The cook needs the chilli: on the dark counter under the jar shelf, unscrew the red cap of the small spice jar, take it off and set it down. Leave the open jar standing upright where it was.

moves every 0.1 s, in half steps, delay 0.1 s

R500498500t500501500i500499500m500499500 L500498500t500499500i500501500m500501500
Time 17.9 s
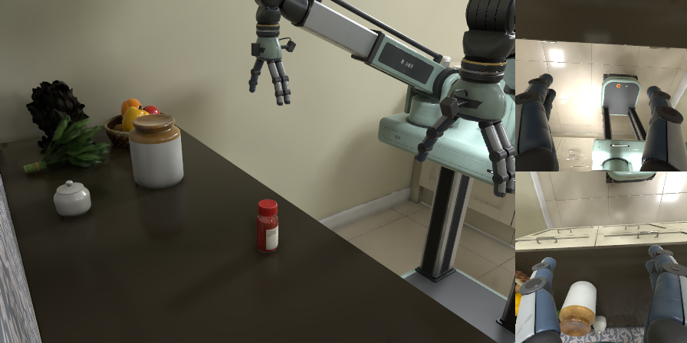C525 R508575528500600500553500415126t500425646i512574647m488574647e530524536 L582575405500600500447500585126t500575645i512426647m488426647e599524420

R500498500500514500500t500512500i500488500m500488500 L495502505499502504500t500488500i500512500m500512500
R500498500500534500500 L486508509497504512500i500512500m500512500
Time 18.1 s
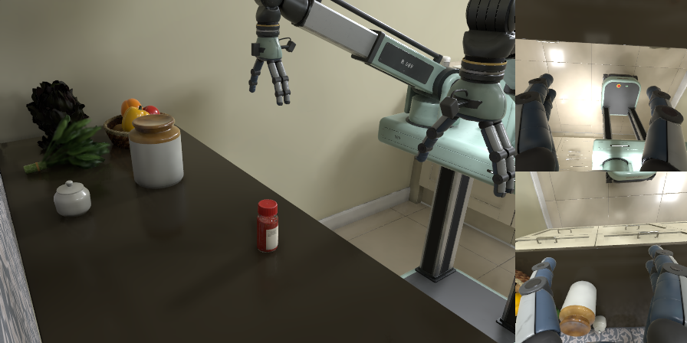C525 R508575528500600500553500415126t500426646i512572647m488572647e530524536 L582575405500600500447500585126t500574646i512427647m488427647e599524420

R502498500500566500500t500510499i500490499m500490499 L471518518495508521500t500490500i500511500m500511500
R502498500500596500500t500507499i500490499m500490499 L455528524493512531500t500493500i500511500m500511500
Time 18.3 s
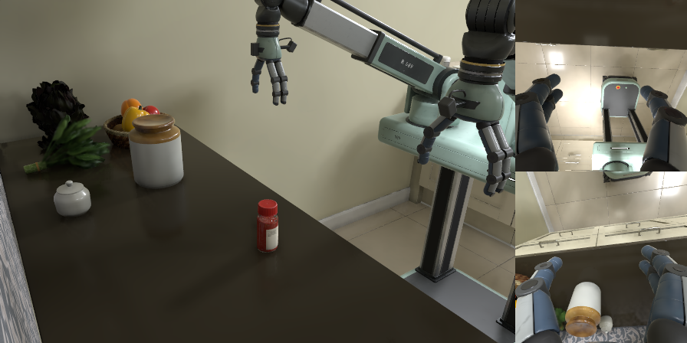C525 R508575528500600500543500410109t500436646i512562647m488562647e530524536 L581576406496600499448499586110t500564646i512437647m488437647e600525421

R502498500500618500500t500506500i500489500m500489500 L446534528491514539500t500494500i500511500m500511500
R500498500500630500500t500506500i500488500m500488500 L441538531490516543500t500494500i500511500m500511500
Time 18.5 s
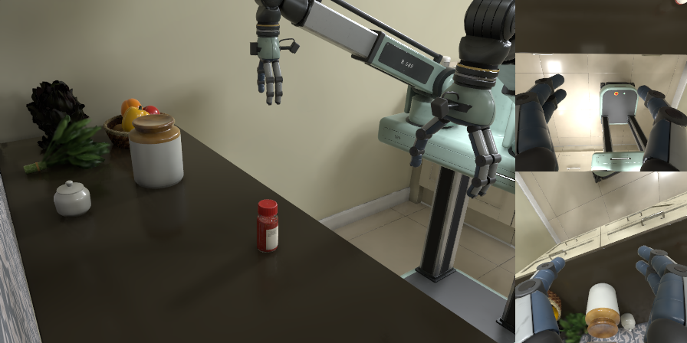C525 R508575528500600500516500401099t500440645i512557646m488557646e530524536 L577579408487599497452496588100t500560646i512443647m488443647e601527424

R500498500500634500500t500506500i500488500m500488500 L441538531489516545500t500494500i500509500m500509500
R500498500500634500500t500507500i500488500m500488500 L439538531489516545500t500493500i500504500m500504500
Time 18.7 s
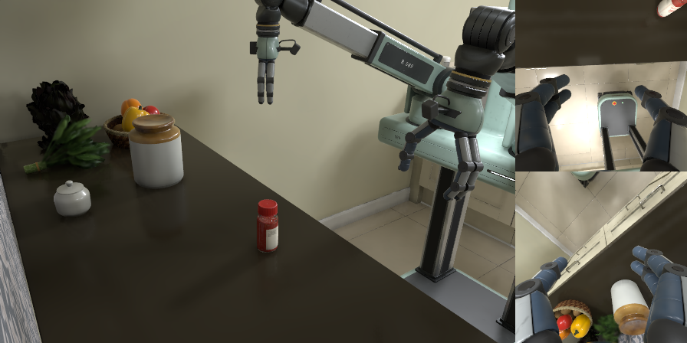C525 R508575528500600500478500402089t500444646i512549647m488549647e530524536 L571582410475597495457493590089t500557646i512450647m488450647e603531427

R500498500500634500500t500508500i500489500m500489500 L439538531489516545500t500492500i500503500m500503500
R500500500500634500500t500509500i500495500m500495500 L439540531490516543500t500501500i500502500m500502500
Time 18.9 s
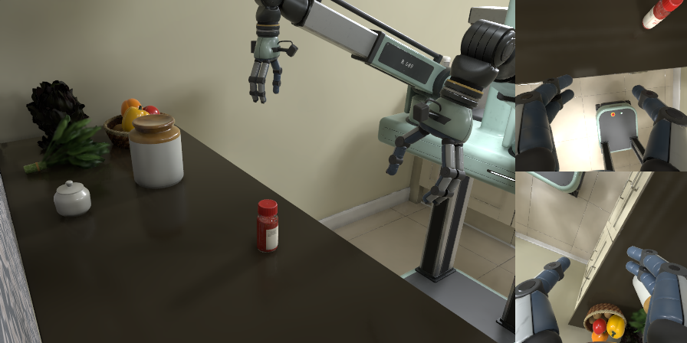C525 R508575528500600500443500418077t500448646i512542647m488542647e530524536 L566585413463593494462491592083t500552646i512453647m488453647e606536431

R500500500500636500500t500509500i500496500m500496500 L440540529489516545500t500492500i500510499m500510499
R500498500500636500500t500509500 L440542527489516545500t500497500i500501500m500501500
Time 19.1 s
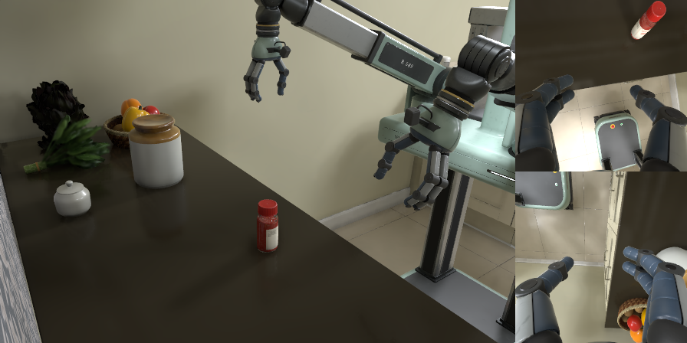C525 R508575528500600500416500446068t500453646i512539647m488539647e530524536 L560589415452587493468489594080t500551646i512454647m488454647e608541434

R500498500500634500500t500499500i500497500m500497500 L440542527489516545500t500496500i500502500m500502500
R502498500500634500500t500509499i500490499m500490499 L440542527489516545500t500500499i500496500m500496500
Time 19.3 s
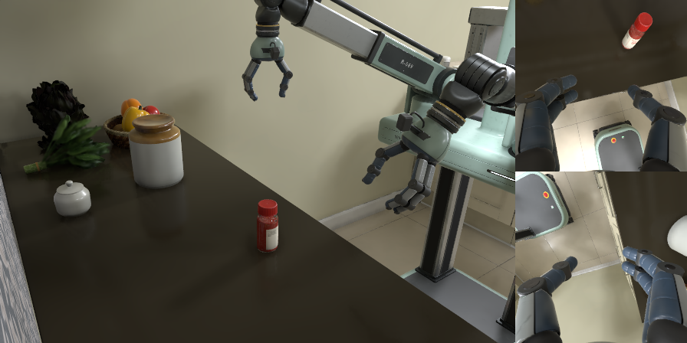C525 R508575528500600500402500482062t500458646i512537647m488537647e529524536 L555592418441580493474488596072t500547646i512458647m488458647e609548437

R502498500500634500500t500505500i500497500m500497500 L439544525489518545500
R500498500500636500500t500514498i500493499m500493499 L437544524489518545500
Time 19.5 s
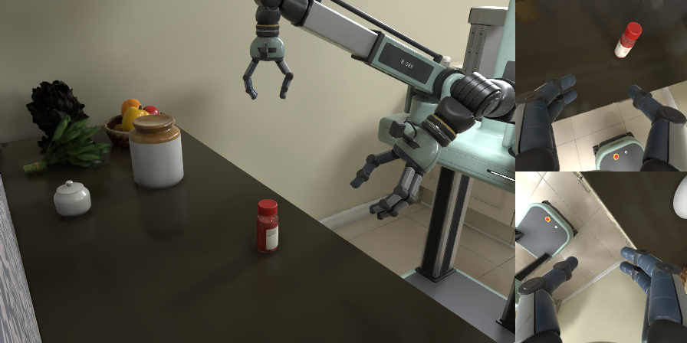C525 R508575528500600500402500520055t500461645i512533646m488533646e529524536 L550596420431572494480488597073t500547646i512456647m488456647e611555439

R500498500500636500500t500499500i500505500m500505500 L437546522489516545500
R500498500502634500500 L437546522490516543500
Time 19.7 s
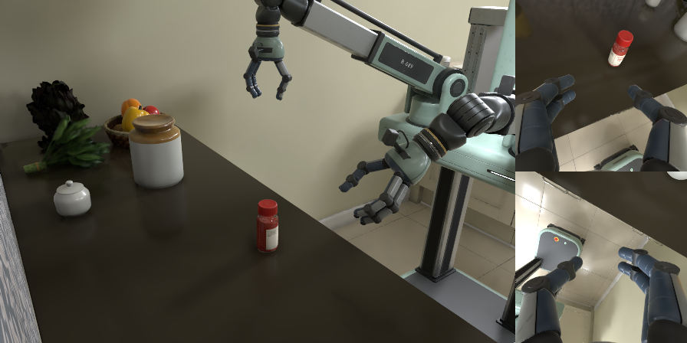C525 R508575528500600500417500556047t500467645i512531646m488531646e529524536 L544599422422562496486489598075t500547645i512455647m488455647e611562440

R500498500502634500500t500495501 L438548518490516543500
R500498500500634500500 L437548516489516545500
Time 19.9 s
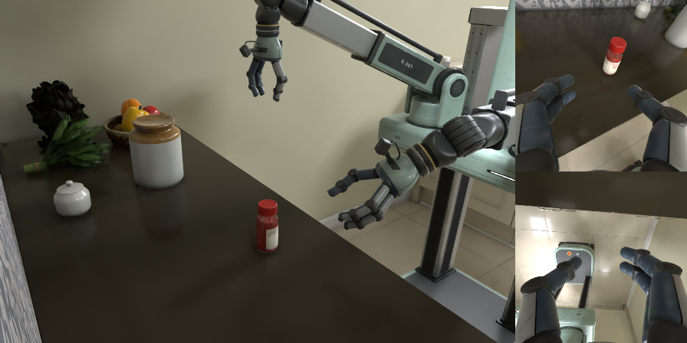C525 R508575528500600500444500583055t500463645i512535646m488535646e529524536 L538603424415552498492491599075t500547645i512455646m488455646e610570440

R500500500500636500500 L441546513489516545500
R502500500500634500500 L449542508490516543500
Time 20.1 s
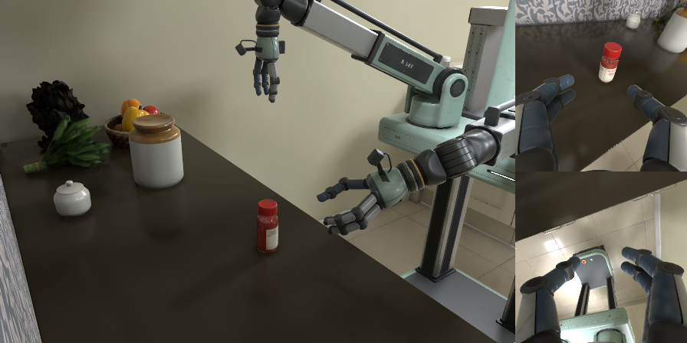C525 R508575528500600500480500598057t500462646i512536646m488536646e529524536 L533607425409541501498493600075t500547645i512455646m488455646e609578440

R502498500500622500500 L460536505491514539500
R500498500500600500500 L469526503492510533500
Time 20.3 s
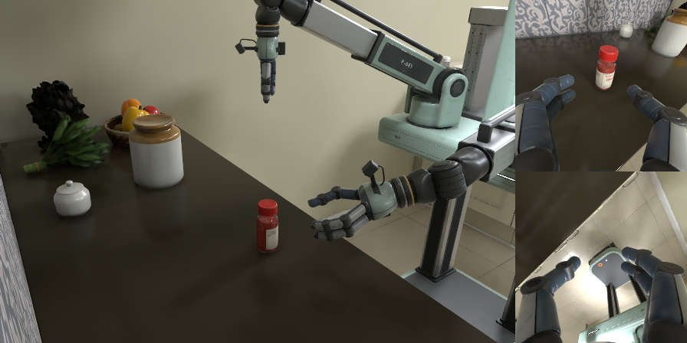C525 R508575528501600500518500598057t500462646i512536646m488536646e529524536 L528610426405530505504496600075t500547645i512455646m488455646e607587439

R500498500500568500500 L482516500494506523500
R500498500500538500500 L490508500
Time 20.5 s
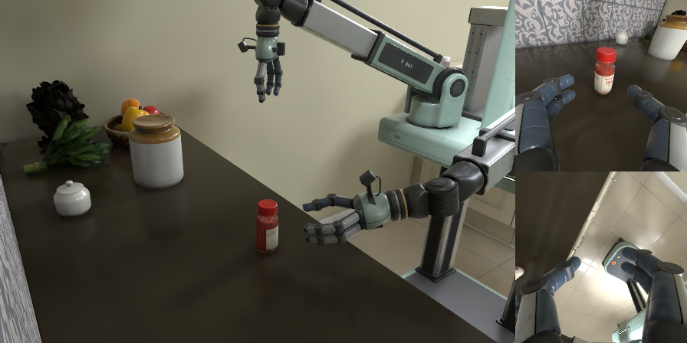C525 R508575528500600500545500589057t500462646i512537646m488537646e529524536 L526612426402521507507499600075t500547645i512455646m488455646e605594438

hold
hold
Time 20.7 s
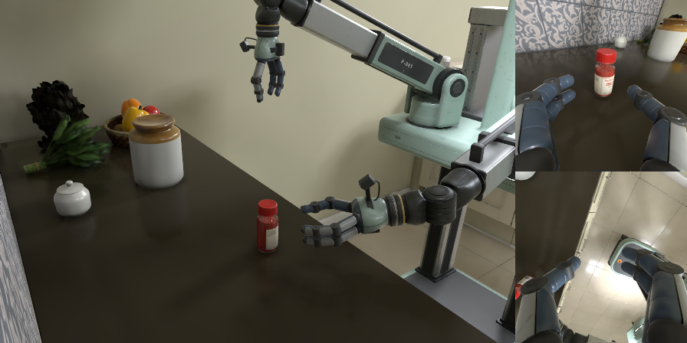C525 R508575528500600500554500584057t500462646i512537646m488537646e529524536 L525613426402518507508500600075t500547645i512455646m488455646e604597437

hold
hold
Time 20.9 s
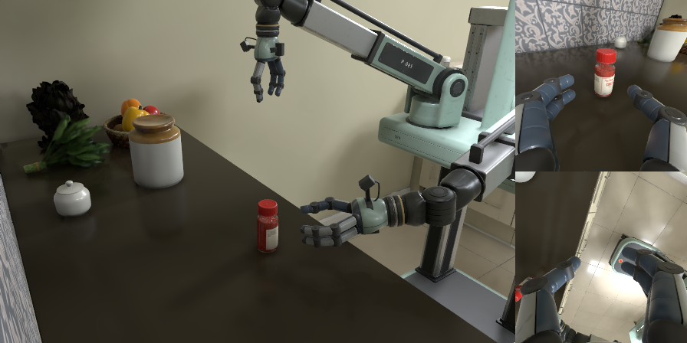C525 R508575528500600500555500584057t500462646i512537646m488537646e529524536 L525613426402517508508500600075t500547645i512455646m488455646e604597437

hold
hold
L500496500
R502496500
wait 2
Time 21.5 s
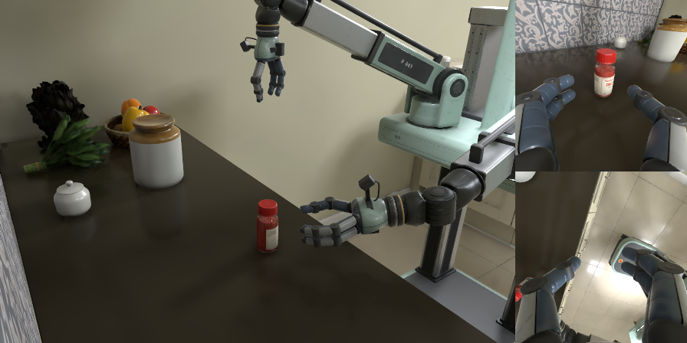C525 R508575528500600500555500584057t500462646i512537646m488537646e529524536 L525613426402517508508500600075t500547645i512455646m488455646e604597437

L502498500
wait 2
R505502481 L471508508t500495500i500505500m500505500
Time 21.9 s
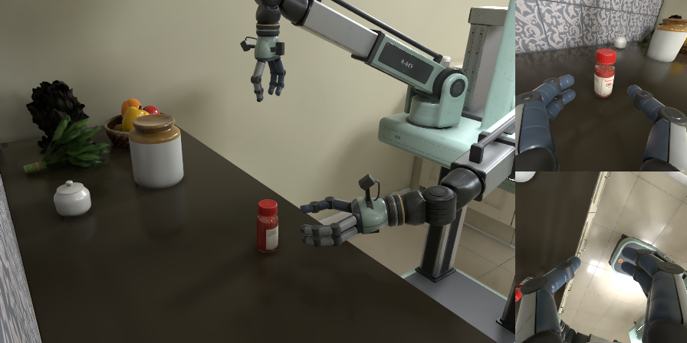C525 R508575528500600500555500584057t500462646i512537646m488537646e530524536 L525613426402517508508500600075t500547645i512455646m488455646e604597437

R508506459 L443516515
R513510429 L422522518t500495500i500505500m500505500
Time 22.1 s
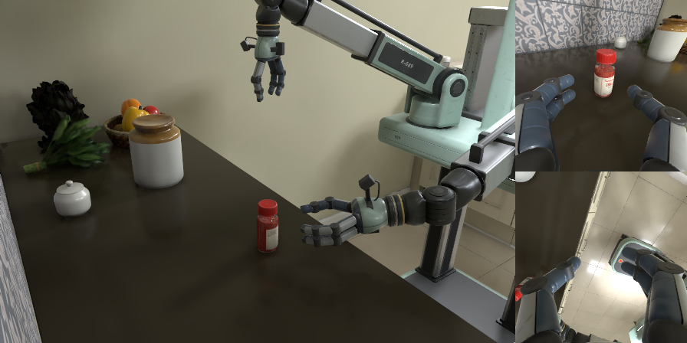C525 R508575528500600500555500584057t500462646i512537646m488537646e530524536 L524613427402517508508500600073t500546645i512455646m488455646e604597437

R516514407 L418520516t500495500i500505500m500505500
R521514394 L429516512t500495500i500505500m500505500
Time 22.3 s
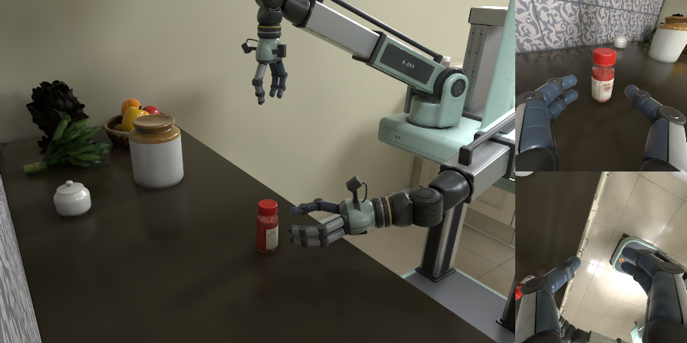C525 R509576523500600500555500584057t500462646i512537646m488537646e530525531 L518615428402517508508500600066t500542645i512459646m488459646e598599438

R522516388 L445510508t500495500i500505500m500505500
R523516386 L464506506t500495500i500505500m500505500
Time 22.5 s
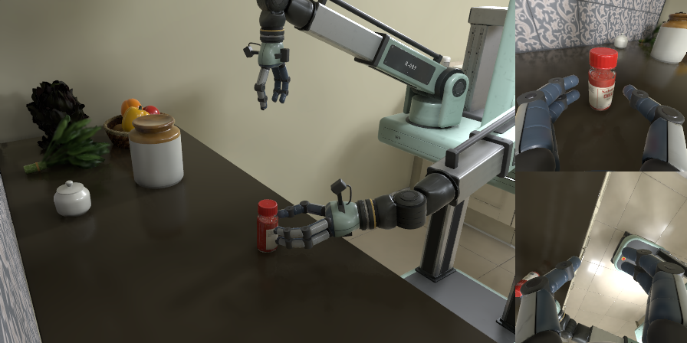C525 R511577514500600500555500584057t500462646i512537646m488537646e531526524 L511617429402518508508500600060t500539645i512462647m488462647e592601438

R523516384 L479502501t500495500i500505500m500505500
R523516384 Lt500495500i500505500m500505500
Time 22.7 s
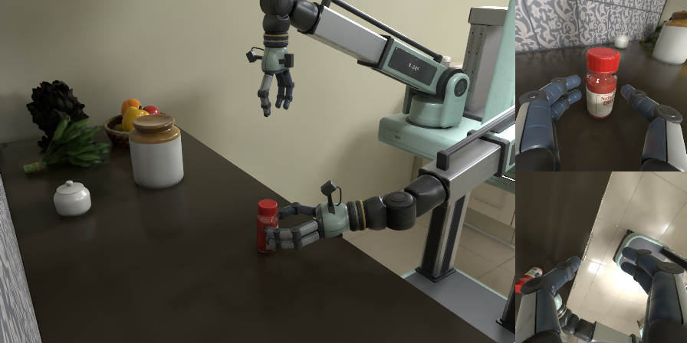C525 R513579505500600500555500584057t500462646i512537646m488537646e533527516 L507617430402518508508500600055t500537645i512465647m488465647e588601438

R522516388 Lt500495500i500505500m500505500
R520516398500498500500 Lt500495500i500505500m500505500
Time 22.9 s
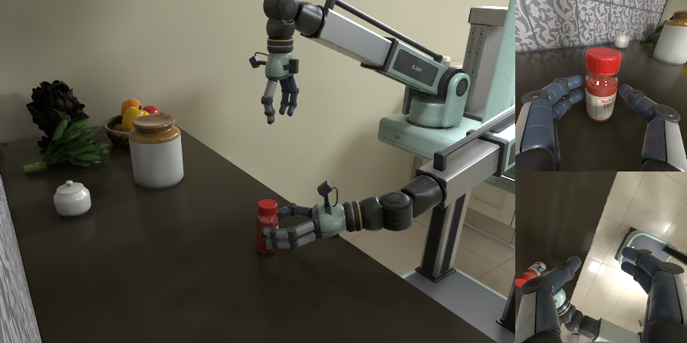C525 R515580495500600500555500584057t500462646i512537646m488537646e534528507 L506618430402518508508500600049t500534645i512467647m488467647e587602438

R516512413 Lt500495500i500505500m500505500
R512508431 Lt500495500i500505500m500505500
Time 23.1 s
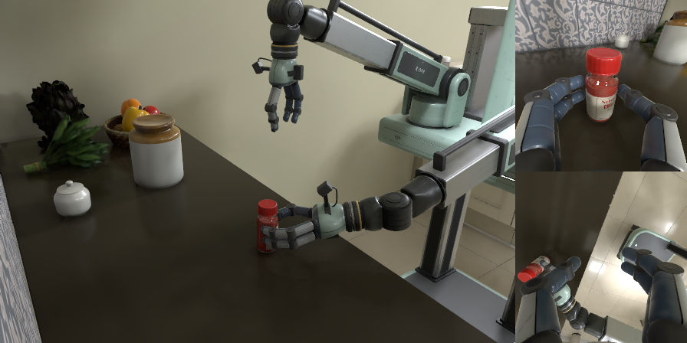C525 R516582486500600500554499584057t500462646i512537646m488537646e535529499 L506618430402518508508500600043t500531645i512470647m488470647e587602438

R510506449 Lt500501500i500505500m500501500
R507504469 L500498502t500496499i500503499m500503499
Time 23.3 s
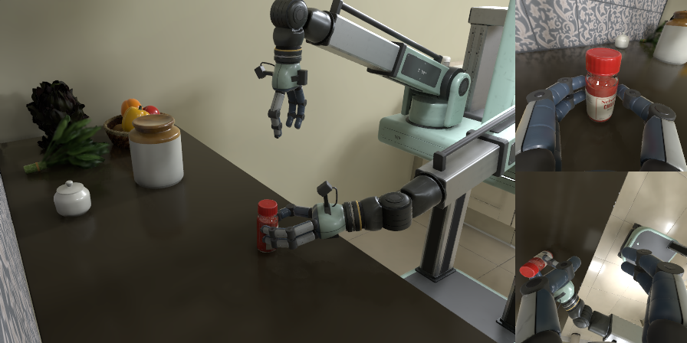C525 R517582480501600501554499584057t500462646i512537646m488537646e536530494 L506618430402518508508500600040t500529646i512473647m488472647e587602438

Lt500485496i500510497m500511497
Lt500475492i500516495m500517495
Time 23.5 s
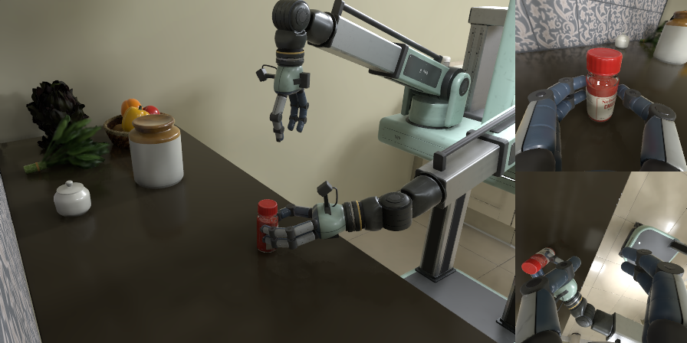C525 R518583476501600501554499584057t500462646i512537646m488537646e536530491 L506618430402518508508500600040t500530646i512474647m488472647e587602438

Lt500474490i500519494m500520494
Lt500474490i500520494m500521494
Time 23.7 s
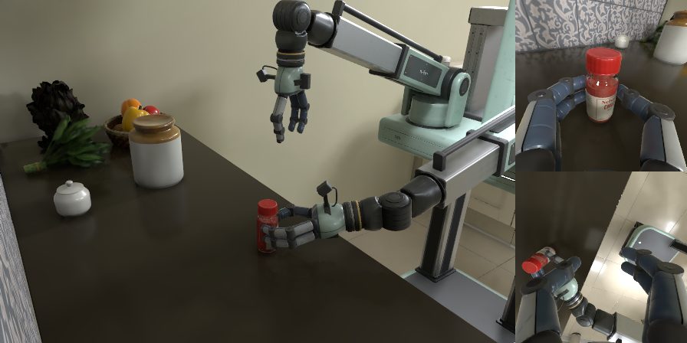C525 R518583476501600500554499584057t500462646i512537646m488537646e536530490 L506618430402518508508500600036t500527645i512474646m488473646e587602438

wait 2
R502500492 L509490512
R505504481 L520484529
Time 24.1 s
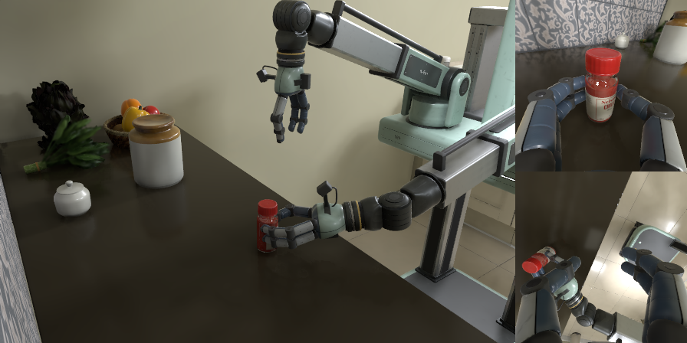C525 R518583476501600500554499584057t500462646i512537646m488537646e536530490 L506618430402518508508500600036t500527645i512474646m488474646e587602438

R508510465 L538480556
R513514456 L552482576
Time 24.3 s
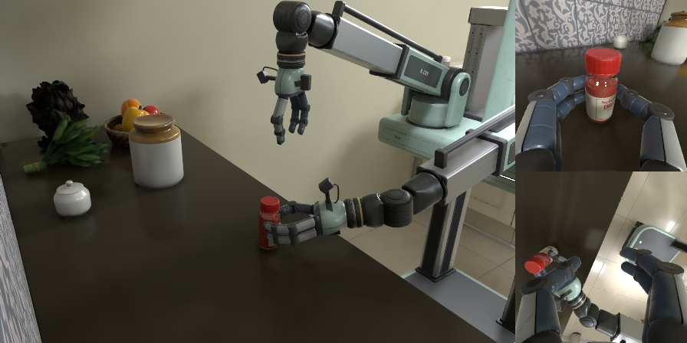C525 R519584474501600500554499584057t500462646i512537646m488537646e537530489 L508616432402518508508500600036t500527645i512474646m488474646e588601440

R514518450 L559488588
R514520448 L560494592
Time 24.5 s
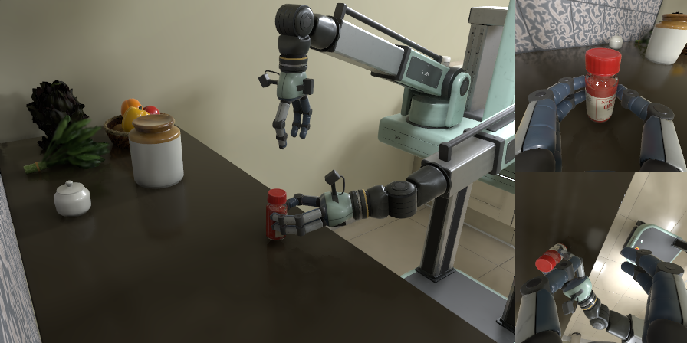C525 R520585470501600500554499584057t500462646i512537646m488537646e537531486 L512615439402518508508500600036t500527645i512474646m488474646e592599445

R514524448 L556500585
R511530451 L550502574
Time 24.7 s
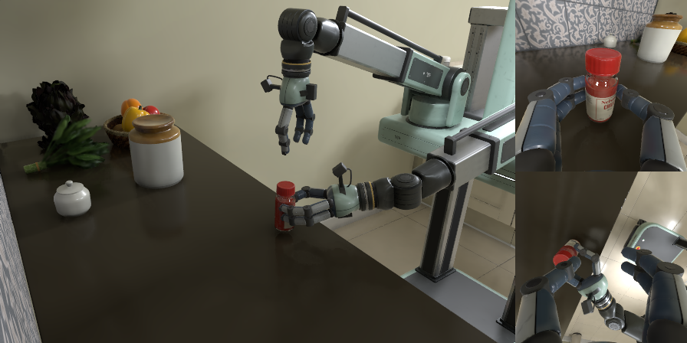C525 R521587465501600501554499584057t500462646i512537646m488537646e538533482 L517615447402518507507500600036t500527645i512474646m488474646e598599452

R510536457 L538504558
R509540463 L527506543
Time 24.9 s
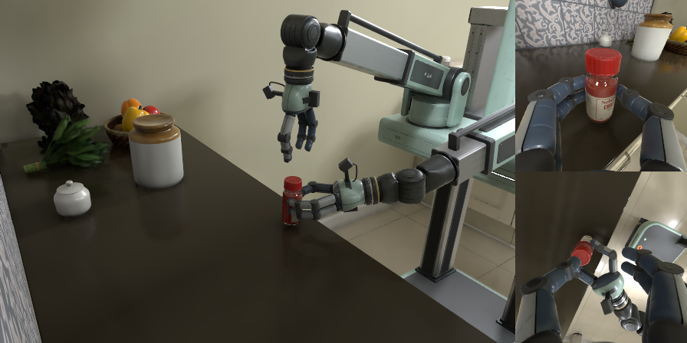C525 R522590461501600501554499584057t500462646i512537646m488537646e539535478 L521615453402517507507500600036t500527645i512474646m488474646e602599458

R506538475 L516512526
R504534484 L507518512
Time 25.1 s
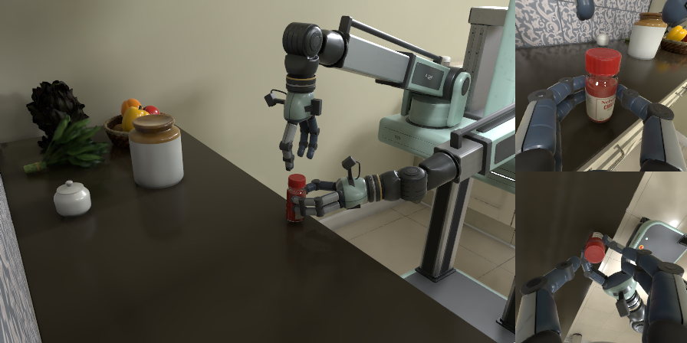C525 R522593458501600501554499584057t500462646i512537646m488537646e539538475 L523616456402518507507500600036t500527645i512474646m488474646e605599462

R504520493 L503514503
hold
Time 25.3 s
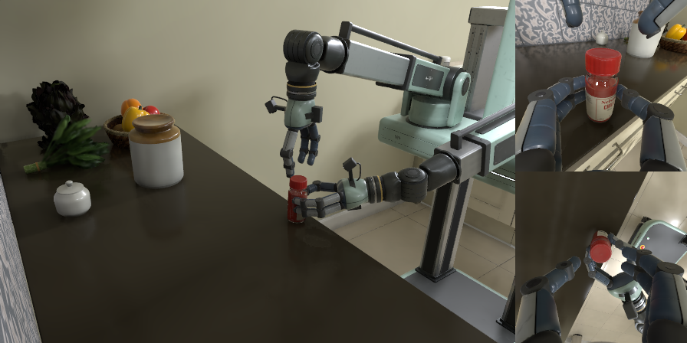C525 R523596457501600500554499584057t500462646i512537646m488537646e539541474 L524618457402517507507500600036t500527645i512474646m488474646e606600463

hold
hold
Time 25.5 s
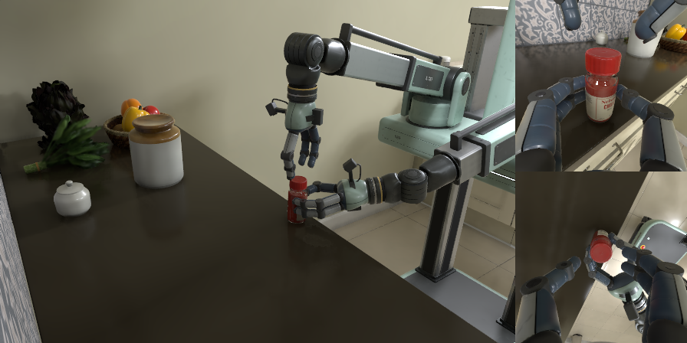C525 R523597457500600500554499584057t500462646i512537646m488537646e540542474 L524618457402517508508500600036t500527645i512474646m488474646e606601463

hold
R498514501t500505500i500495501m500495501
R497528503
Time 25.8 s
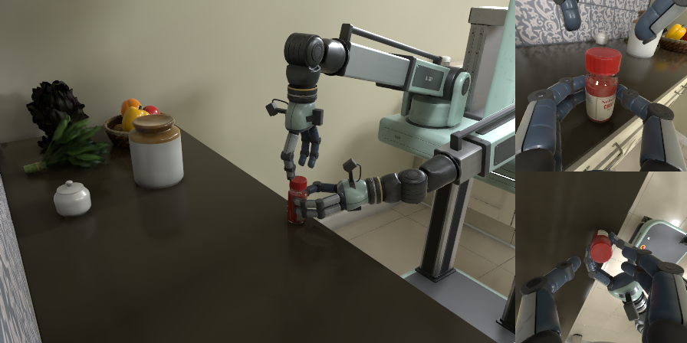C525 R523597457500600500554500584057t500462646i512536646m488536646e540542474 L524618457402517508508500600036t500527645i512474646m488474646e606601463

R497534503t500505500i500495500m500495500
R498532501t500505500i500495500m500495500
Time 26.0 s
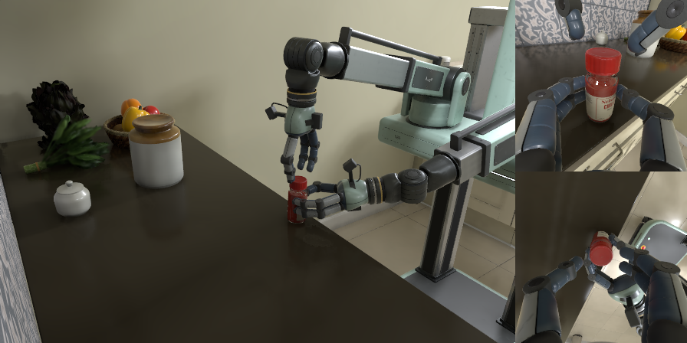C525 R523600457500600500554499584050t500466646i512533647m488533647e540544474 L524618457402517508508500600036t500527645i512474646m488474646e606601463

R500524500t500505500i500494500m500494500
R500520500t500505500i500495500m500495500
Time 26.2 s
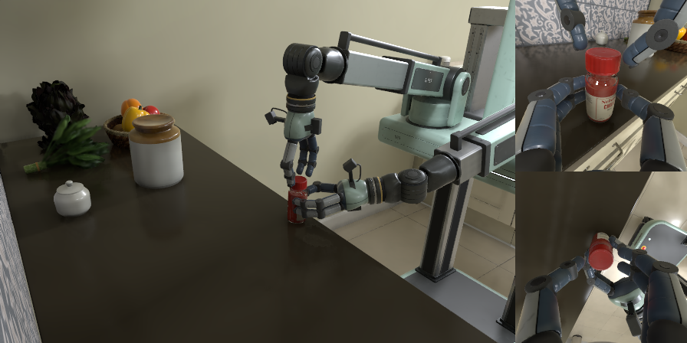C525 R522602457501600500554499584044t500469646i512530647m488530647e540546474 L524618457402517508508500600036t500527645i512474646m488474646e606601463

Rt500505500i500495500m500495500
Rt500506500i500495500m500495500
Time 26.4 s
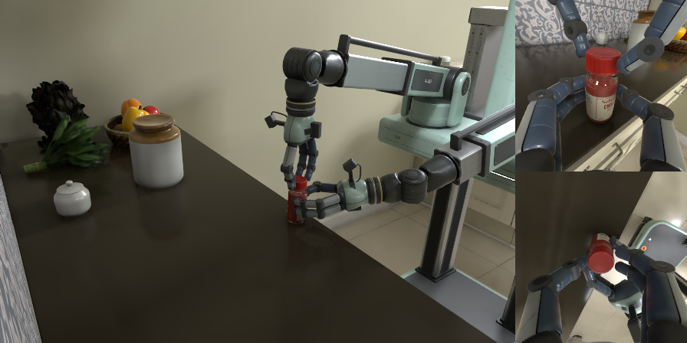C525 R522604457500600500554499584038t500472646i512527647m488527647e540548474 L524618457402517508508500600036t500527645i512474646m488474646e606601463

Rt500501500i500495500m500495500
Ri500495500m500498500
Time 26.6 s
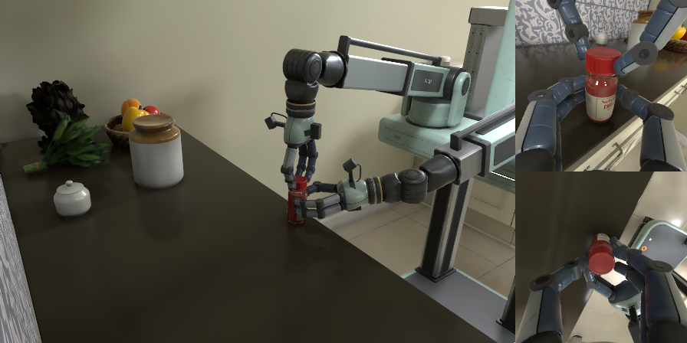C525 R522604457500600500554500584034t500474646i512524647m488525647e540548474 L524618457402517508508500600036t500527645i512474646m488474646e606601463

Ri500494500m500500499
R500500500t500508498i500496499m500495499
R500504500t500518494i500490496m500488496
R500508500t500521493i500487495m500485496
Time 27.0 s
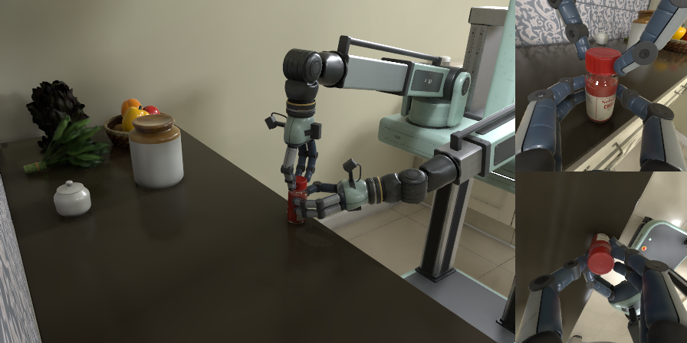C525 R523604457500600500554500584033t500473646i512522647m488524647e540548474 L524618457402517508508500600036t500527645i512474646m488474646e606601463

R500508500
Rt500521492i500485495m500484495
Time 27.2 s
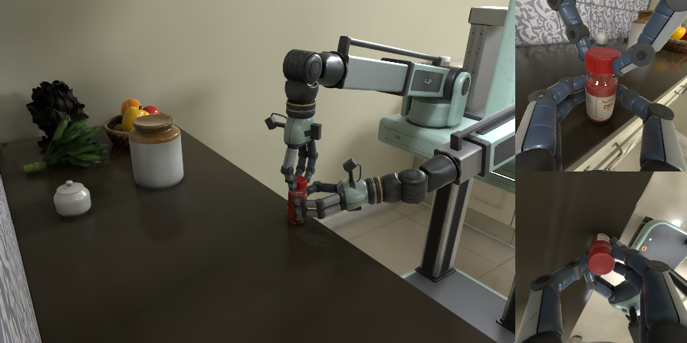C525 R523605457500600500554500584030t500475645i512521646m488523646e540549474 L524618457402517508508500600036t500527645i512474646m488474646e606601463

Rt500524491i500483494m500482494
Rt500526489i500482493m500480493
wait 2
R500506500500488500500t500525490
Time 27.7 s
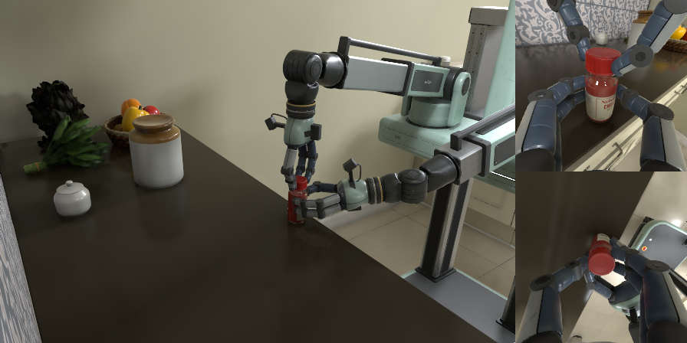C525 R523605457500600500554500584029t500476645i512521646m488523646e540549474 L524618457402517508508500600036t500527645i512474646m488474646e606601463

R500504500500476500500
R500504500500462500500
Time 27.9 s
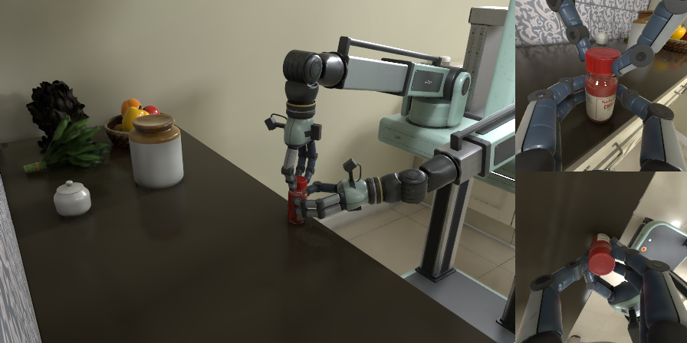C525 R523605457500600500551500586029t500476645i512521646m488522646e540549474 L524618457402517508508500600036t500527645i512474646m488474646e606601463

R500504500500454500500
R500506502500444500500 L500504500500502500500
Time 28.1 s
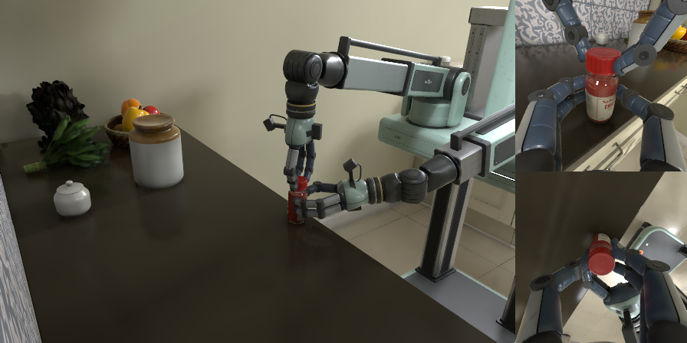C525 R523605457500600500542500591029t500476645i512521646m488522646e540549474 L524618457402517507507500600036t500527645i512474646m488474646e606601463

R498504501500434500500
R498504500500416500500
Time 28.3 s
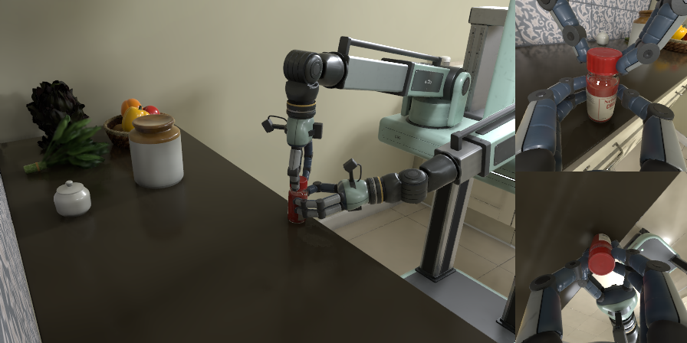C525 R523605457500600500528500596029t500476645i512521646m488522646e540549474 L524618457402517507507500600035t500528646i512475646m488475646e606601463

R498504500500400500500 Lt500473489i500518495m500518495
R498504500500382500500
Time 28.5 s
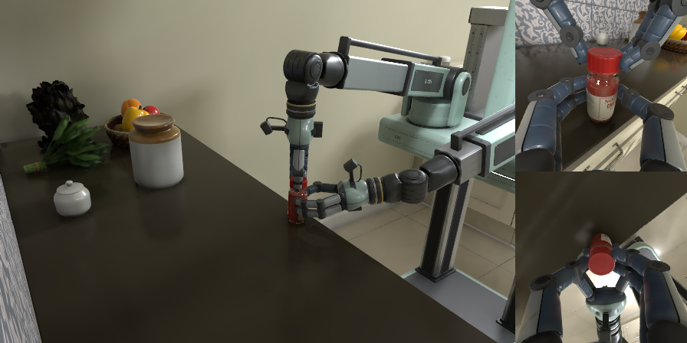C525 R523605457500600500505500600029t500476645i512521646m488522646e540549474 L524618457402517507507500600035t500528646i512475645m488475645e606601463

R498502501500370500500
R500502502500362500500
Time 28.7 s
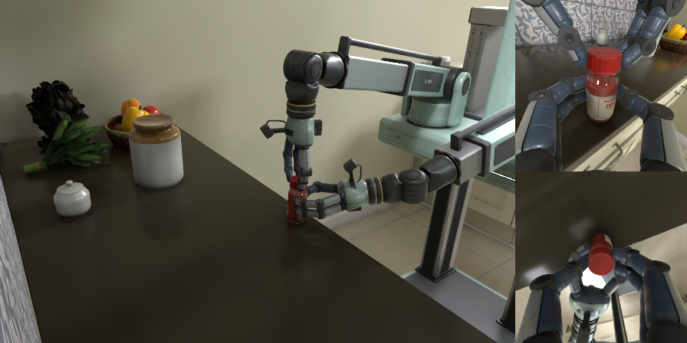C525 R523605457500600500472500596029t500476645i512521646m488522646e540549474 L524618457402517507507500600035t500527646i512475646m488475646e606601463

R500502502500360500500
R500500502500360500500
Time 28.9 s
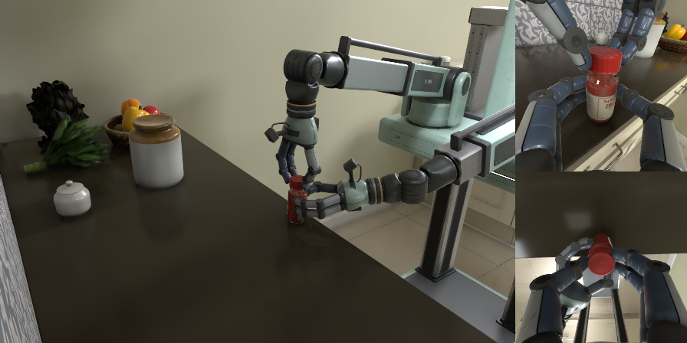C525 R523605457500600500437500578029t500476645i512521646m488522646e540549474 L524618457402517508508500600035t500527645i512475646m488475646e606601463

R498500501500360500500
R498500501500358500500
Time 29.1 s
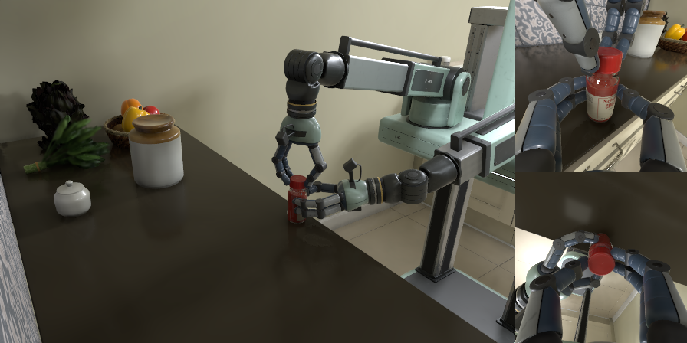C525 R523605457500600500412500547029t500476645i512521646m488522646e540549474 L524618457402517508508500600035t500527645i512475646m488475646e606601463

R498500501500358500500
R498498501500358500500
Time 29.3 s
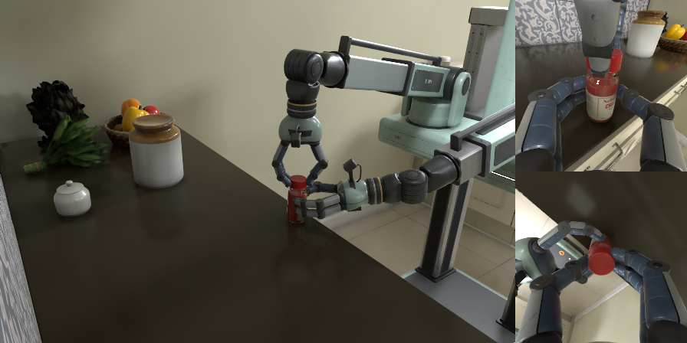C525 R523605457500600500400500509029t500476645i512521646m488522646e540548474 L524618457402517508508500600035t500527645i512475646m488474646e606601463

R498498501500360500500
R498498501500360500500
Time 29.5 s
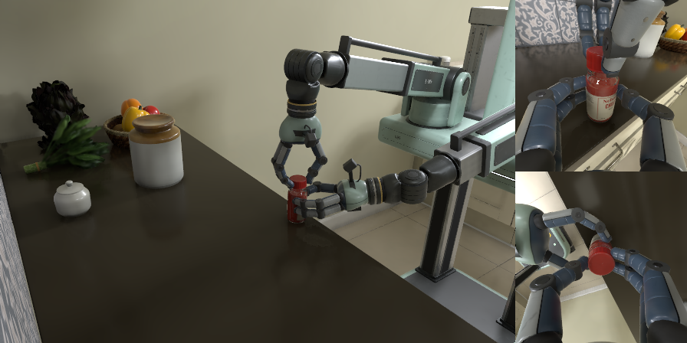C525 R523604457500600500405500469029t500476645i512521646m488522646e540548474 L524618457402517508508500600035t500527645i512475646m488474646e606601463

R498498501500360500500
R498496501500360500500
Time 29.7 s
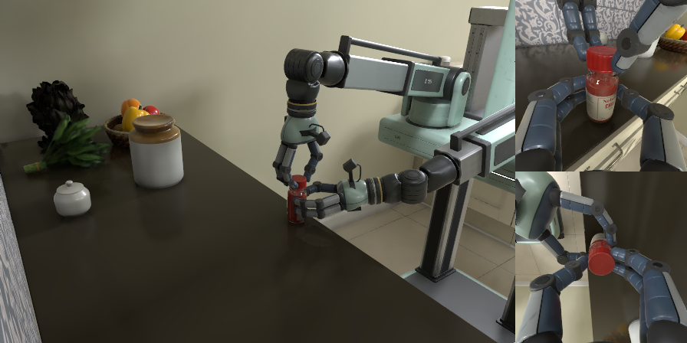C525 R523604457500600500424500435029t500476645i512521646m488522646e540548474 L524618457402517508508500600035t500527645i512475646m488474646e606601463

R498496501500358500500
R498496501500358500500
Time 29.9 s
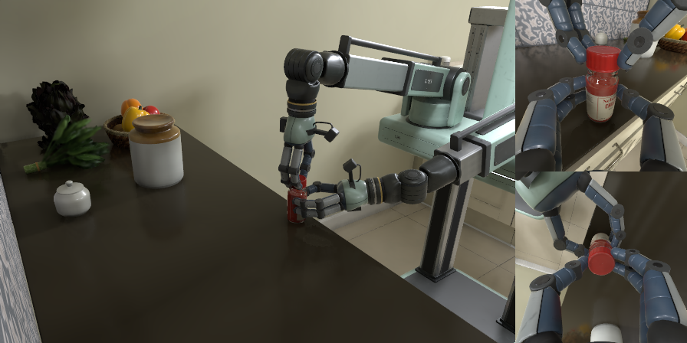C525 R523604457500600500456500410029t500476645i512521646m488522646e540548474 L524618457402517508508500600035t500527645i512475646m488474646e606601463

R498496501500358500500
R498494501500360500500
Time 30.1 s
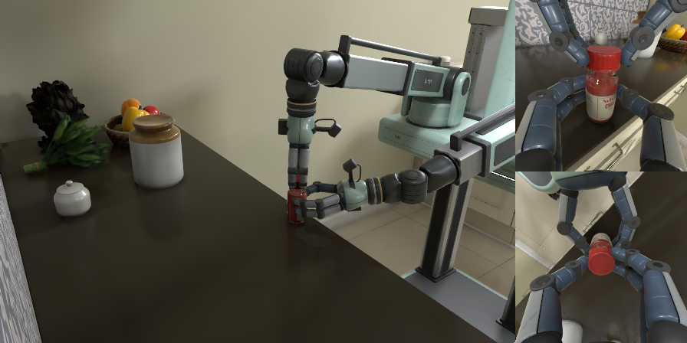C525 R523604457500600500495500400029t500476645i512521646m488522646e540548475 L524618457402517508508500600035t500527645i512474646m488474646e606601463

R498494500500360500500
R498494500500362500500
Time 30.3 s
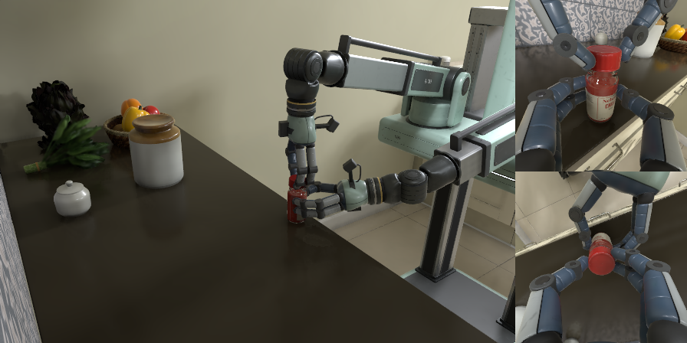C525 R523604457500600500535500406029t500476645i512521646m488523646e540548475 L524618457402517508508500600035t500527645i512474646m488474646e606601463

R498494500500360502500
R498492500500360502500
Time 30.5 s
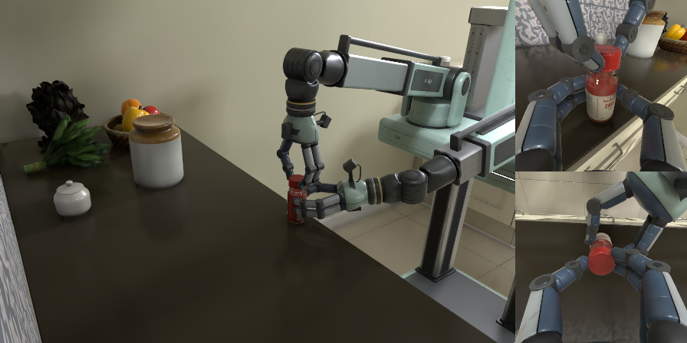C525 R523604457500600500568500427029t500476645i512521646m488523646e540548475 L524618457402517508508500600035t500527645i512474646m488474646e606601463

R498492500500360502500
R500492500500360500500
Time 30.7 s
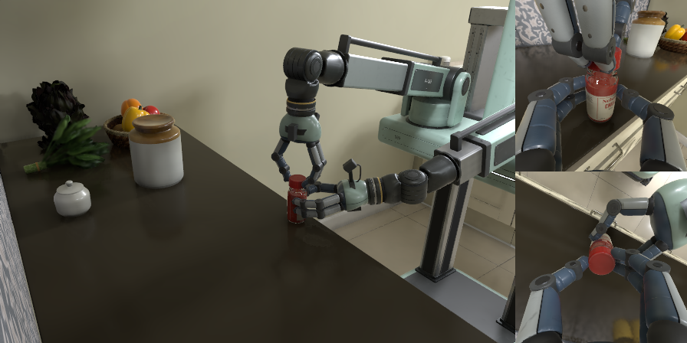C525 R522604457500600500592500460029t500476645i512521646m488523646e540548475 L524618457402517508508500600035t500527645i512474646m488474646e606601463

R500496500500368500500
R500498500500406500500
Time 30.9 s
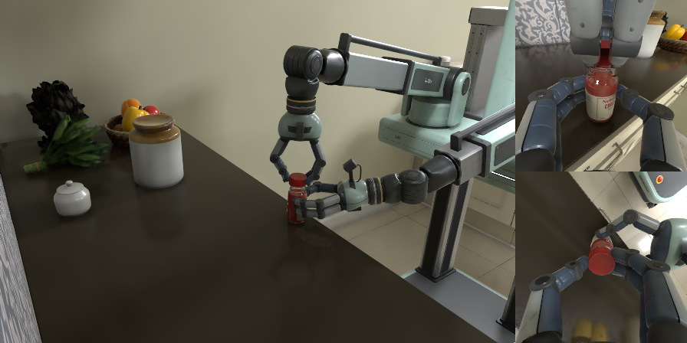C525 R522603457500600500600500499029t500476645i512521646m488523646e540547475 L524618457402517508508500600035t500527645i512474646m488474646e606601463

R500498500500448500500
hold
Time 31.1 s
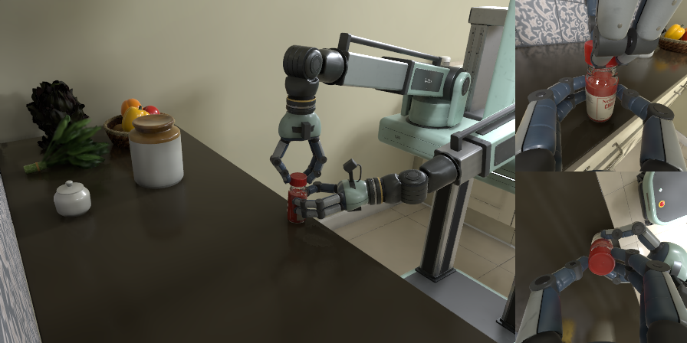C525 R522603457500600500597500526029t500476645i512521646m488523646e540547475 L524618457402517508508500600035t500527645i512474646m488474646e606601463

R500500500
hold
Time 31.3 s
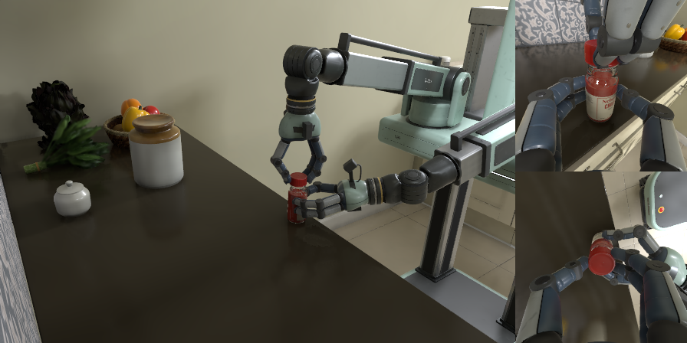C525 R522603457500600500595500530029t500476645i512521646m488523646e540547475 L524618457402517508508500600035t500527645i512474646m488474646e606601463

hold
R500490500
R500480500
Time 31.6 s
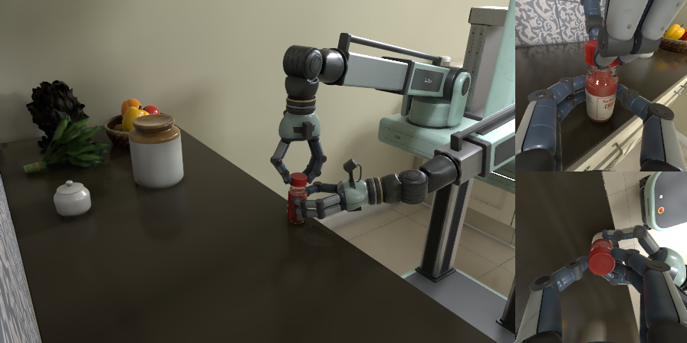C525 R522603457500600500595500531029t500476645i512521646m488523646e540547475 L524618457402517508508500600035t500527645i512474646m488474646e606601463

R500466500 L500502500
R495458505 L499502498
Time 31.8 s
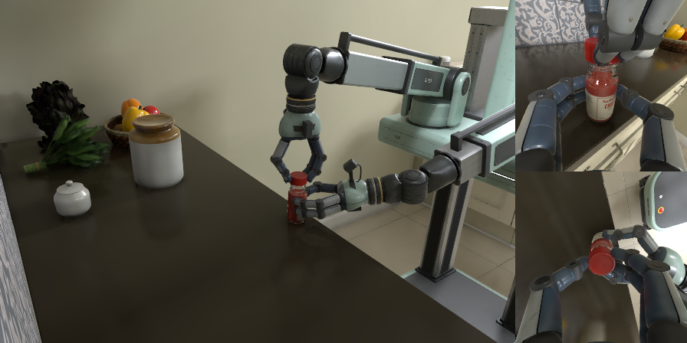C525 R523602457500600500595500530029t500476645i512521646m488523646e540546475 L524618457402517508508500600035t500527645i512474646m488474646e606601463

R472462532 L492494490
R444474563 L483486475
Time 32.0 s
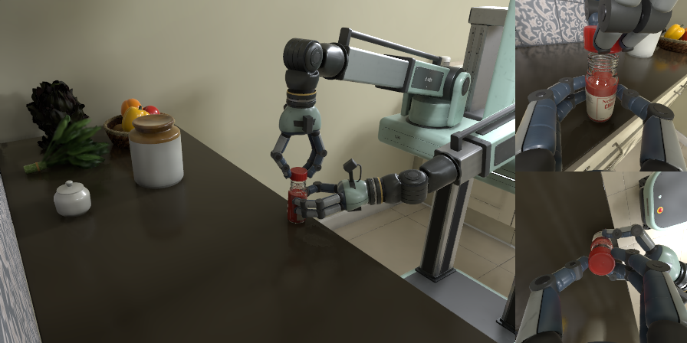C525 R522599457500600500595500530029t500476645i512521646m488523646e539543475 L524618457402517508508500600035t500527645i512474646m488474646e606601463

R427504583500502500500 L468482451
R424534587 L456482434
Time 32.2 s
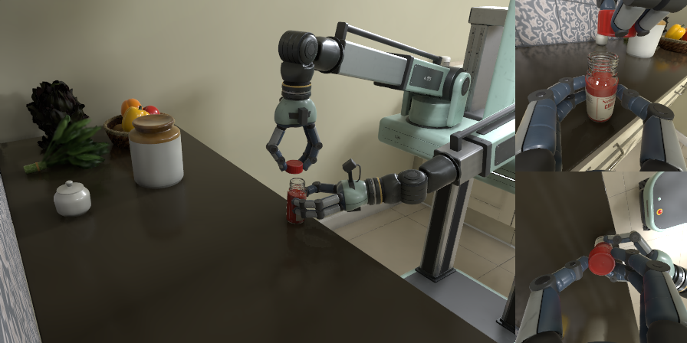C525 R519596462500600500595500530029t500476645i512521646m488523646e536541478 L523617456402517508508500600035t500527645i512474646m488474646e605600461

R433568577 L449486422
R446592563 L448492418
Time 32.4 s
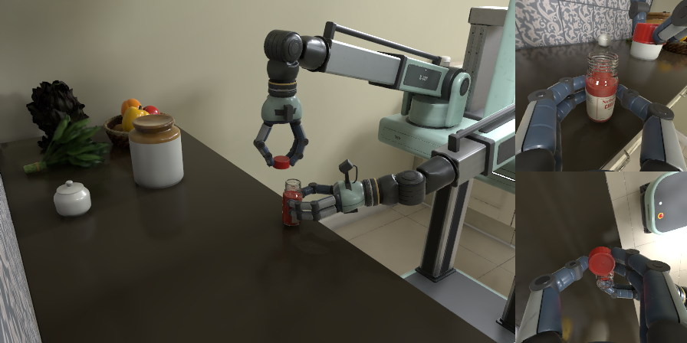C525 R512598469500600499595500530029t500476645i512521646m488523646e531542485 L520616451402517508508500600035t500527645i512474646m488474646e601599457

R461600544 L451498421
R477598529502502500500 L455500428
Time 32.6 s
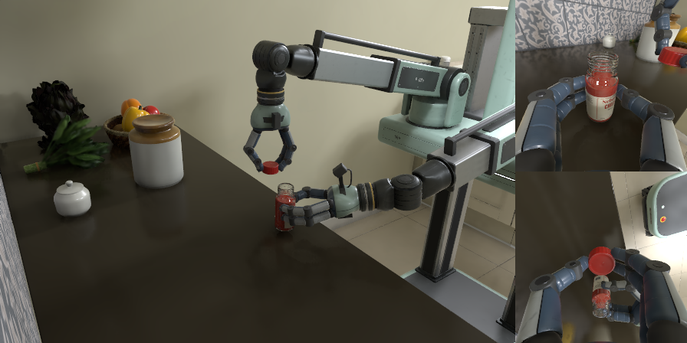C525 R507605474501600499595500530029t500476645i512521646m488523646e526549489 L515615444402517508508500600035t500527645i512474646m488474646e597599451

R486586517 L463504440
R493574511 L468506451
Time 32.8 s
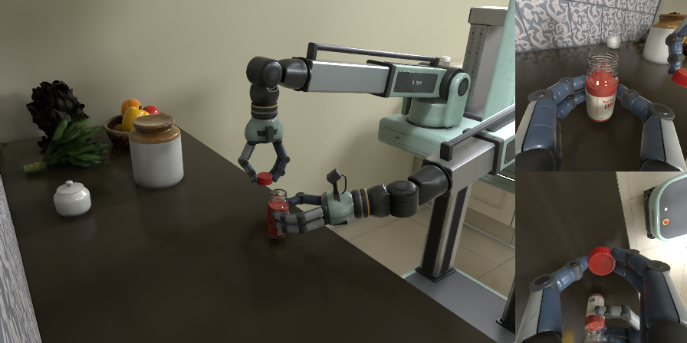C525 R504614477501600500596500529029t500476645i512521646m488523646e524556492 L511615437402517508508500600035t500527645i512474646m488474646e592600445

R497558505 L478510464
R499544504 L485510476
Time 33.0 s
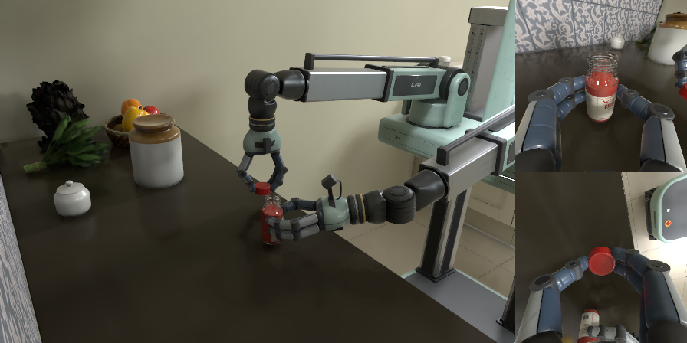C525 R503620478501600500596499529029t500476645i512521646m488523646e524562492 L508616433402517508509500600035t500527645i512474646m488474646e589600441

R500524502 L493508488
L497502495
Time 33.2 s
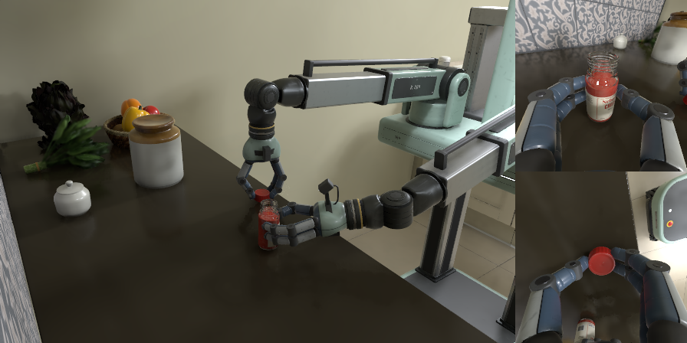C525 R503625479500600500596499529029t500476645i512521646m488523646e524566493 L507617430402517508508500600035t500527645i512474646m488474646e587601439

hold
hold
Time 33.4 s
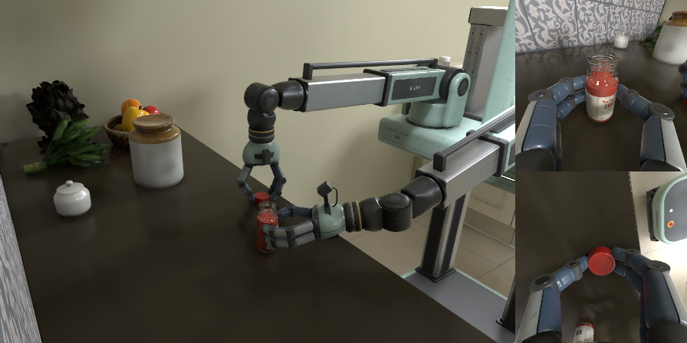C525 R503626479500600500596500529029t500476645i512521646m488523646e523567493 L506618430402517508508500600035t500527645i512474646m488474646e587602438

hold
hold
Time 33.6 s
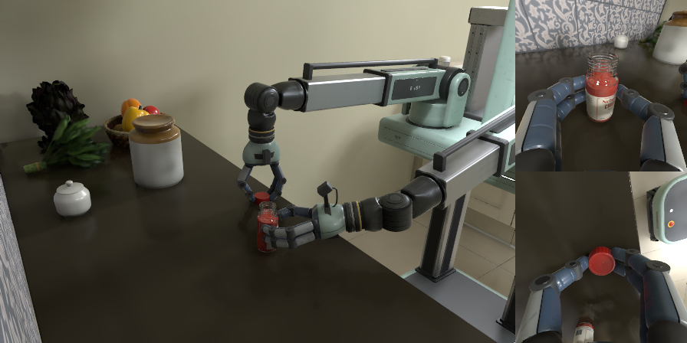C525 R503626479500600500596500529029t500476645i512521646m488523646e524567493 L506618430402517508508500600035t500527645i512474646m488474646e587602438

Rt500518494i500486496m500486496 Lt500481493i500514496m500514496
Rt500505499i500496499m500496499 L502498500t500494498i500504499m500504499
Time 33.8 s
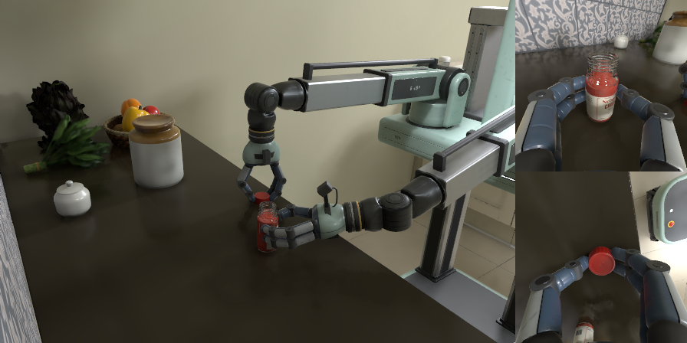C525 R503626479500600500596500529029t500476645i512521646m488523646e524567493 L506618430402517508508500600035t500527645i512474646m488474646e587602438

R500496500t500499500i500501500m500501500 Lt500501500i500499500m500499500
R500492500t500497500i500503500m500503500 L506498499t500503500i500497500m500497500
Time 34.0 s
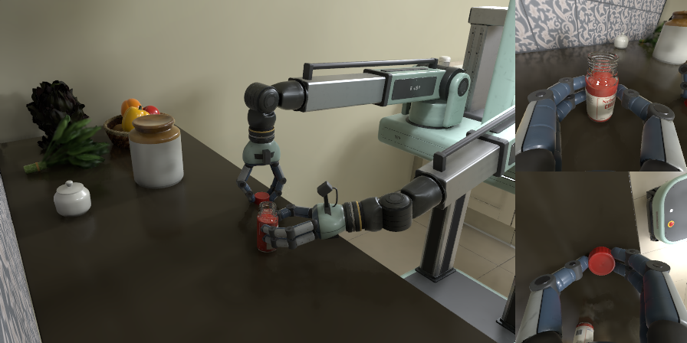C525 R503626479500600500596500529030t500475645i512522646m488523646e524567493 L506618430402517508508500600037t500527645i512474646m488474646e587602438

R502476500t500495500i500506500m500505500 L521494499t500505500i500495500m500495500
R501456502t500481500i500521500m500519500 L540490497t500518500i500481500m500482500
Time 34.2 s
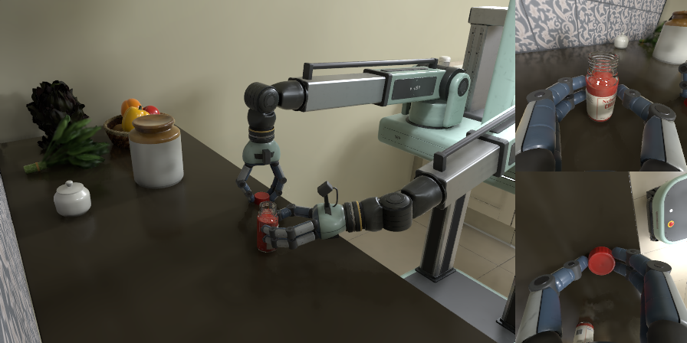C525 R503626479500600500596500529034t500473645i512523646m488525646e523566493 L506618430402517508508500600040t500529645i512472646m488472646e587602438

R504428507t500483500m500518500 L565480495t500517500i500483500
R505404514t500489500i500513500m500513500 L586470492t500512500i500488500m500488500
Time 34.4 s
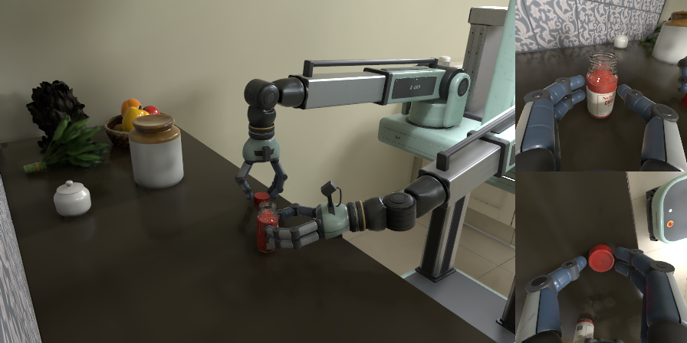C525 R503623479500600500596500529046t500467646i512530647m488530647e524564493 L509617430402517508508500600052t500535645i512467647m488466647e590601438

R509390523m500505500 L596462492t500504500
R511390531 L596456492
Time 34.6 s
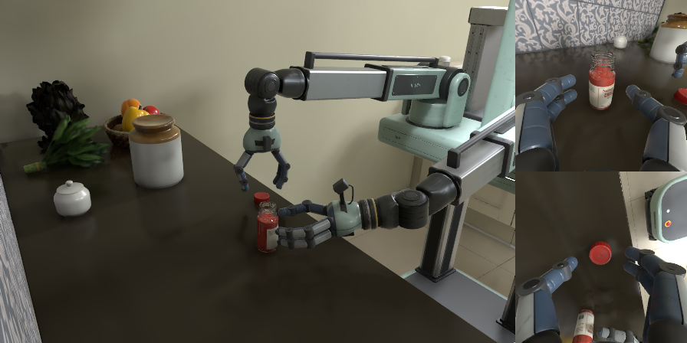C525 R504616480500600500596500529068t500457645i512542647m488542647e524558494 L516615429402517508508500600073t500546645i512456647m488456647e596599438

R513408534 L581458495
R513430532 L563462496
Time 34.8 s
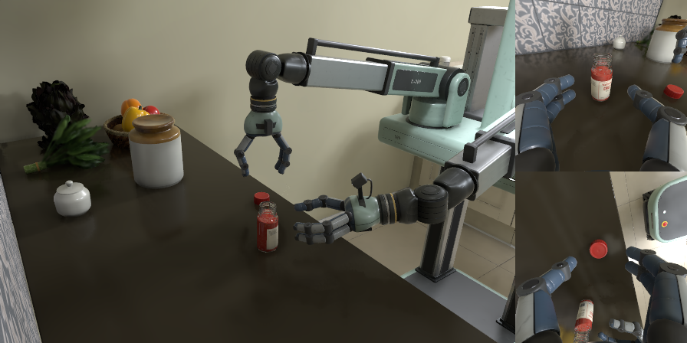C525 R504607482500600500596500529069t500456646i512542647m488543647e525550496 L524612428402517508508500600075t500547646i512455647m488455647e603597438

R509458523500500500500 L537474499
hold
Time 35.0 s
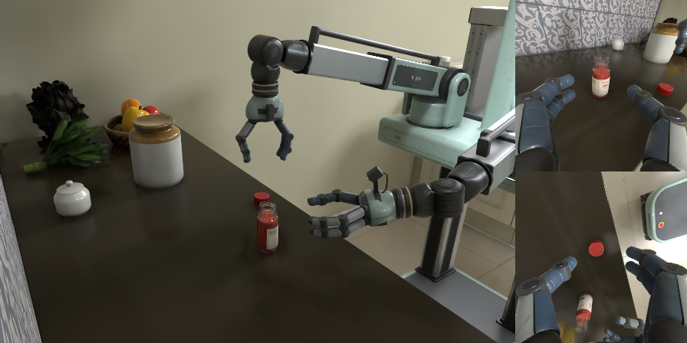C525 R505600485500600500596500529070t500456646i512542647m488543647e526545498 L530608428402517508508500600075t500547646i512455647m488455647e609594439

R501492504
hold
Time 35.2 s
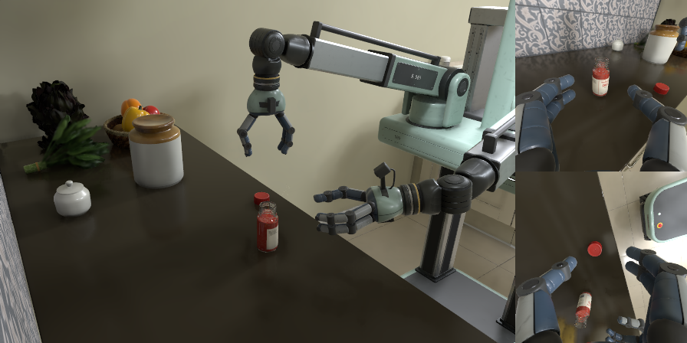C525 R506598486500600500596500529070t500456646i512542647m488543647e526543499 L532607428402517508508500600075t500547646i512455647m488455647e611593439

hold
hold
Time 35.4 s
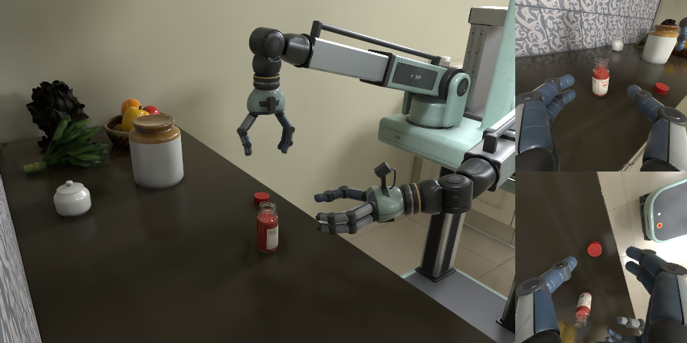C525 R506598486500600500596500529070t500456646i512542647m488543647e526542500 L532607428402517508508500600075t500547646i512455647m488455647e611592439

hold
hold
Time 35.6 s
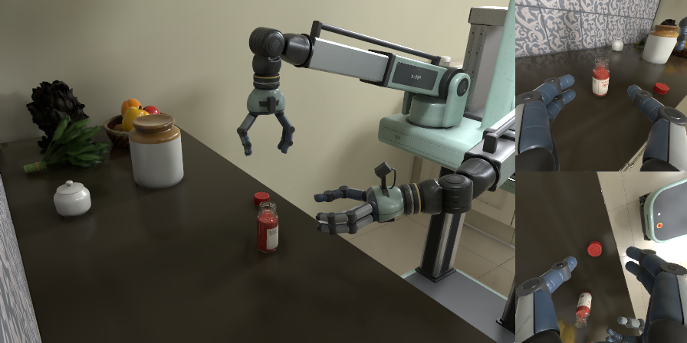C525 R506598486500600500596500529070t500456646i512542647m488543647e526542499 L532607428402517508508500600075t500547646i512455647m488455647e611592439

hold
hold
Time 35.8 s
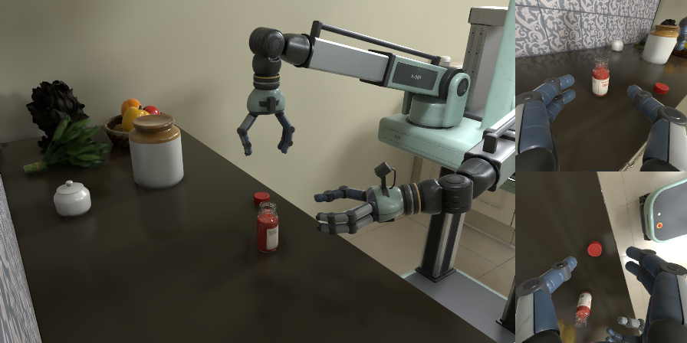C525 R506598486500600500596500529070t500456646i512542647m488543647e526542499 L532607428402517508508500600075t500547646i512455647m488455647e611592439

hold
hold
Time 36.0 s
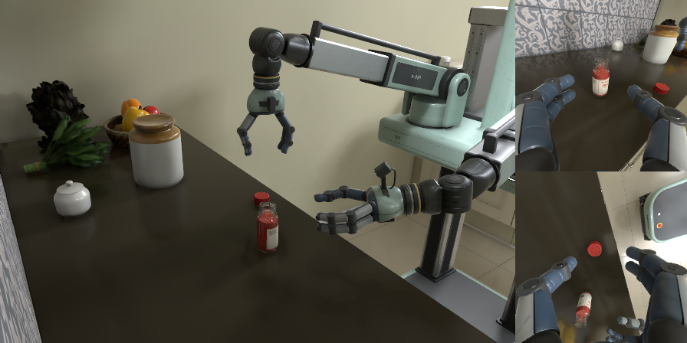C525 R506598486500600500596500529070t500456646i512542647m488543647e526542499 L532607428402517508508500600075t500547646i512455647m488455647e611592439

done
